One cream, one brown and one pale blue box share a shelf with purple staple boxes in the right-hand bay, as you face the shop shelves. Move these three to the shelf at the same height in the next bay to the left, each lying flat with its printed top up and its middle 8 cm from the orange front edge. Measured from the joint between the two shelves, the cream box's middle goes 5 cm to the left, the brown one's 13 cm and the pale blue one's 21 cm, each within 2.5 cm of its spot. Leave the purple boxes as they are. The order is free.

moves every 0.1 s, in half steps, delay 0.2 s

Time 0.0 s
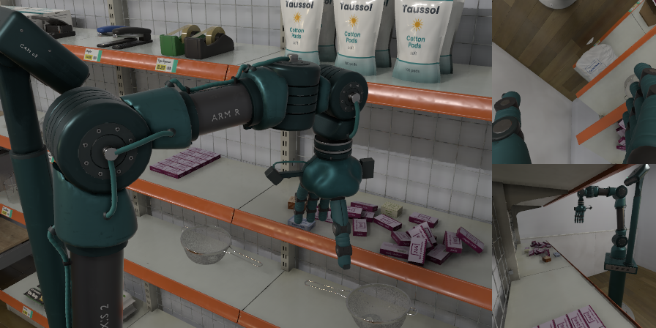C522 R531609438500600500483500599126t500424645i535574647m512574647r488574647l465574647

hold
Ri500503499l500503499
Ri500511495l500511495
Ri500517491l500517491
Ri500519489l500519489
Ri500516489l500516489
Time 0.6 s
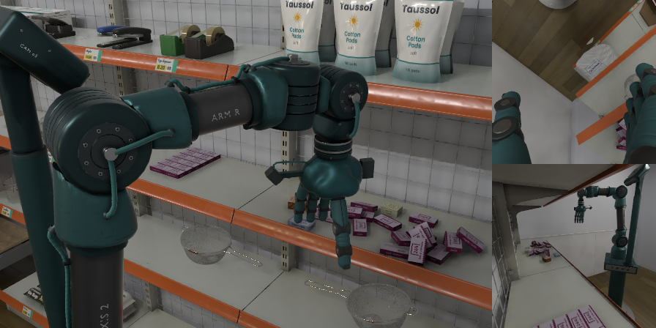C522 R531609438500600500483500599126t500424645i535577645m512574647r488574647l465577645

Ri500512491l500512491
Ri500508493l500508493
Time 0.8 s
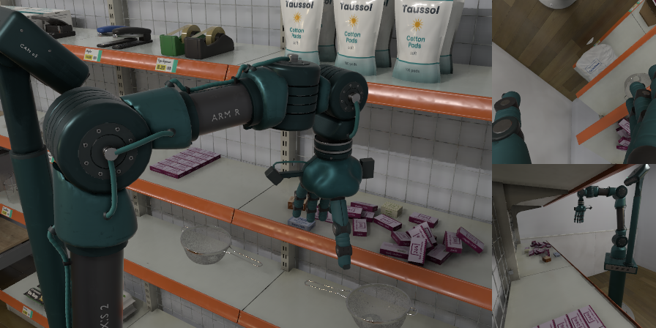C522 R531609438500600500483500599126t500424645i535589639m512574647r488574647l465589639

Ri500505496l500505496
hold
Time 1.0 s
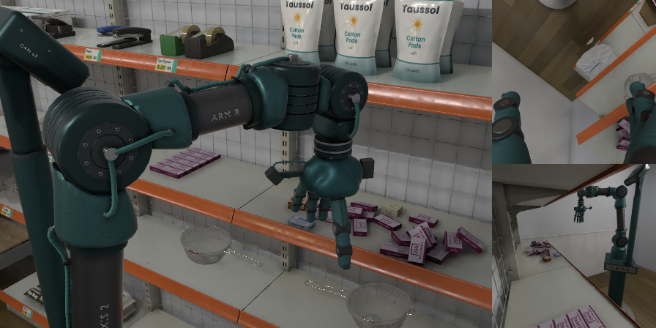C522 R531609438500600500483500599126t500424644i535598633m512574647r488574647l465598633

R506506510501498496500t500504500m500496500r500496500
R513514524504496493500t500507500m500493500r500493500
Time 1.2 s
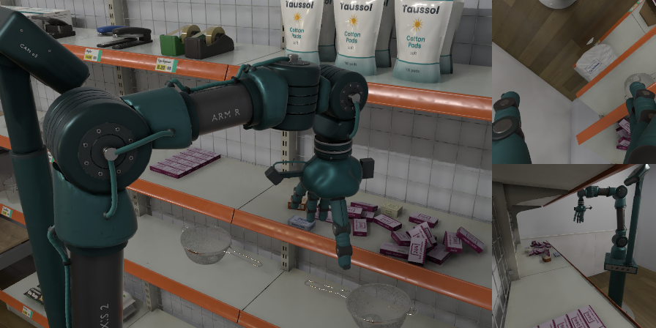C522 R531609438500600500483500599126t500424644i535601630m512574647r488574647l465601630

R524528545507494487500t500510500m500491500r500491500
R537538567513492483500t500510499m500490499r500490499
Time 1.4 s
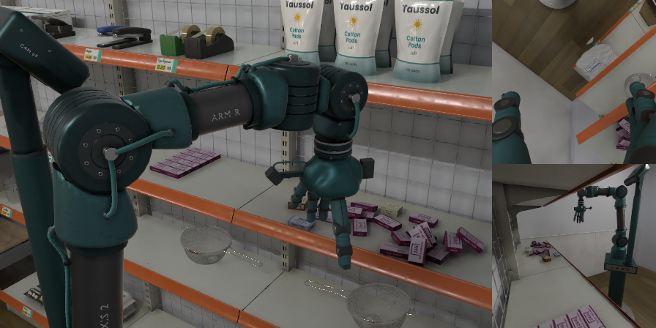C522 R532609439501600500483500598126t500425645i535603629m512573647r488573647l465603629

R544544585516490479500t500509499m500490499r500490499
R550546597516488477500t500508500m500490500r500490500
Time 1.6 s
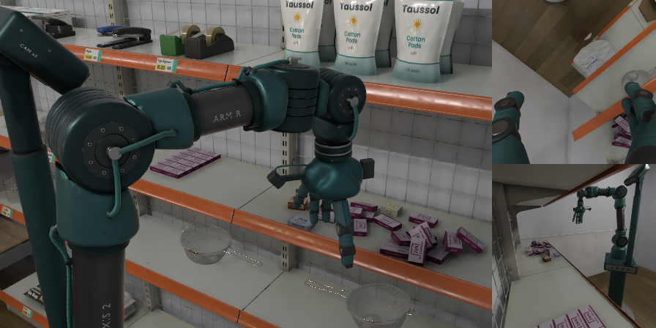C522 R534612442504600502481499598118t500430645i535603629m512566647r488566647l465603629

R549544599514488479500t500507500m500490500r500490500
R547542601513486481500t500507499m500489500r500489500
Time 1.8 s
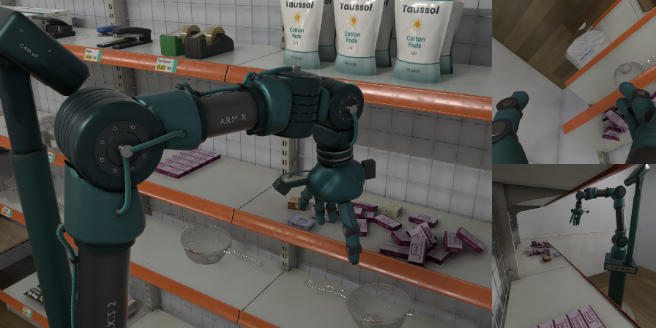C522 R538616451511599507477495597105t500436645i535603629m512559647r488559647l465603629

R547542601513486483500t500507499m500488500r500488500
R549542599513488483500t500508499m500488500r500488500
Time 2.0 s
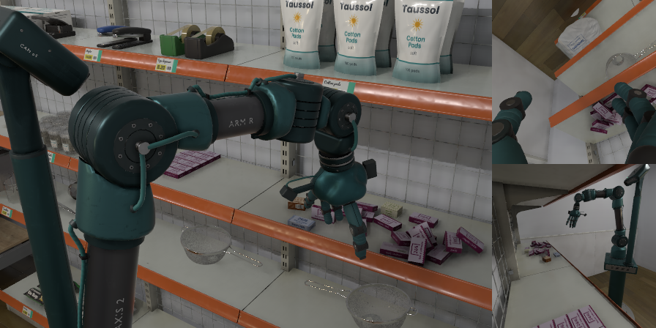C522 R543620461518598512473493596096t500439645i535603629m512554647r488554647l465603629

R551542600513488483500t500509500m500495500r500495500
R549540599511488482500t500510500m500496500r500496500
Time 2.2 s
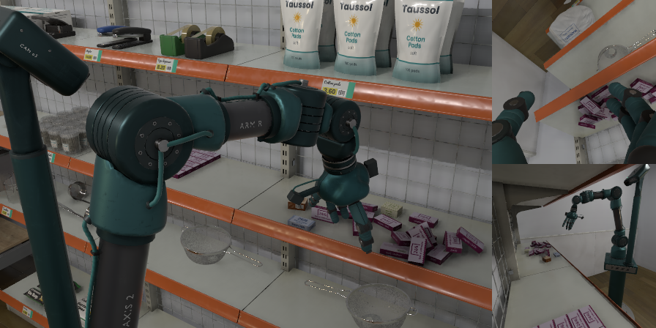C522 R548625471522596517468491594085t500443645i535603629m512547646r488547646l465603629

R549540601510488484500t500510500
R550540605510488484500t500503500m500499500r500499500
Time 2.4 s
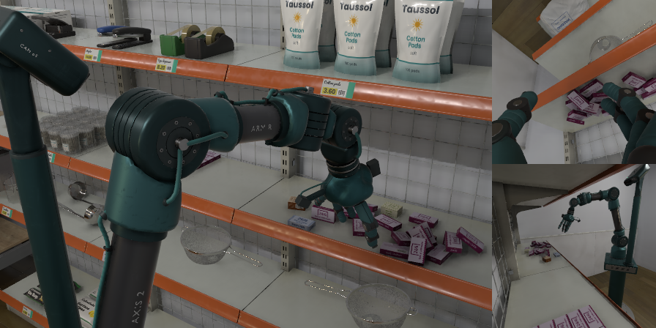C522 R553629481527594521464489593076t500447644i535603629m512541647r488541647l465603629

R549536601508488484500t500506500i500498502m500493500r500493500l500498502
R550532603508488484500t500499500i500500501m500499500r500499500l500500501
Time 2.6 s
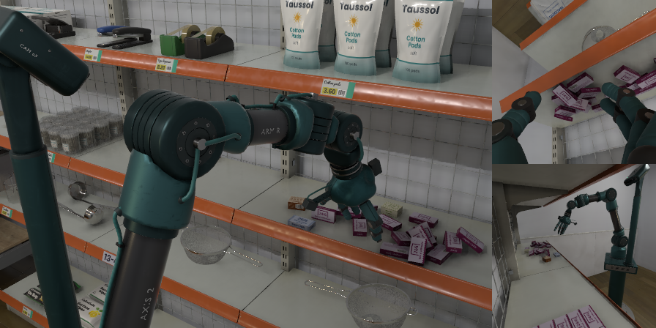C522 R558633491531592525460489591070t500452645i535603629m512540647r488540647l465603629

R552526604506490485500t500503500
R552522604505490487500t500505500
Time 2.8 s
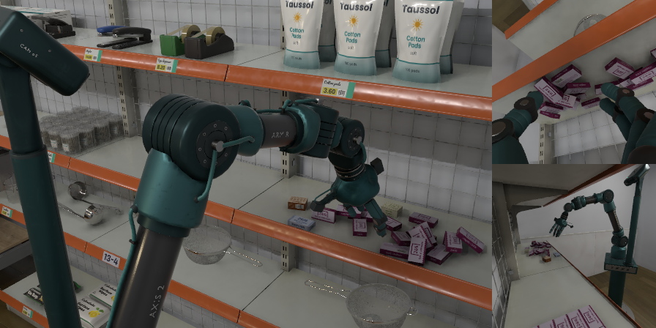C522 R563637501534589529455488589067t500453645i535602629m512539647r488539647l465602629

R554520606503490488500
R556518605502492490500t500506500m500495500r500495500
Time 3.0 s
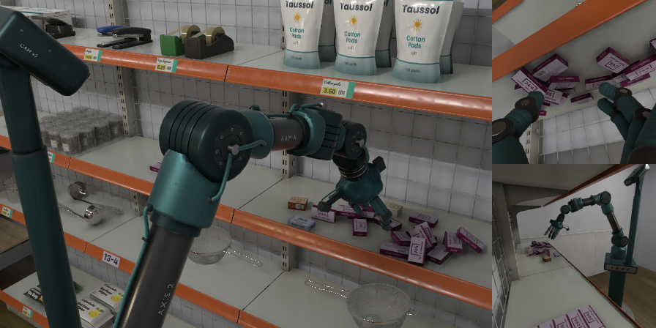C522 R568639511537587532452489587065t500454645i535602630m512538647r488538647l465602630

R556518607500492492500t500514498i500498502m500488498r500488498l500498502
R554514604500492494500t500501500i500501499m500499500r500499500l500501499
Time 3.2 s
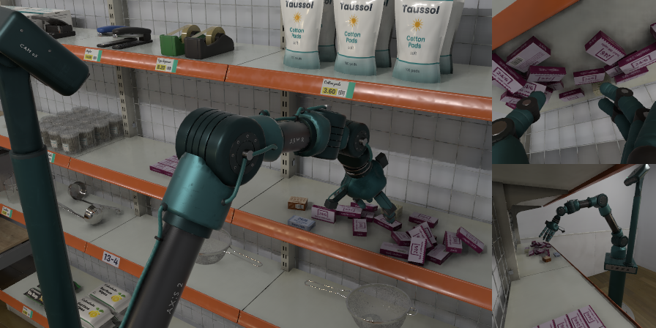C522 R572641519539586534449490586064t500456645i535601630m512538647r488538647l465601630

R544514594499492498500i500502498m500505500r500505500l500502498
R531510572498494500500
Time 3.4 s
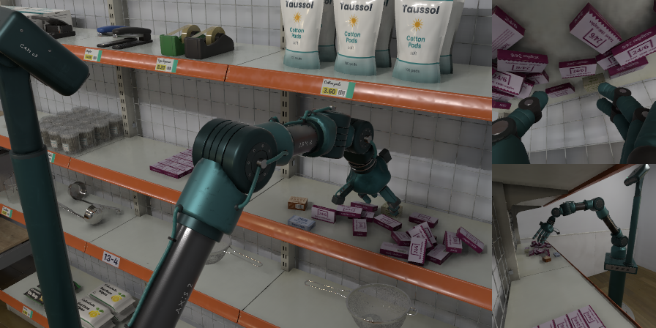C522 R579643532541584535446491584055t500461644i535601631m512534646r488534646l465601631

R520506542
R510502519l500503497
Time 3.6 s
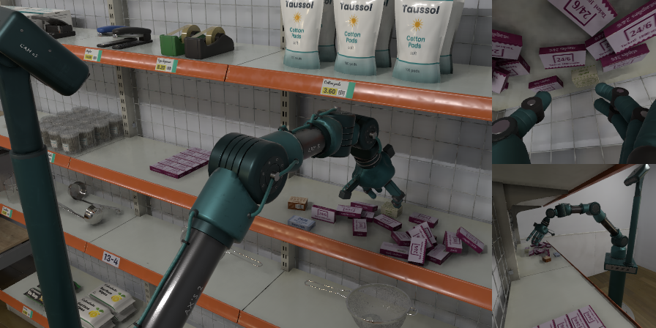C522 R583644542540585535444493582054t500462644i535601631m512535646r488535646l465601631

Ri500503497
hold
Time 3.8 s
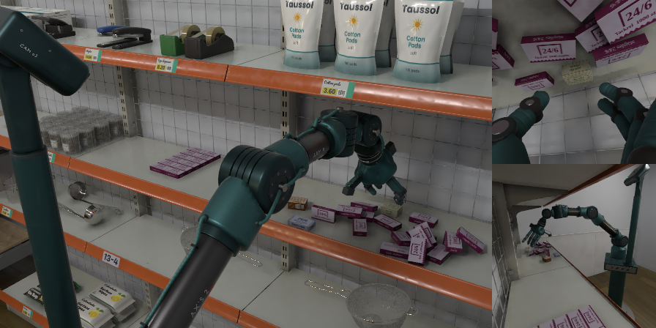C522 R586645547540585535443493582060t500460644i535601631m512538646r488538646l465601631

hold
R508500508503496503500
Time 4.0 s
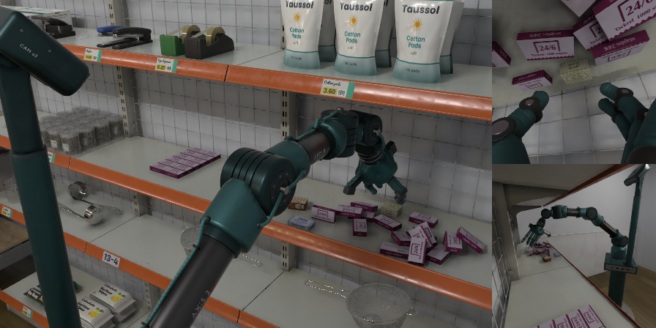C522 R586645547540585535443493582060t500460645i535601631m512538646r488538646l465601631

R518502517507492506500
R534518529512488509500
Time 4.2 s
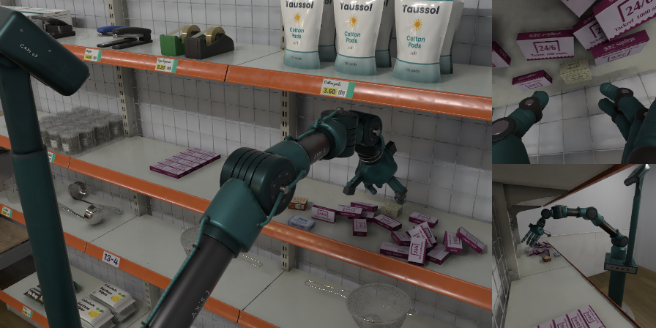C522 R586645547540585535443493582061t500459645i535601631m512538646r488538646l465601631

R538536536516486510500
R529552526512488509500
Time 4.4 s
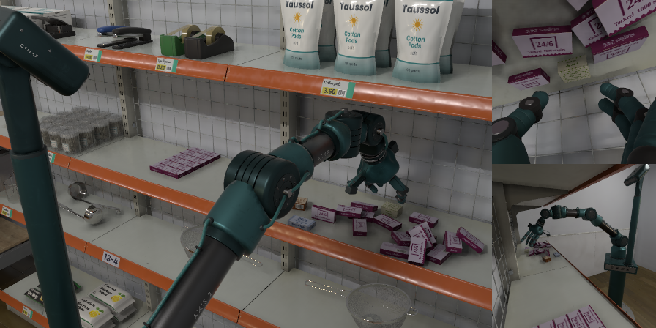C522 R587645549538585538441491580061t500459645i535601631m512538646r488538646l465601631

R511552513
R500540506
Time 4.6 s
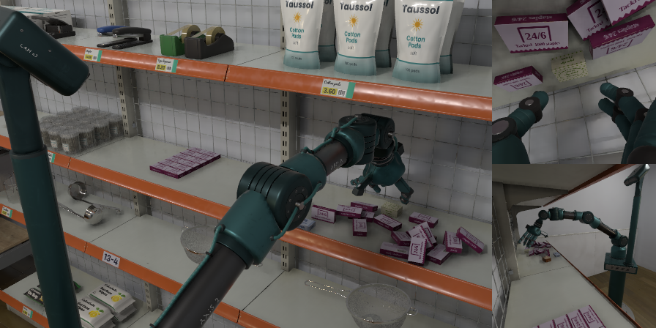C522 R590647552534584542439486578061t500459645i535601631m512538646r488538646l465601631

R500528502
R500514500
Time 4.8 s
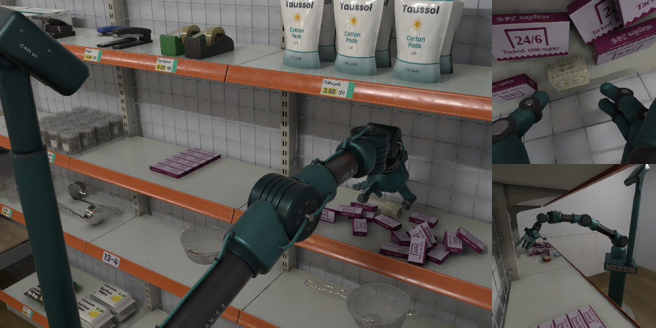C522 R592653554530583546436482575061t500459645i535601631m512538646r488538646l465601631

hold
hold
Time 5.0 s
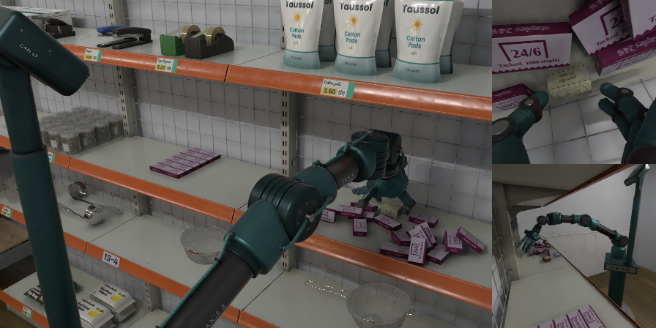C522 R592656555530583546436481575061t500459645i535601631m512538646r488538646l465601631

hold
R502502500t500504500i500502498m500497501r500497501l500502498
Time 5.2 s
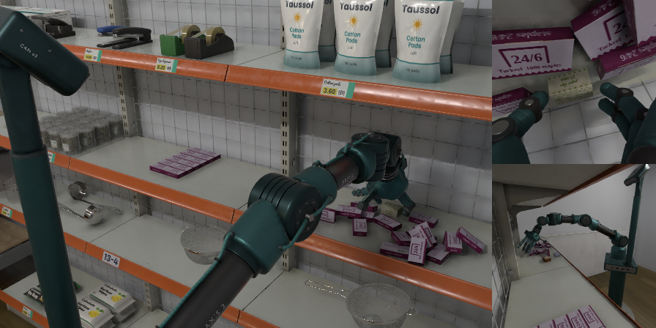C522 R592657554530583547436481574061t500459645i535601631m512538646r488538646l465601631

R502504500t500507500m500493501r500493501
Rt500510500m500490500r500490500
Rt500512500m500489500r500489500
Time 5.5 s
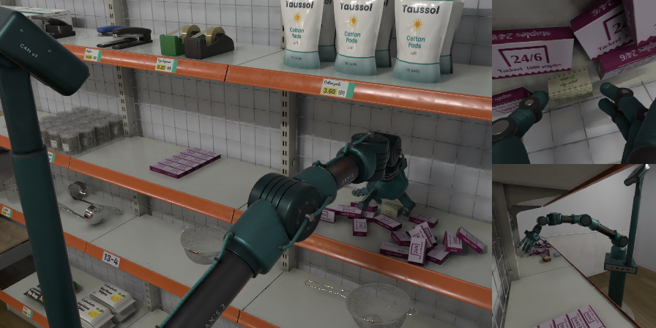C522 R592657554530583547436481574060t500460645i535601631m512538646r488538646l465601631

Rt500504499i500502498m500497499r500497499l500502498
Rt500501500i500503497r500499500
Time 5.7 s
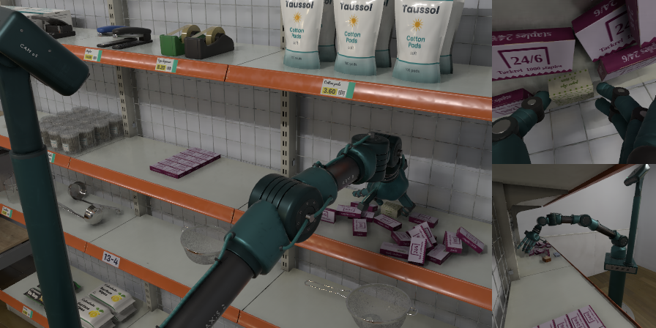C522 R593658555530583547436481574051t500464645i535600632m512533647r488533647l465600631

Rr500498500
Rt500503500i500503497m500498500r500498500
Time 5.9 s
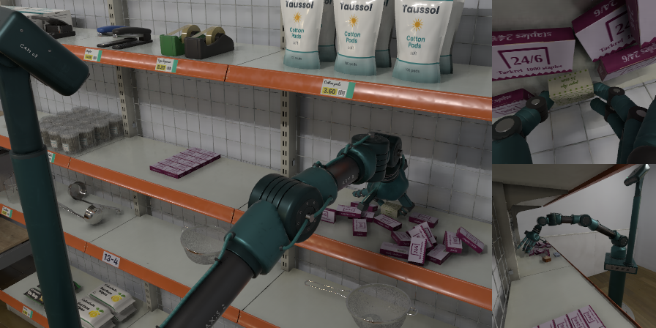C522 R593658554530583547436481574042t500468645i535600632m512529647r488528647l465600632

Rt500506499i500500499m500495500r500496500l500501499
Ri500498502l500498502
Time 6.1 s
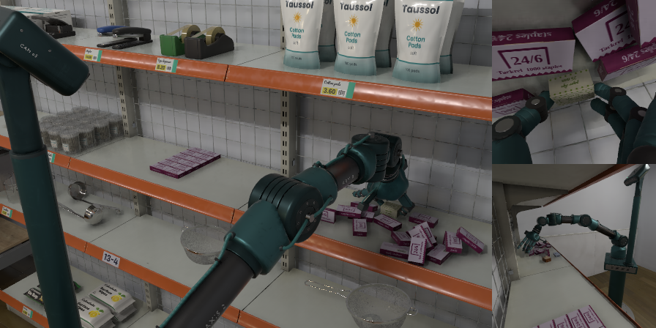C522 R593658555530583547436481574043t500467645i535600632m512530646r488528647l465599632

Rt500506499i500497503m500495499r500497499l500496503
Ri500497502m500494499l500496503
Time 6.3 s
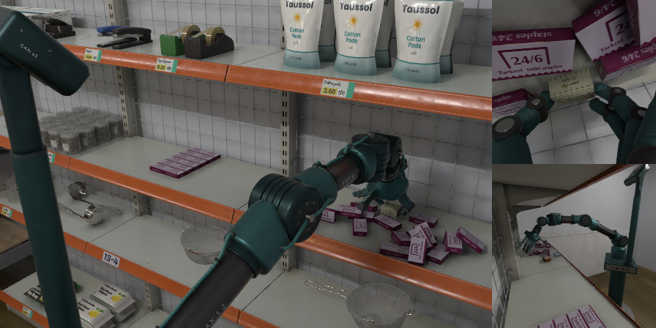C522 R593658555530583547436481574041t500468645i535599633m512530647r488526647l465599633

Ri500497502m500493499
Ri500497502l500496503
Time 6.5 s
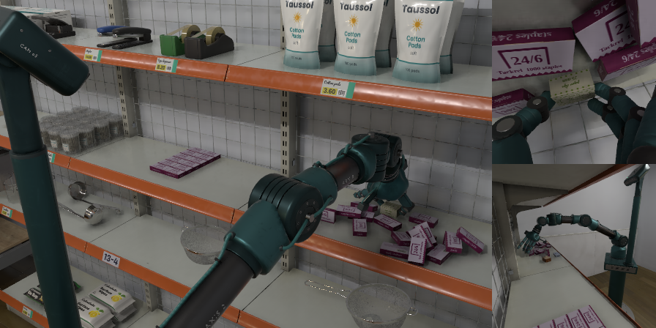C522 R593658555530583547436481574040t500469644i535596635m512530647r488524646l465597634

R500492500i500495503l500495503
R500478500
R493454502i500495503l500497502
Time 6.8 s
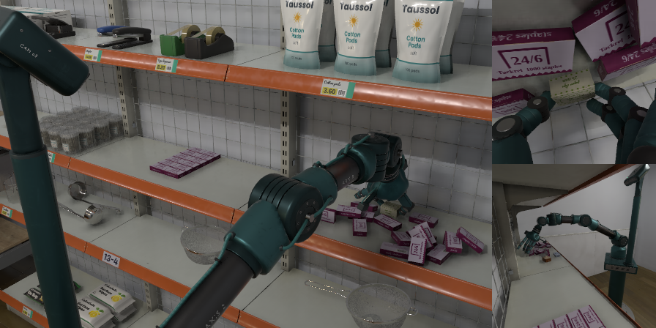C522 R593658555530583547436481574039t500470644i535593637m512530647r488523646l465594637

R482432506i500495503l500496502
R458428518500498500500
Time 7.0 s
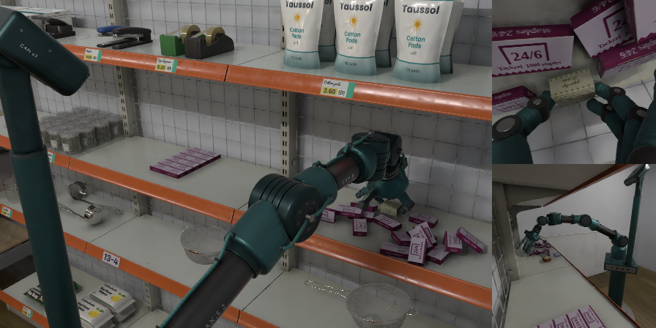C522 R593656555530583547436481574039t500470644i535590639m512530647r488523646l465590639

R430452534
R404482546500496500500i500498501l500498501
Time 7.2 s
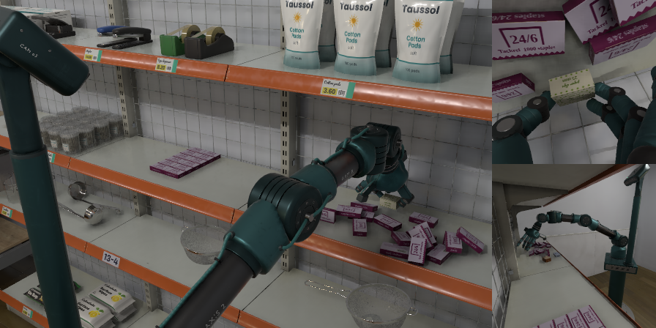C522 R591650555530583547436481574039t500470644i535587640m512530647r488523646l465589640

R392496551
R395504548500498500500
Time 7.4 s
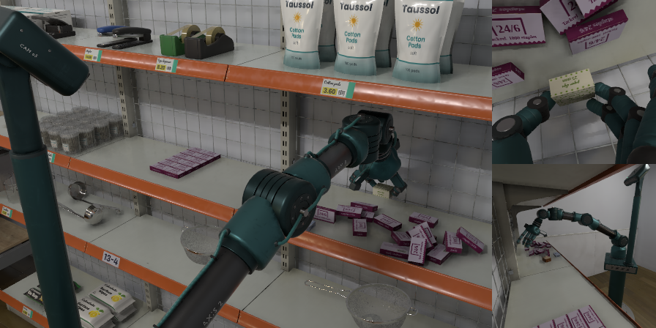C522 R585644558529583547435481574039t500470644i535586641m512530647r488523646l465586641

R393506547500498500500
R399506542500498500500
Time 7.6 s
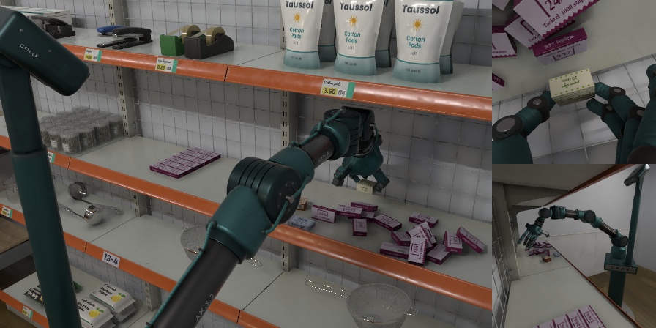C522 R575644563529583547434481573039t500470644i535584642m512530647r488523646l465585641

R395504541500496500500
R392502537
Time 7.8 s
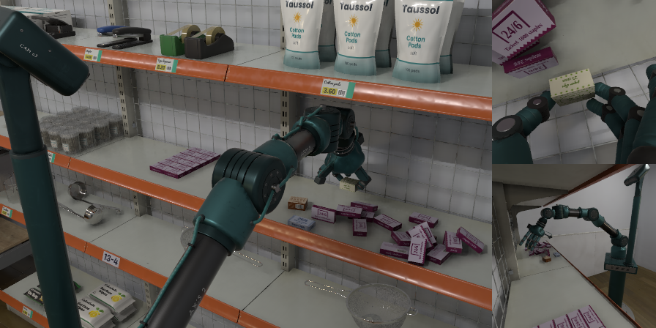C522 R564644568529583548434481573039t500470644i535584642m512530647r488523646l465585642

R388504534
R385504531500496500500
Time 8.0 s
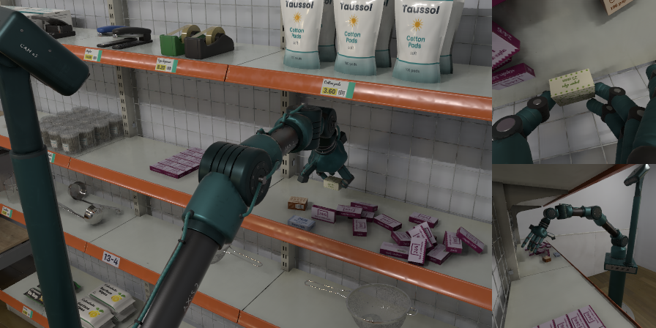C522 R554645572528583548433481572039t500470644i535584642m512530647r488523646l465585642

R386508525
R384504520
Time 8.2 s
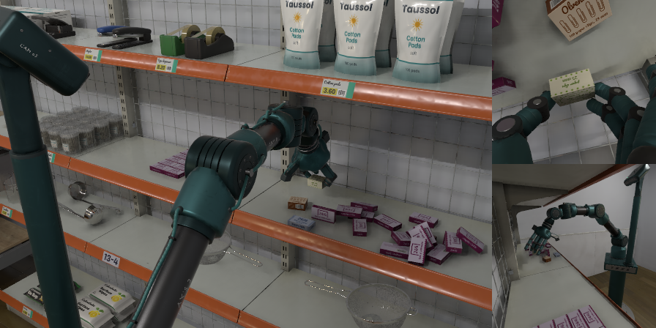C522 R542645575528583548433481571039t500470644i535584642m512530647r488523646l465585642

R382504518498498501500
R383502514498496501500
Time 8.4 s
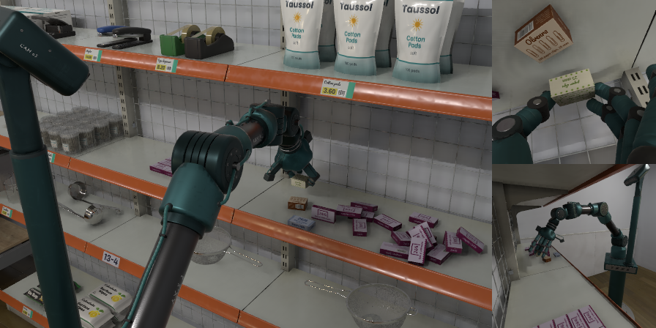C522 R531646578527583549432481570039t500470644i535584642m512530647r488523646l465585642

R384506512
R384510512500498500500
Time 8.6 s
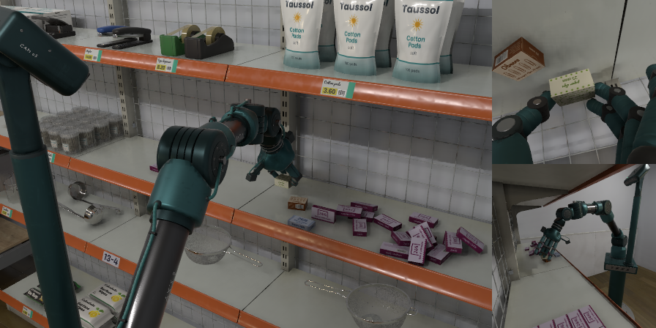C522 R520646580527583549431481570039t500470644i535584642m512530647r488523646l465585642

R383518514500498500500
R400530512
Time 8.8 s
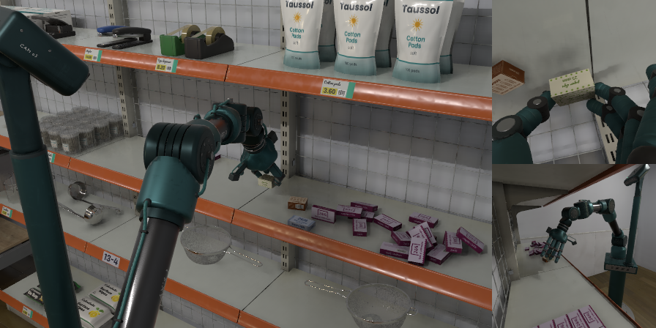C522 R508647581526584548430481569039t500470644i535584642m512530647r488523646l465585642

R424542508500498500500
R458544504500498500500
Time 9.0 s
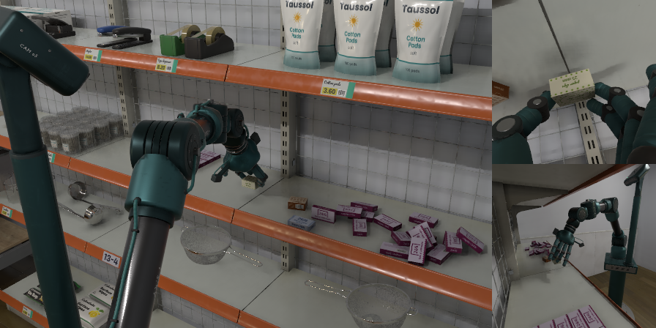C522 R497648582526583549430481569039t500470644i535584642m512530647r488523646l465585642

R479538503
R496524501
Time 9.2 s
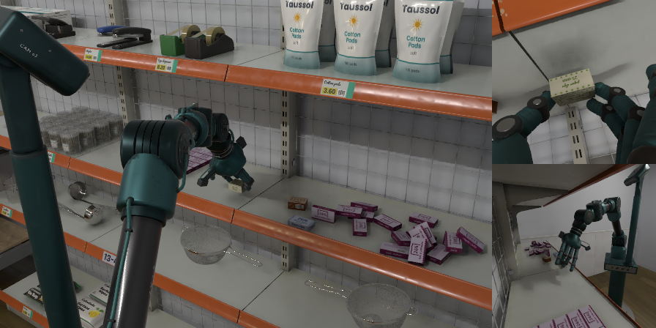C522 R488652583526583549430481569039t500470644i535584642m512530647r488523646l465585642

hold
hold
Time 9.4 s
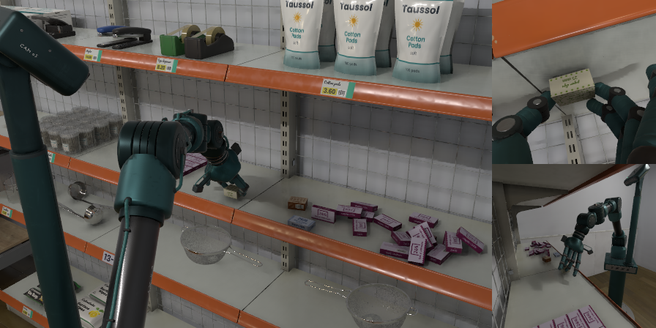C522 R486656583525583549429481568039t500470644i535584642m512530647r488523646l465585642

hold
hold
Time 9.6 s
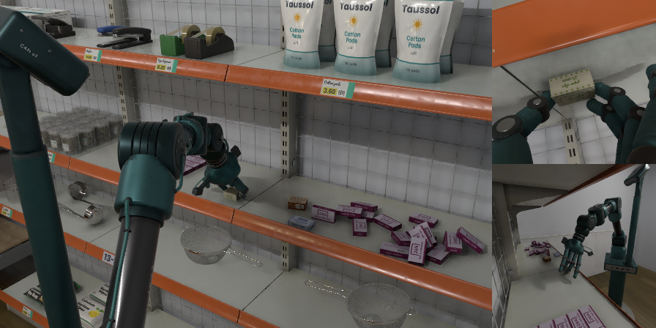C522 R486657583525583549429481568039t500470644i535584642m512530647r488523646l465585642

R500502500t500504499m500495499
R500504500t500501500m500498500
R500502500t500499500m500501500
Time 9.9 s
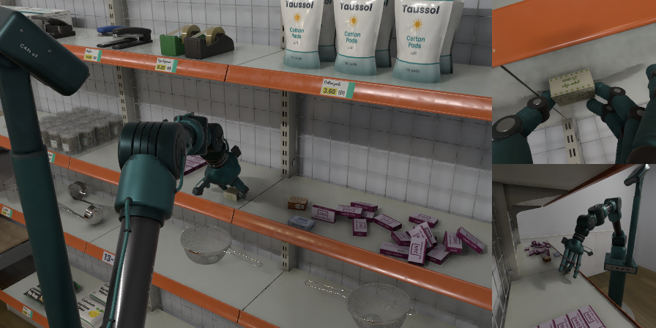C522 R486657583525583549429481568039t500470644i535584642m512530647r488523646l465585642

R498494500r500501500
R498480500t500499500m500501500r500502500
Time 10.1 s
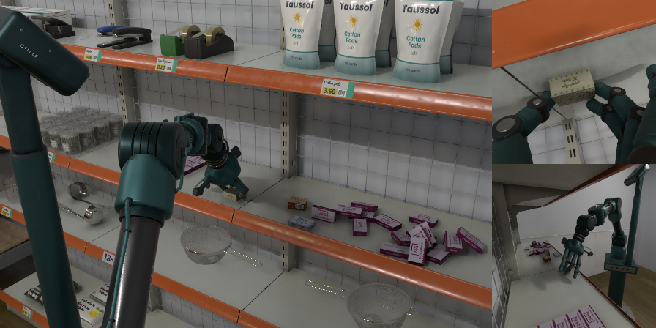C522 R486658583525583549429481568039t500469645i535584642m512531647r488523646l465585642

R502462499500498500500t500499500m500501500
R527446484496492499500t500497500m500503500r500503500
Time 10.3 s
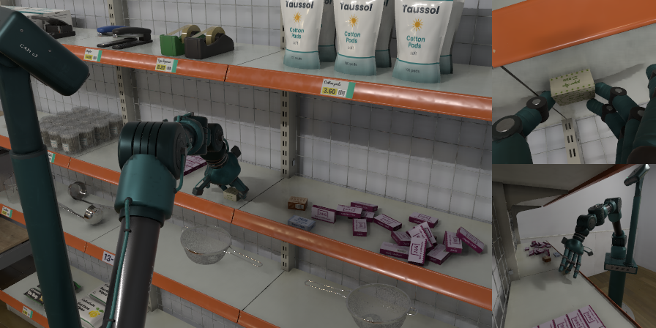C522 R486657583525583549429481568040t500469645i535584642m512531647r488523646l465585642

R554442464492484498500t500493500i500506496m500506500r500509501l500506497
R580456446488476497500t500490500i500512492m500508500r500513501l500511493
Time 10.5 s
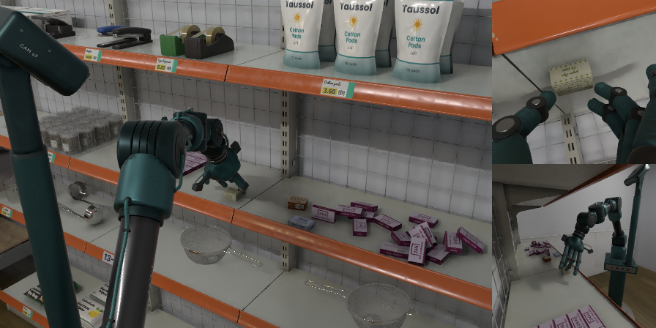C522 R486654583525583549429481568041t500468645i535584642m512532647r488525646l465585642

R594478437484470496500t500489500i500513492m500510500r500514501l500513491
R602496433483468496500i500511492m500506500r500510500l500511492
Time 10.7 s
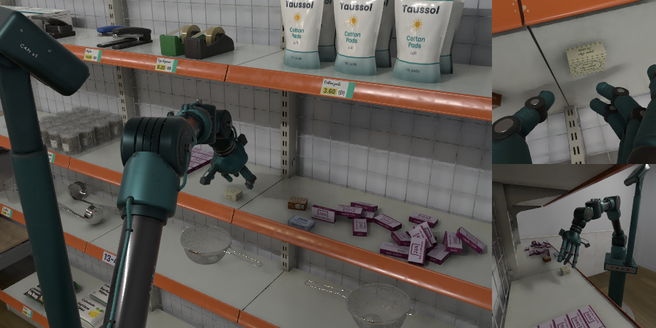C522 R492647579523585548424484563049t500466645i535587640m512535647r488530646l465588640

R602504433483468494500i500507494l500508494
R600504432485468492500i500505496
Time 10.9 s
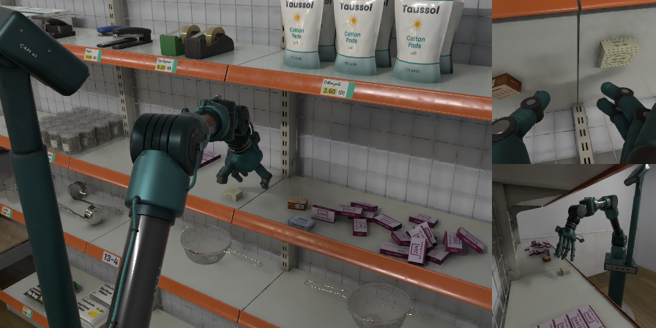C522 R502646572519587546418489556061t500460645i535596634m512541647r488538647l465596635

R592504437485470492500l500502498
R574504451489476495500
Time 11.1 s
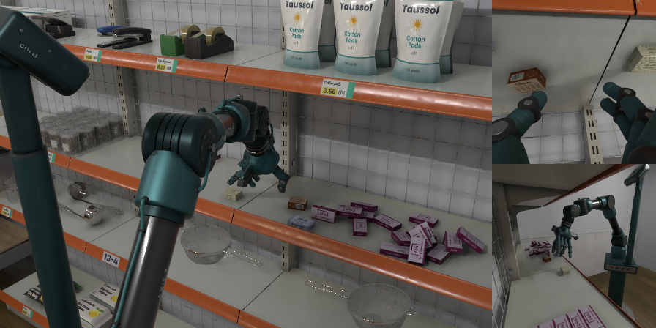C522 R509646567517589543413492549066t500458645i535599632m512542647r488541647l465601631

R552506466491484496500
R527504482l500502498
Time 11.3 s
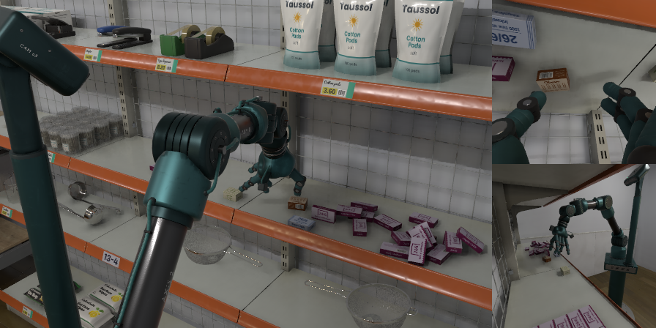C522 R521646559514590540407498537067t500456645i535603629m512542647r488542647l465601630

R510500492498498500500l500503497
hold
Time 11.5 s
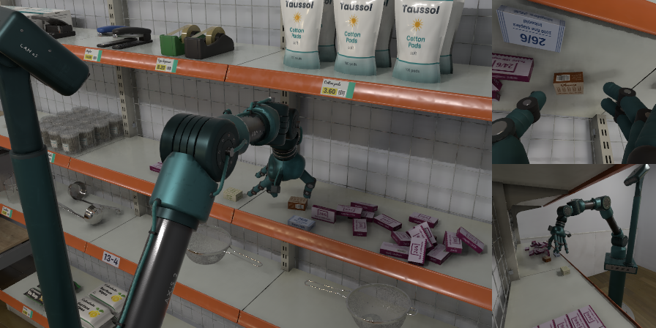C522 R525647556513591539406500533067t500456645i535603629m512542647r488542647l465600631

hold
R500500502
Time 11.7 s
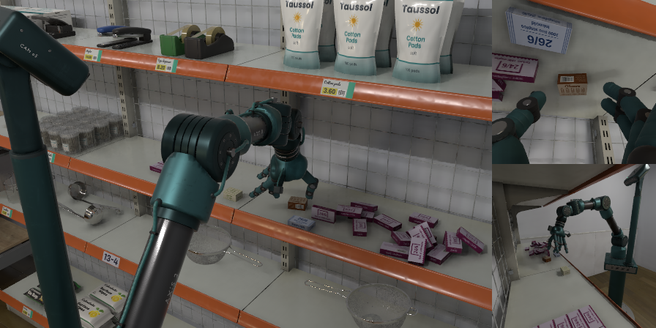C522 R526647556513591538405500532068t500456645i535603629m512542647r488542647l465600631

R502502509
R506504518500498500500
R513514532
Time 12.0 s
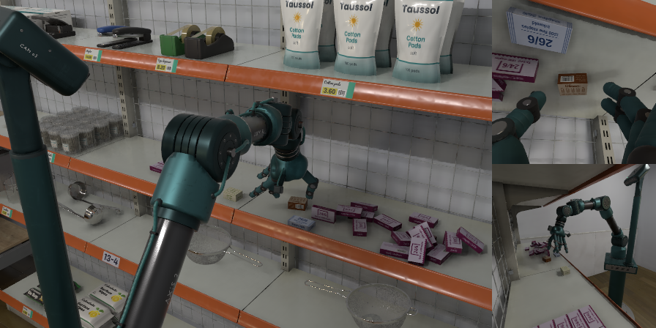C522 R526647556513591538405500533068t500456645i535603629m512542647r488542647l465600631

R520526544500498500500
R520538544500498500500
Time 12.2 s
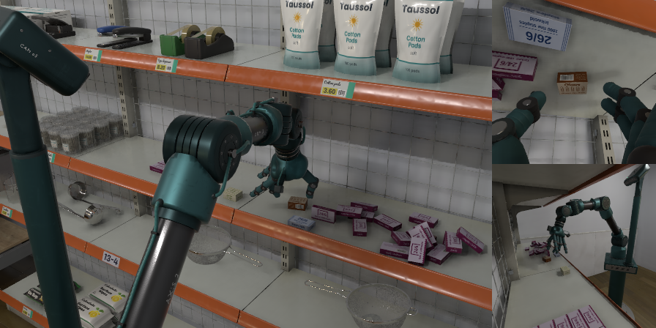C522 R526647557513591538405500532068t500456645i535603629m512542647r488542647l465600631

R513540530
R504534516
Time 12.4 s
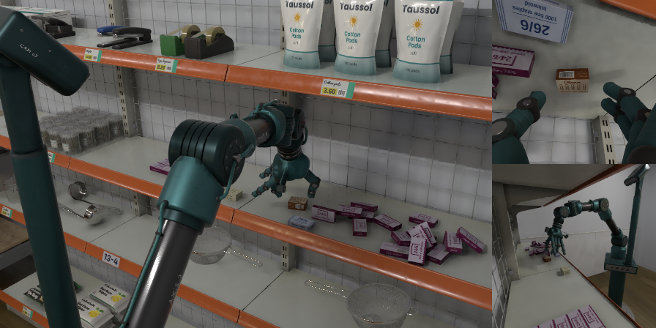C522 R528649562513592538405500532068t500456645i535603629m512542647r488542647l465600631

R499526506
R500518502
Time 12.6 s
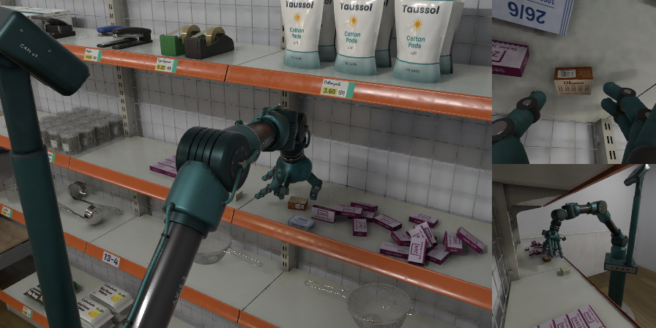C522 R530654565512592538405500531068t500456645i535603629m512542647r488542647l465600631

hold
R500502500
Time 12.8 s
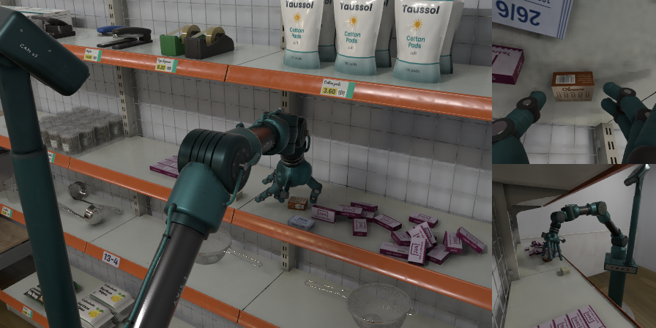C522 R529656566512591538405500531068t500456645i535603629m512542647r488542647l465600631

hold
hold
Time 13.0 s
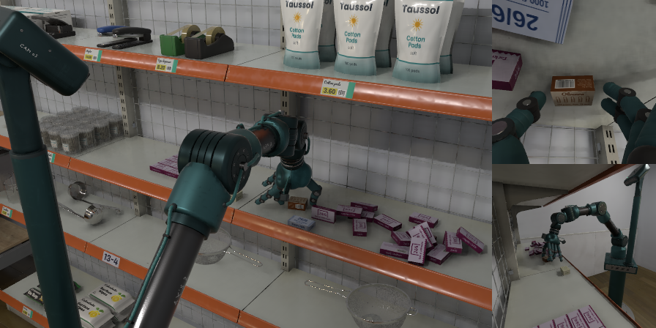C522 R530657566512591538405500531068t500456645i535603629m512542647r488542647l465600631

R500504500t500502500m500499500r500498500l500502498
R500508500t500505500m500495500r500495500
R500508500t500509500m500492499r500491500
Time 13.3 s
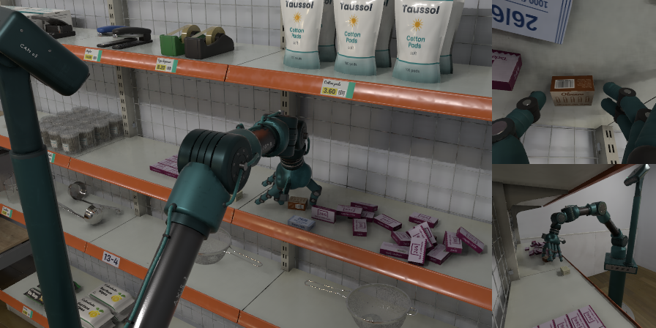C522 R529657566513591539405500531068t500456645i535603629m512542647r488542647l465600631

Rt500511500m500489499r500489500
Rt500512500m500488500r500489500
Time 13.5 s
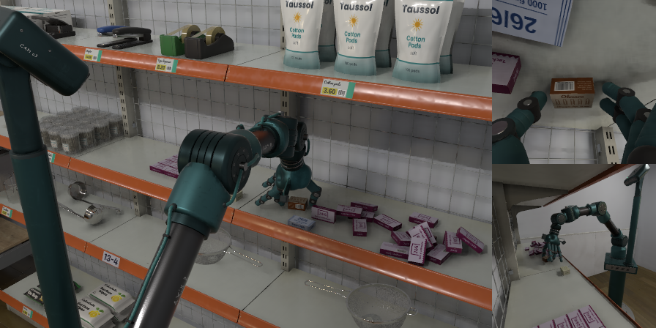C522 R529658566513591539405500531063t500458645i535603629m512540647r488539647l465600632

Rt500501500m500499500r500499500
Rt500505499i500498502m500497500r500497500l500501499
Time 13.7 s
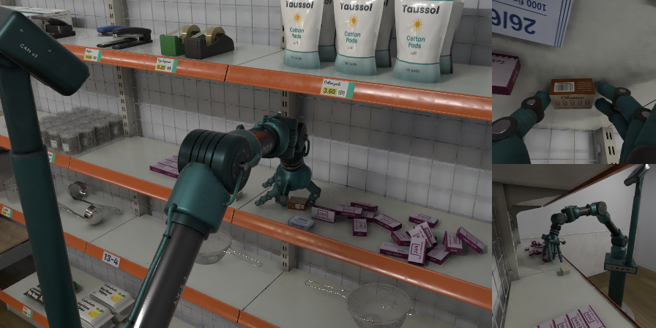C522 R529658566512591539405500531051t500464645i535603629m512534646r488532647l465600632

Ri500495504r500496499l500498502
Rt500506499i500493506m500496500r500494499l500496503
R500492500i500494505m500496499l500496503
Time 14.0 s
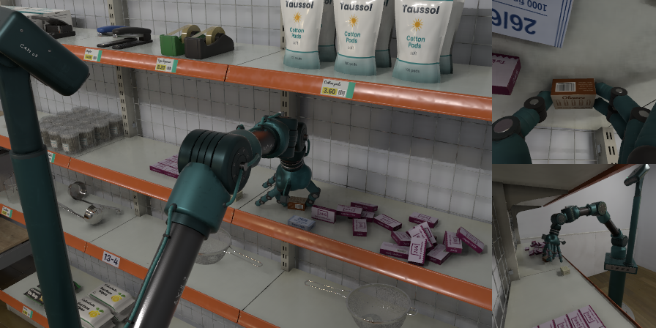C522 R529658566512591539405500531047t500466645i535602630m512532647r488531647l465599632

R500478500i500494505l500496503
R486460507i500496503l500495504
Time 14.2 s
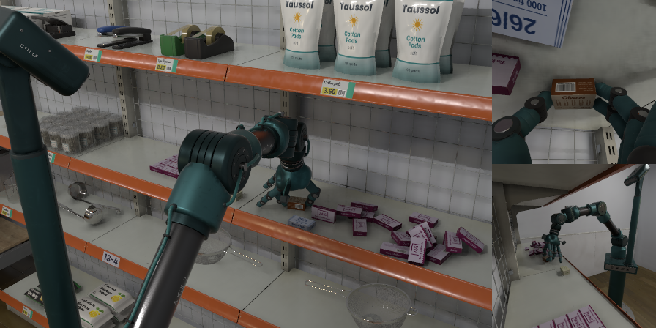C522 R529658566512591539405500531046t500467644i535597634m512531647r488530647l465596635

R458450518500502500500l500495503
R428452533500504500500l500498502
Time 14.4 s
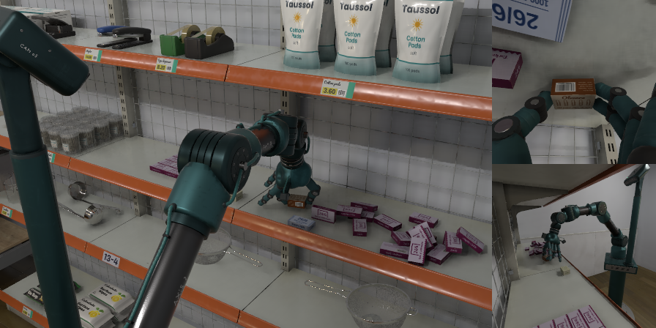C522 R529656566513591539405500531045t500467644i535594636m512530646r488530647l465594636

R408466545500506500500
R399480551500506500500i500499501m500497500l500498501
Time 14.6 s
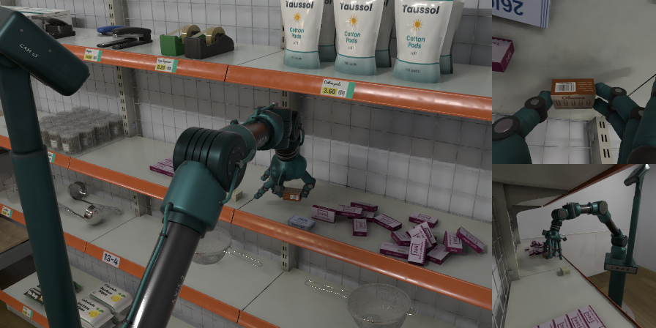C522 R524651568513591539405500532045t500467644i535592638m512530646r488530647l465590639

R394488552500506500500l500499501
R393490549500506500500
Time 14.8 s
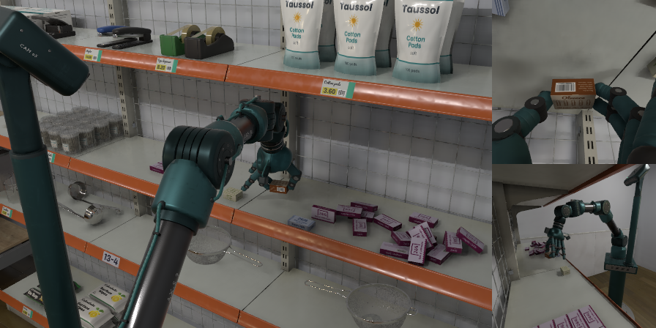C522 R515648573513591538406500534045t500467644i535593638m512530646r488530647l465591638

R391492547500506500500i500500499l500499500
R396494546500506498500i500501499l500502499
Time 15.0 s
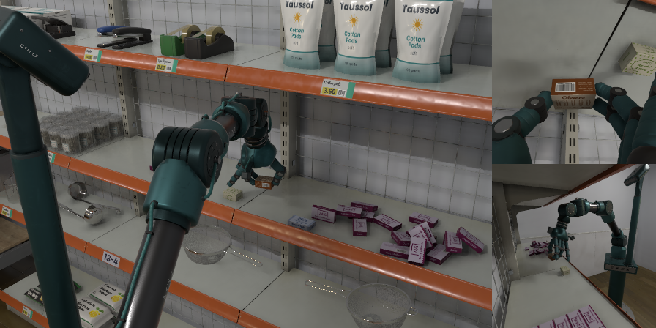C522 R504646578514591538407500536045t500467644i535592638m512531647r488530647l465590639

R395498548500506498500i500500499l500501499
R397508550500506500500i500496503l500499501
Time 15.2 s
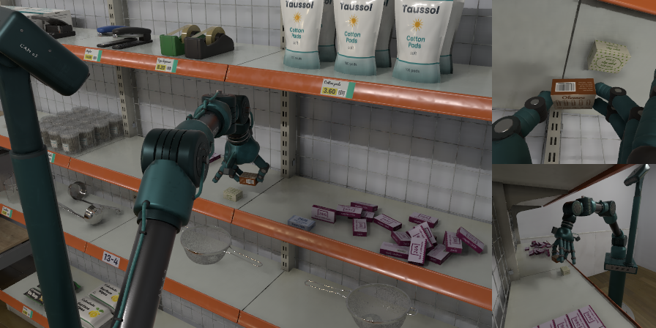C522 R494646582515591538407500538045t500467644i535591638m512531647r488530647l465589640

R401522547500506500500
R420540540500504500500i500495503l500499500
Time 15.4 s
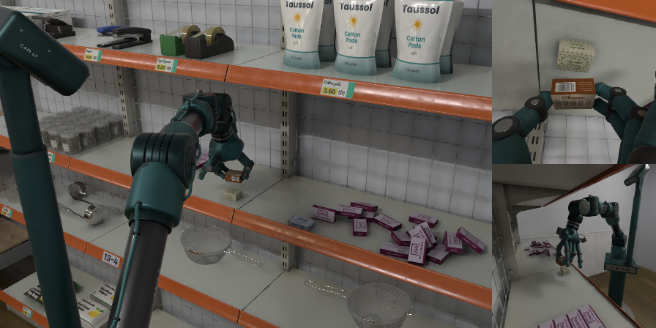C522 R483645587516591537408500540045t500467644i535591638m512531647r488530647l465591639

R446554528i500499500l500502498
R476552514500502500500
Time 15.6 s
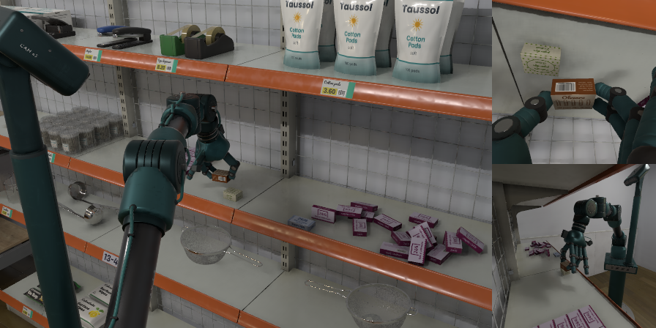C522 R474648592517591537409500541045t500467644i535589640m512531647r488530647l465589640

R486542505i500499500l500498501
R498522501i500497502l500495503
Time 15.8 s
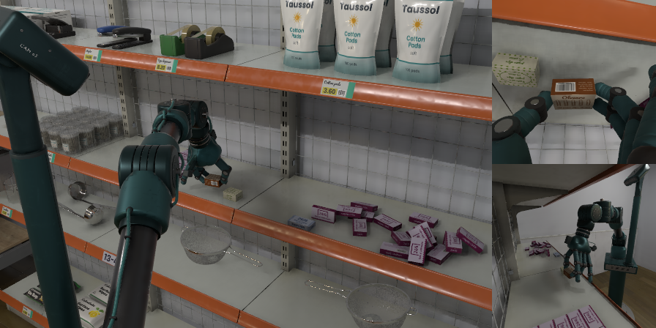C522 R469654594517591537409500542045t500467644i535587641m512531647r488530647l465590639

hold
hold
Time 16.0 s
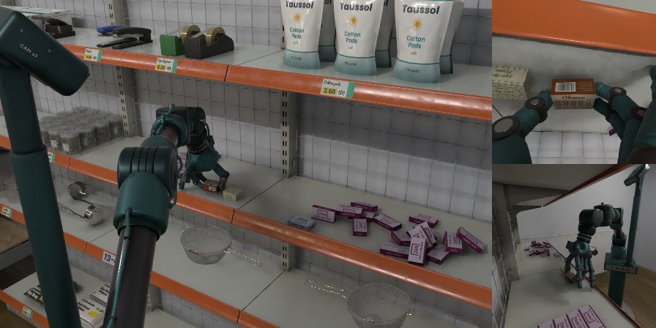C522 R468658594517591537409500542045t500467644i535587641m512531647r488530647l465589639

R500500500i500498501l500498501
hold
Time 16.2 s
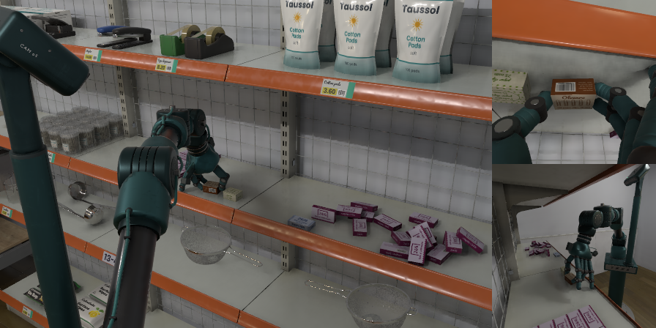C522 R468658594517591537409500542045t500467644i535586641m512531647r488530647l465586641

Rt500504499i500499500r500496499
R500502500t500501500i500500501m500499500r500499500l500501500
R500504500t500499500i500500501m500501500r500501500
R500502500i500499500
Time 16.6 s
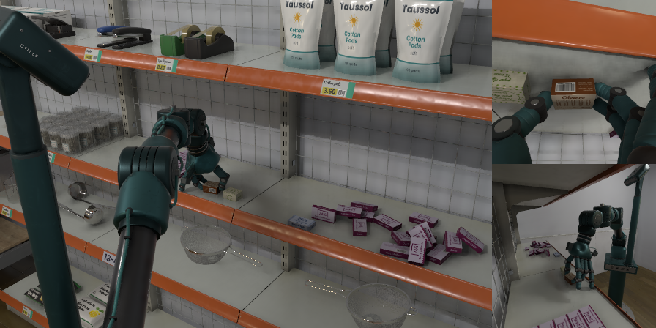C522 R468658594517591537409500542045t500467644i535586641m512531647r488530647l465585642

R500496500t500499500i500499500m500501500r500501500
R500480500t500499500m500501500r500501500
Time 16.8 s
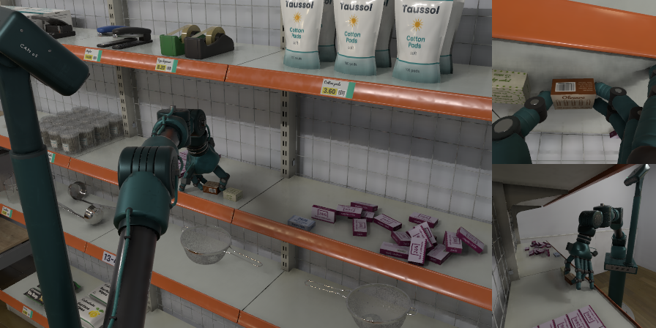C522 R468658594517591537409500542047t500466645i535587641m512531647r488531647l465586641

R505464495t500496500m500503500r500503500
R520446478498502500500t500493500i500506496m500507500r500507500l500505496
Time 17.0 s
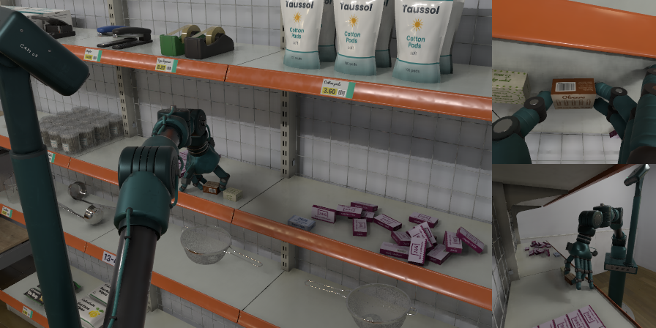C522 R468658594517591537409500542048t500465644i535585642m512532647r488532647l465586641

R538442456498504501500i500511493r500507500l500509494
R558456434495506505500i500519486l500511492
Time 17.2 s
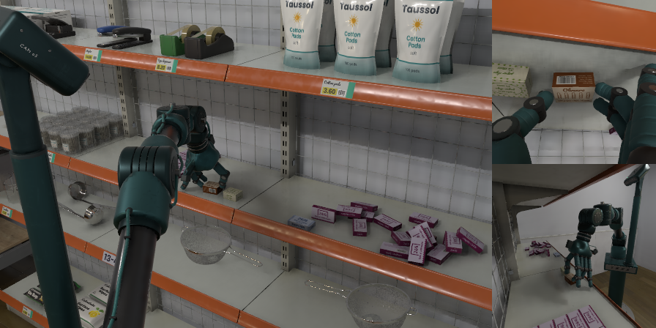C522 R469655594517591537409500542049t500465644i535582644m512533647r488532647l465586641

R572474419493506504500i500516488l500511492
R580492413492508506500l500508494
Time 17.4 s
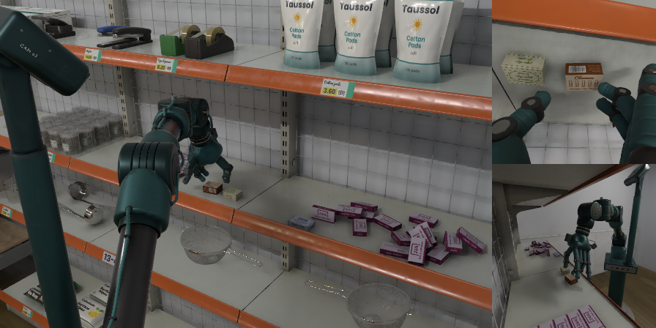C522 R471650592517592536410500543055t500462645i535583644m512536647r488536647l465588640

R581498409492508506500t500499500i500505496
R582502411492508506500i500503498l500502498
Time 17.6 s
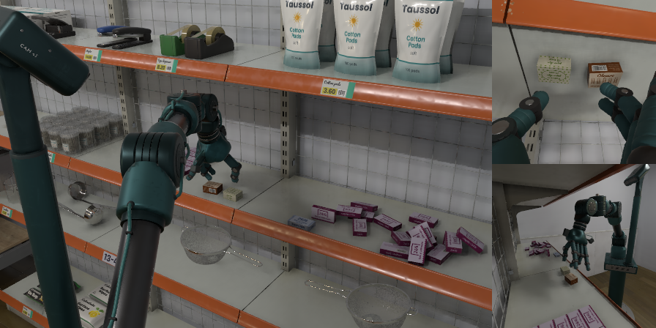C522 R479646583516593533411499545061t500459644i535594636m512538647r488539647l465597634

R580502413492506506500i500504497l500502498
R580502413492506506500i500504496
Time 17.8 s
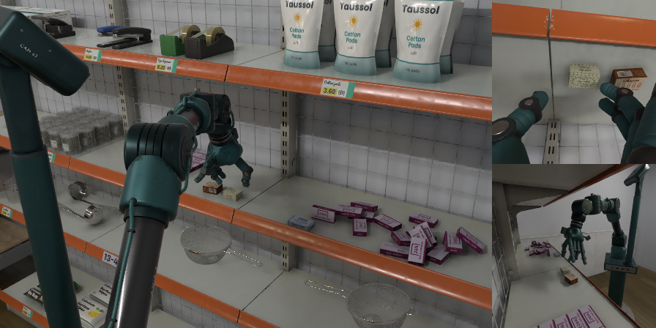C522 R487646574515594531412499548062t500459644i535597634m512539647r488539647l465601631

R580502411492506506500i500504496l500503497
R580504413492506506500i500504496
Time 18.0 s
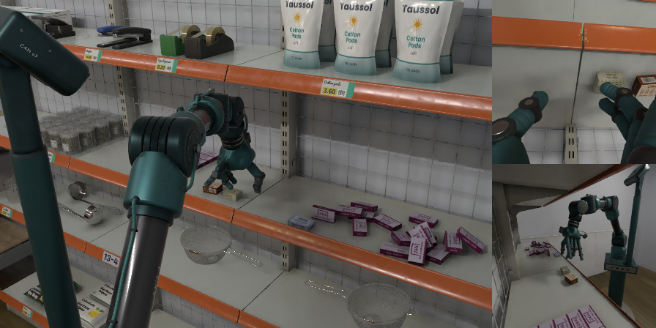C522 R495646565514595528413498550062t500459644i535599633m512539647r488539647l465600631

R580506411492508506500i500504496
R578506412492508506500
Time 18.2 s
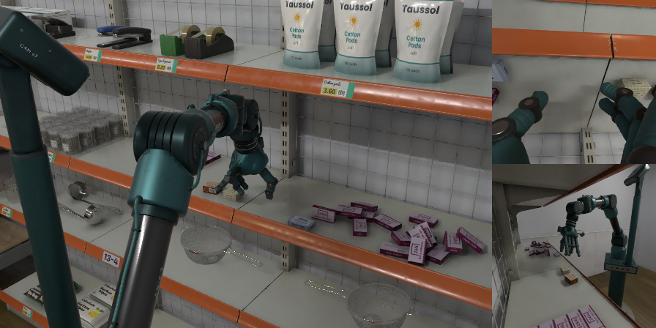C522 R503647556513596526414498551062t500459644i535599633m512539647r488539647l465600631

R572504417493506504500
R560502435495504503500
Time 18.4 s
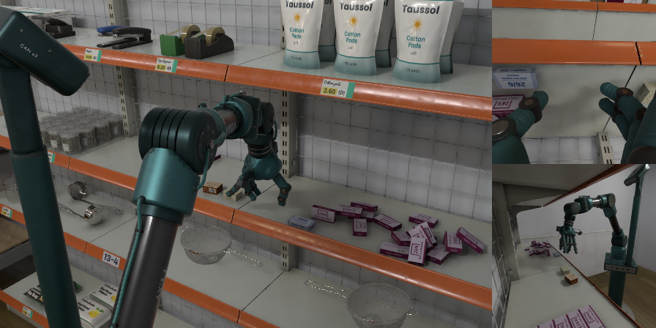C522 R511647547511597523416497554062t500459644i535599632m512539647r488539647l465600631

R543502453495504503500
R522500479i500504496
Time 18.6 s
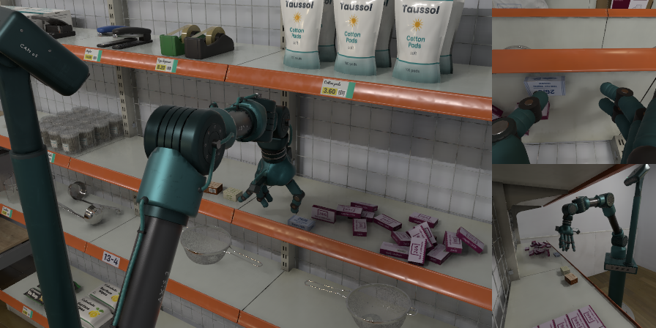C522 R518648539510597521417497555062t500459644i535599633m512539647r488539647l465600631

R508500492
hold
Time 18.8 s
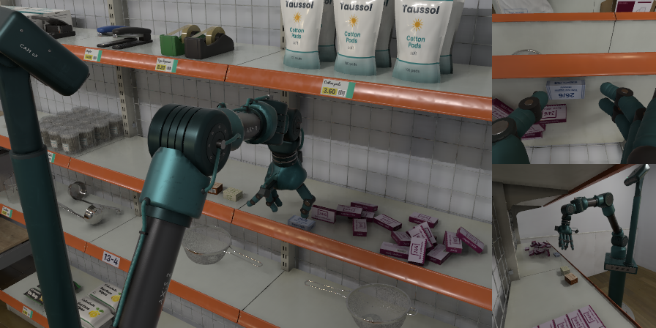C522 R523648534509598520418496556062t500459644i535599633m512539647r488539647l465600631

hold
Ri500504496
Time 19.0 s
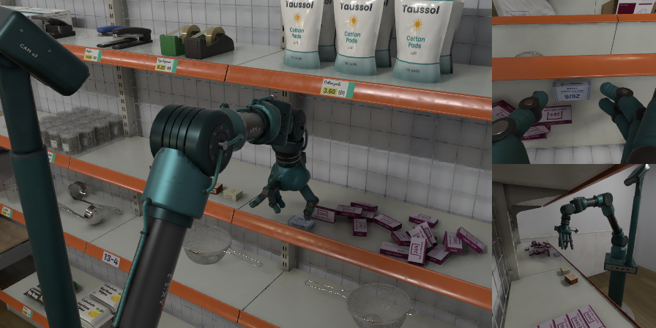C522 R524648533509598519418497557062t500459644i535598633m512539647r488539647l465600631

R506502508t500497500m500504500r500503500
R516506518t500493500m500507500r500507500
R524514529t500490500m500510500r500510500
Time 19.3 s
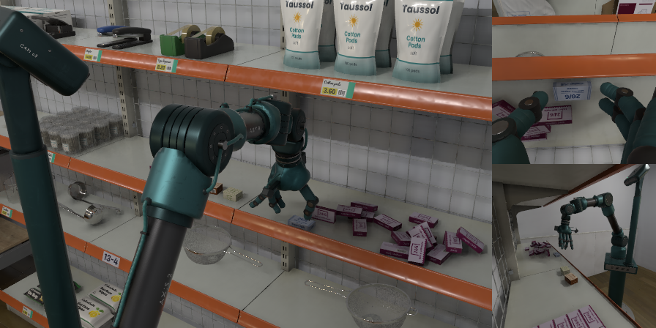C522 R524648533509598519418497557062t500459644i535598633m512539647r488539647l465600631

R527522534t500490500i500504496m500509500r500509500
R523532531
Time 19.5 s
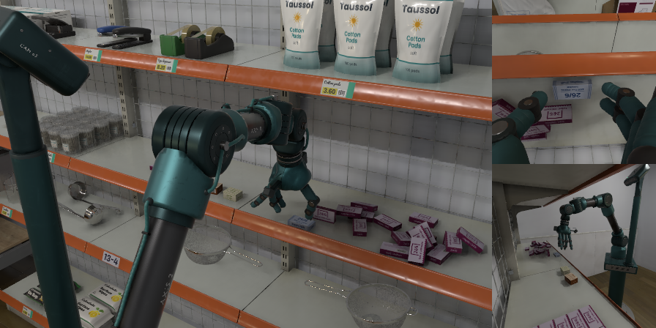C522 R525648534509598519418497557066t500457645i535598633m512542647r488542647l465600631

R516538525
R508536517i500506494m500501500
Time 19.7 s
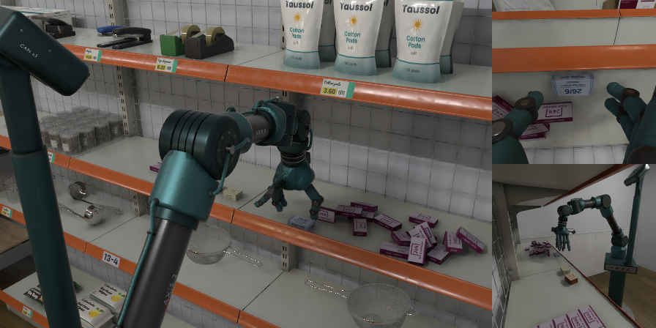C522 R528650537509598519418497557078t500452645i535598633m512548647r488548647l465600631

R502532509
R500520502
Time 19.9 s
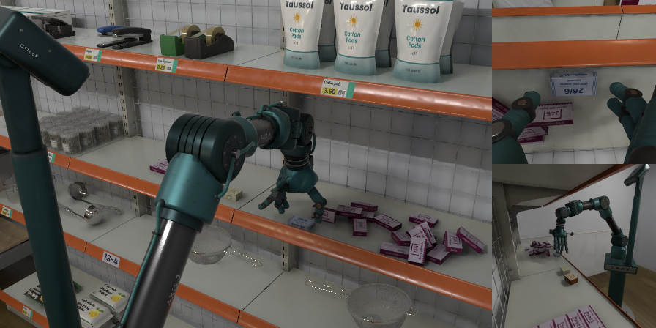C522 R530654540509598519418497557083t500449645i535598633m512550647r488550647l465600631

R500512500i500504496
hold
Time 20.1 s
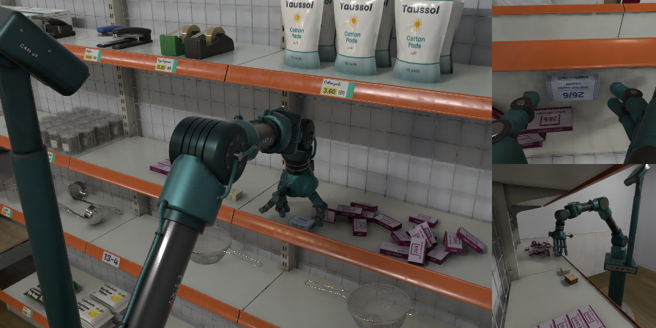C522 R530657541509598519418497557084t500448645i535599633m512550647r488550647l465600631

hold
hold
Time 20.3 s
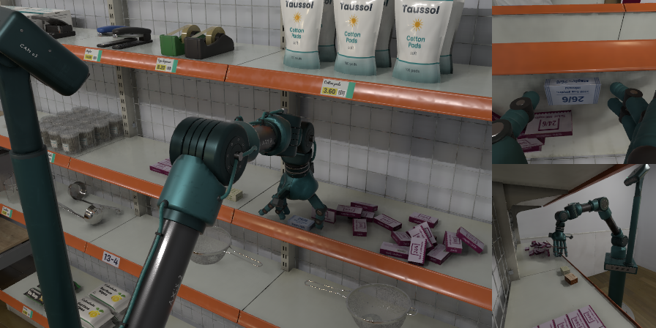C522 R530658541509598519418497557084t500448645i535599632m512550647r488550647l465600631

R500502500t500504500m500497500r500497500l500502498
R500504500t500507500i500504496m500494500r500493500
Rt500510500m500490500r500490500
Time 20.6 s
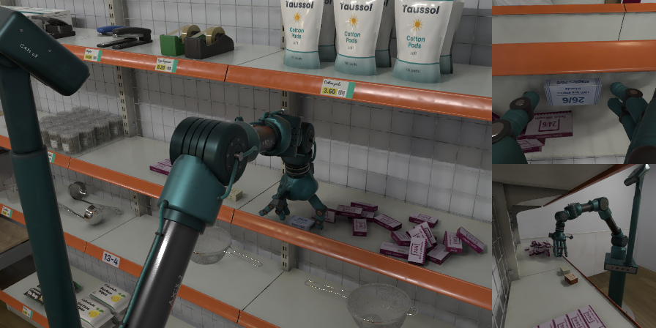C522 R530659541509598519418497557084t500448645i535598633m512550647r488550647l465600631

Rt500510500m500489500r500489500
Rm500488500r500489500
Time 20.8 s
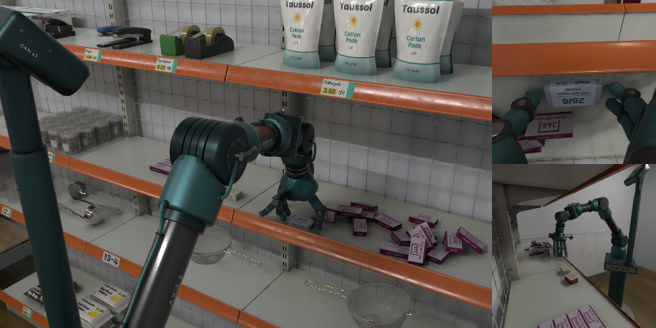C522 R530659541509598519418497557077t500451645i535598633m512547647r488546647l465600632

Rt500506500m500495500r500495500
Rt500497500
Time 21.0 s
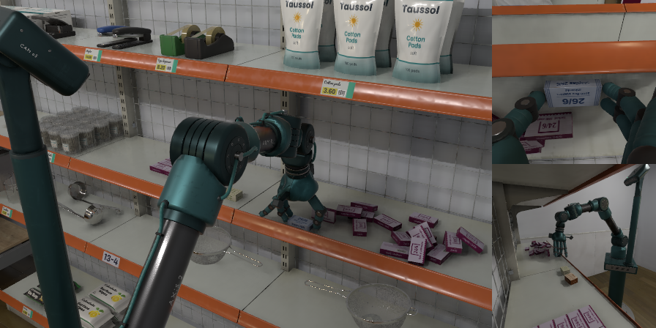C522 R530659541509598519418497557065t500456645i535598633m512540647r488539647l465599632

Rt500500499i500503497m500496499r500496499l500502498
Rt500502499i500500499m500495499r500495499l500499501
R500492500t500504500i500498502l500497503
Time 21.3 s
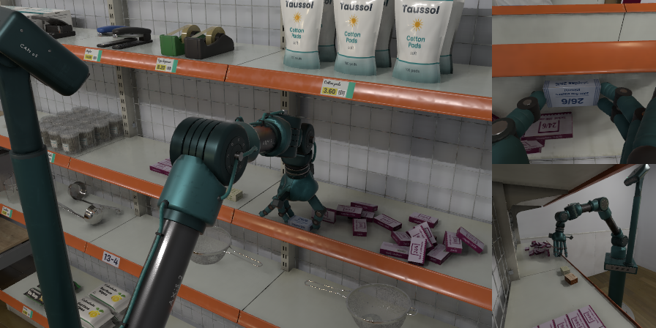C522 R530659541509598519418497557063t500457645i535598633m512537647r488537647l465599632

R500476498t500505500i500498502m500496500r500496500l500496503
R487458509502498500500i500498501l500496503
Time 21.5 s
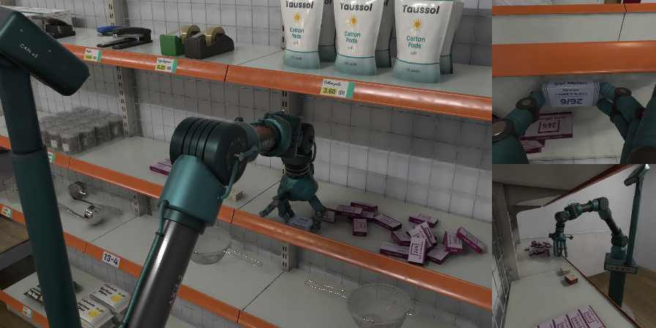C522 R530659541509598519418497557062t500455644i535597634m512536646r488536646l465599633

R465448526502492499500t500505500i500498501r500496500l500496503
R439452546505486497500l500496503
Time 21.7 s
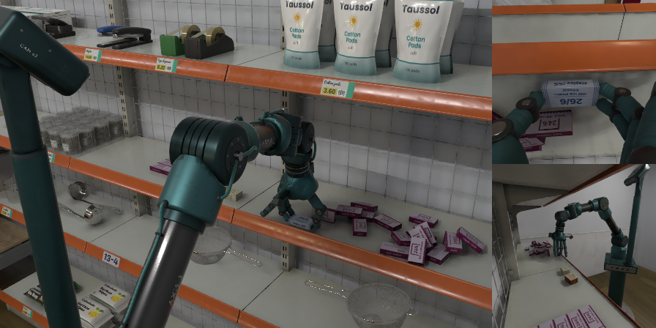C522 R530657541509598519418497557062t500456644i535595636m512536646r488535646l465596635

R419466560505484495500
R409484566507482496500
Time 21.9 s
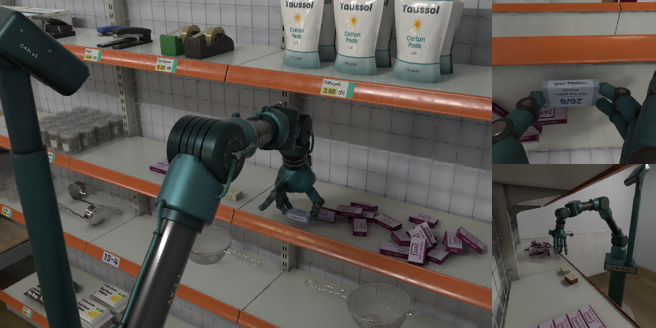C522 R527652543509598520417496555061t500456644i535591639m512535647r488535647l465594636

R406492569507480496500
R409494568507480498500
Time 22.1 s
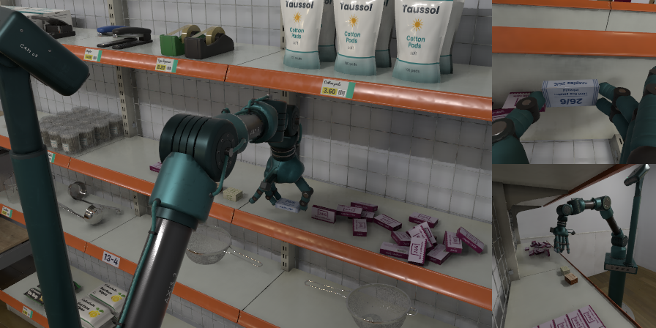C522 R520648549509597522414497550061t500456644i535588640m512535647r488535647l465592638

R406498571507480498500
R407498574509480498500
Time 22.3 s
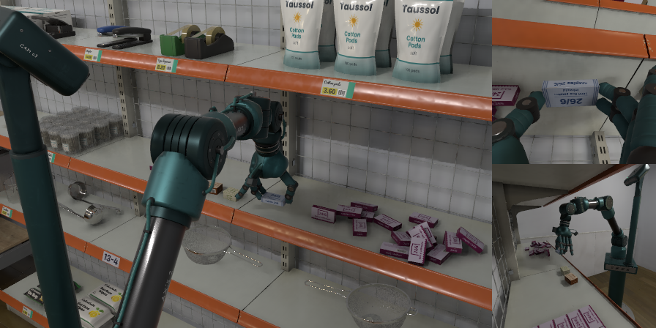C522 R510647556509596525411497545061t500456644i535588641m512536647r488535647l465591639

R407496575509480498500
R410494572509480498500
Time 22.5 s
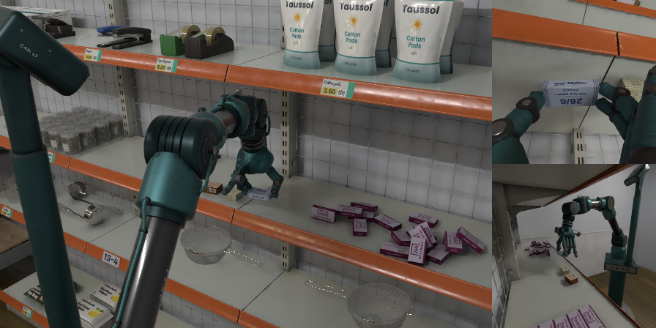C522 R501647563508596528408497538061t500456644i535588641m512536647r488535647l465591639

R410496570509480498500
R410494570509480498500
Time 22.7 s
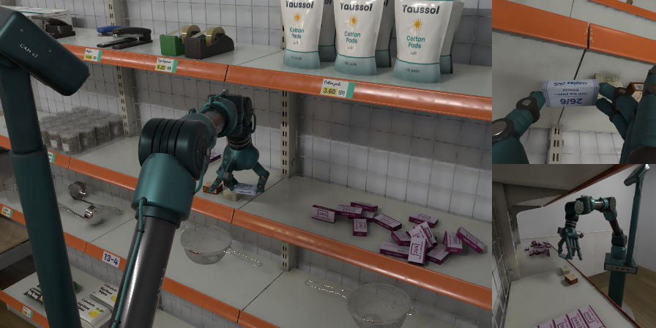C522 R492647570507595531405497532061t500456644i535588641m512536647r488535647l465591639

R411494568509480498500
R411496568509480498500
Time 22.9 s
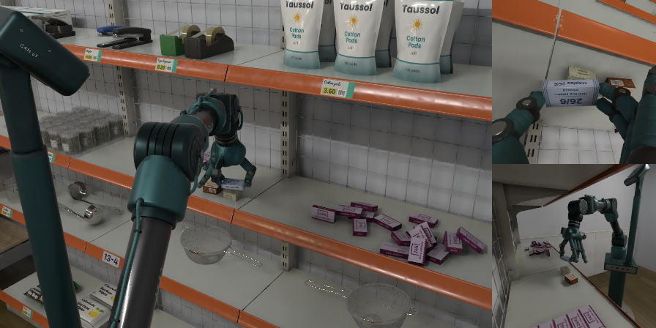C522 R483646577506594534403497525061t500456644i535588641m512536647r488535647l465591639

R411500568508480500500
R414512569508480500500
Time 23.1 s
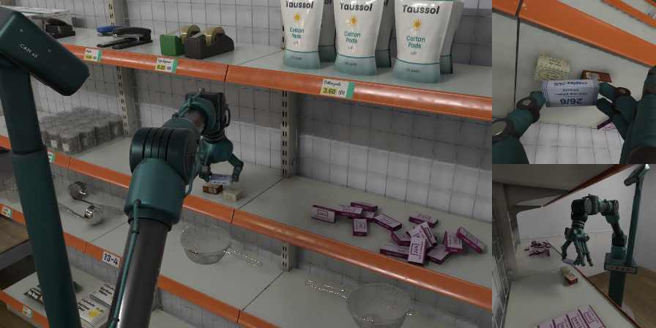C522 R474645584504593537402497518061t500456644i535588641m512536647r488535647l465591639

R421526569508482500500
R433542561508484500500
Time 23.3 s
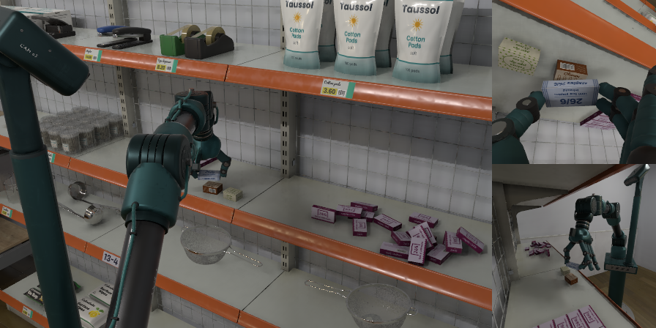C522 R464645591502592539401497511061t500456644i535588641m512536647r488535647l465591639

R460552546
R483548527504496501500
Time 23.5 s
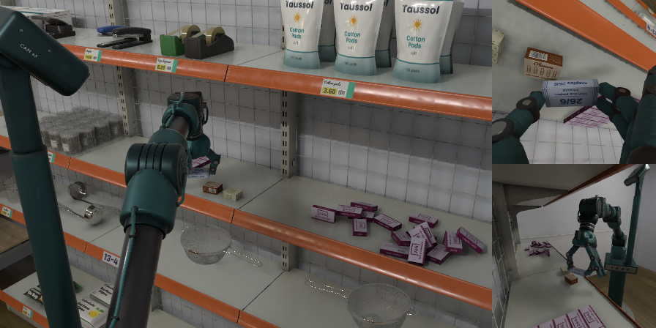C522 R456647598499591541400497505061t500456644i535588641m512536647r488535647l465591639

R493540513
R499520504
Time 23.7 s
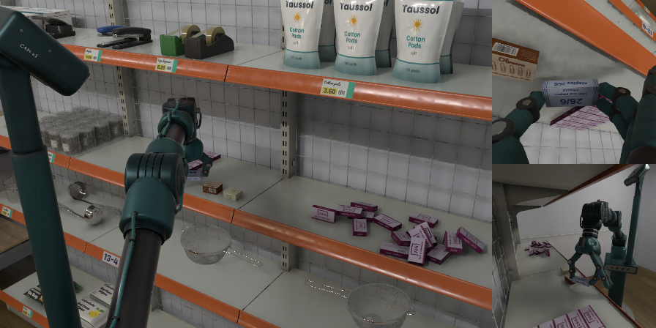C522 R452652603498590543400497501061t500456644i535588641m512536647r488535647l465591639

R500510502
hold
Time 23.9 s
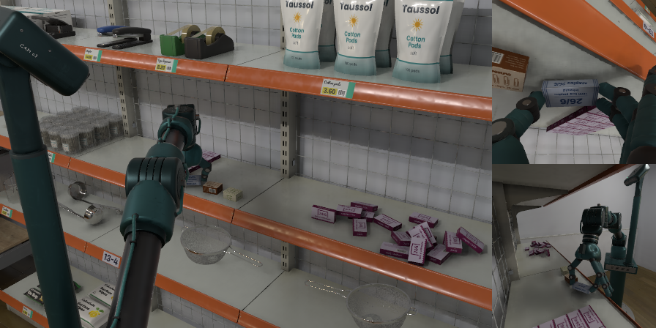C522 R451657604497590544400497501061t500456644i535588641m512536647r488535647l465591639

hold
R500500500
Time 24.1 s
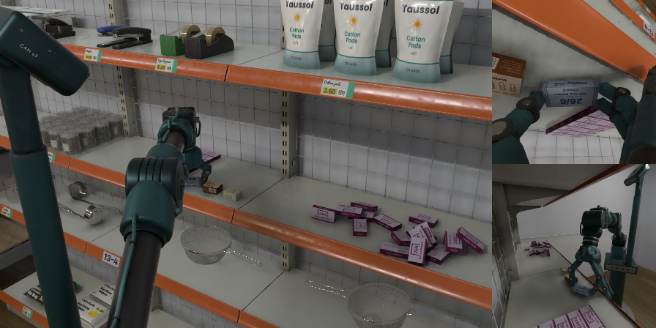C522 R451658605497590544400496501061t500456644i535588641m512536647r488535647l465591639

Rt500504500i500504498m500497500r500497500
R500502500t500501500i500501499m500499500r500499500
R500504500t500499500i500499500m500501500r500501500
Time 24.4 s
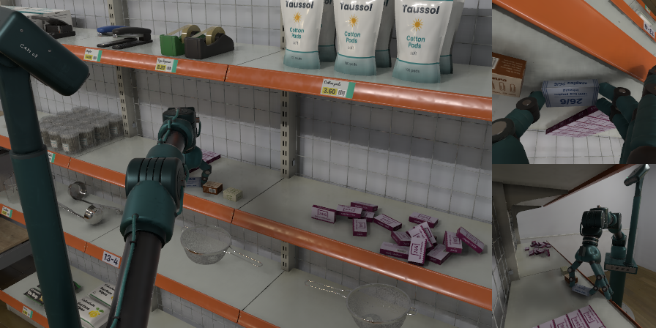C522 R451658605497590544400496501061t500456644i535588641m512536647r488535647l465591639

R500502500i500497502
R500496500t500499500i500497502m500501500r500501500
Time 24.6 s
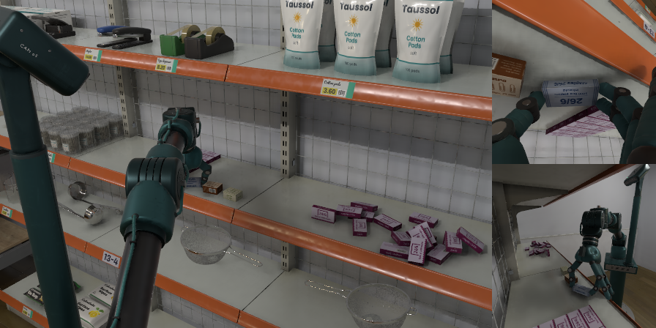C522 R451658605497590544400496501062t500455644i535589640m512536647r488536647l465591639

R500482500t500498500m500501500r500502500
R495468495t500496500m500503500r500504500
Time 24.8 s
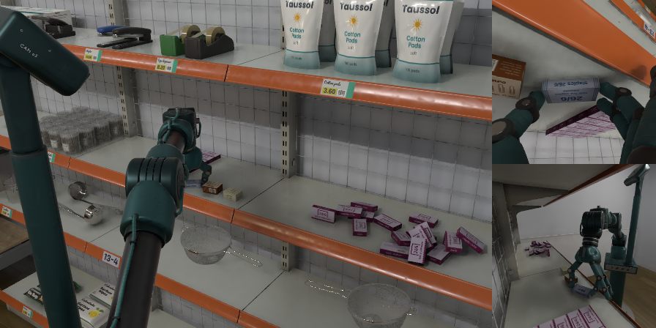C522 R451658605497590544400496501063t500455644i535588641m512537647r488536647l465591639

R485454478t500493500i500505497m500509500r500509500l500504497
R470442457i500512492m500510500r500510500l500508494
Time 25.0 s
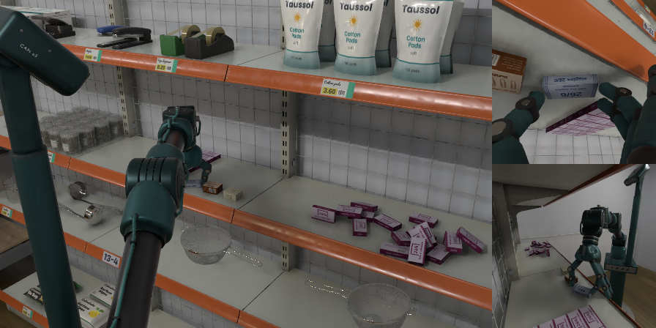C522 R451656605497590544400496501065t500454644i535586642m512537647r488537647l465591639

R456444435t500496500i500513490l500508494
R446456420t500499500l500507494
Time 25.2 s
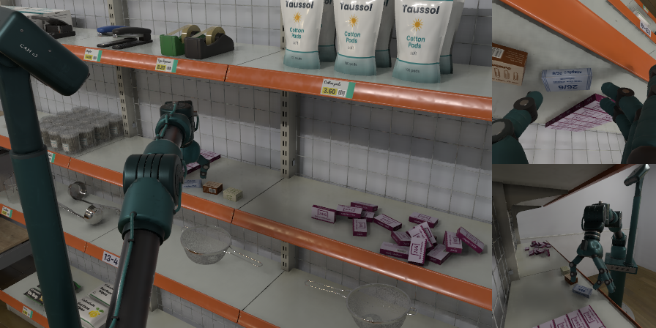C522 R449651602497590544400496501073t500451644i535589640m512542647r488542647l465593637

R443470415t500501500i500507494l500505496
R442478419i500507494l500504497
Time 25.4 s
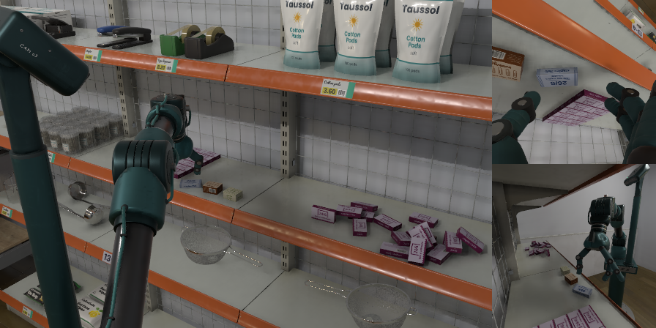C522 R444646595497590544400496501079t500449644i535595635m512547647r488547647l465598633

R456486435i500507494
R468490455i500504496
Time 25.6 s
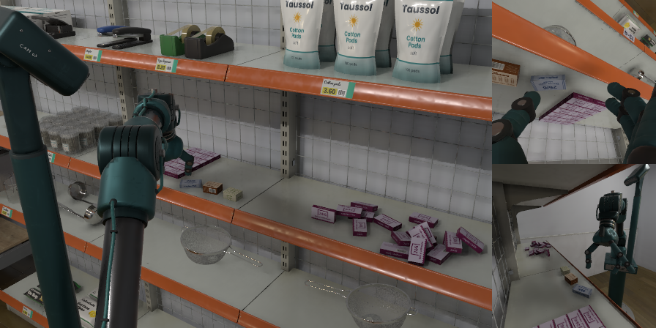C522 R438643587497590544400496501080t500449644i535598634m512547647r488547647l465600632

R483496477l500502498
hold
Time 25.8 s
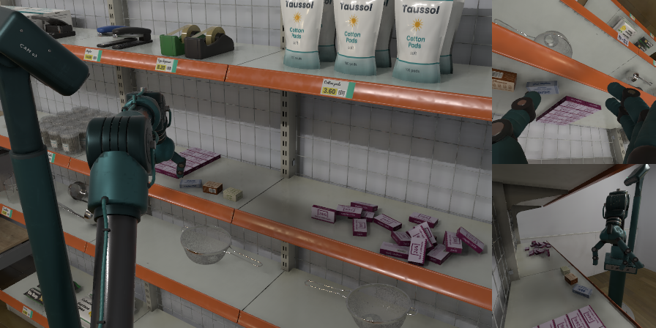C522 R434642581497590544400496501079t500450644i535602630m512547647r488547647l465601631

hold
hold
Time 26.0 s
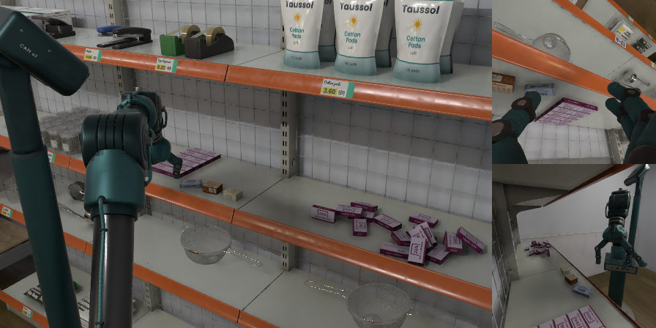C522 R433642579497590544400496501079t500450644i535602630m512547647r488547647l465601631

hold
hold
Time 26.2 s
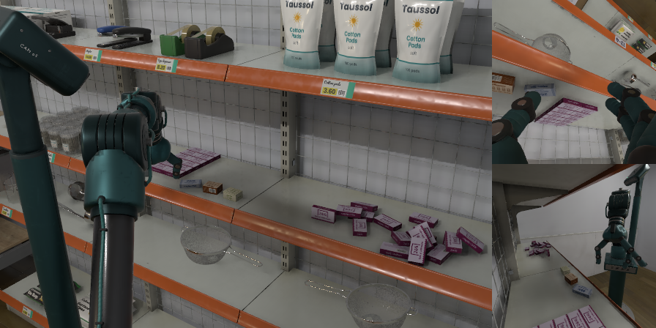C522 R433642579497590544400496501079t500450644i535602629m512547647r488547647l465601631

hold
hold
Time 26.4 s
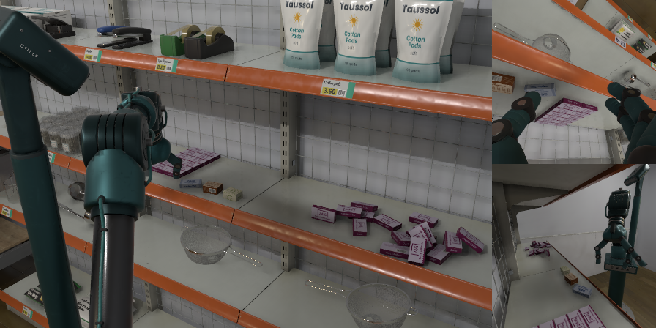C522 R433642579497590544400496501079t500450644i535602629m512547647r488547647l465601631

hold
hold
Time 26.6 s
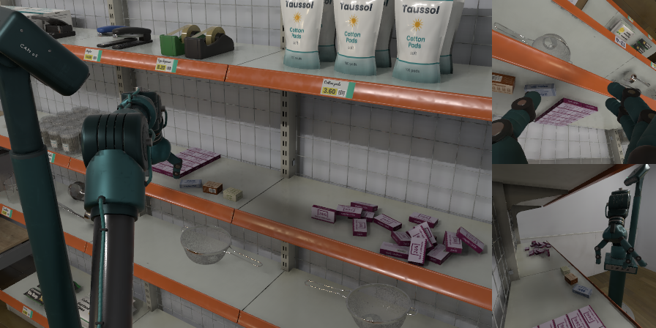C522 R433642579497590544400496501079t500450644i535602629m512547647r488547647l465601631

hold
hold
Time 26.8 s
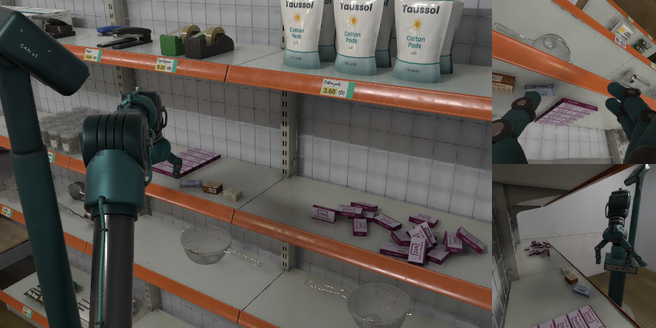C522 R433642579497590544400496501079t500450644i535602629m512547647r488547647l465601631

done
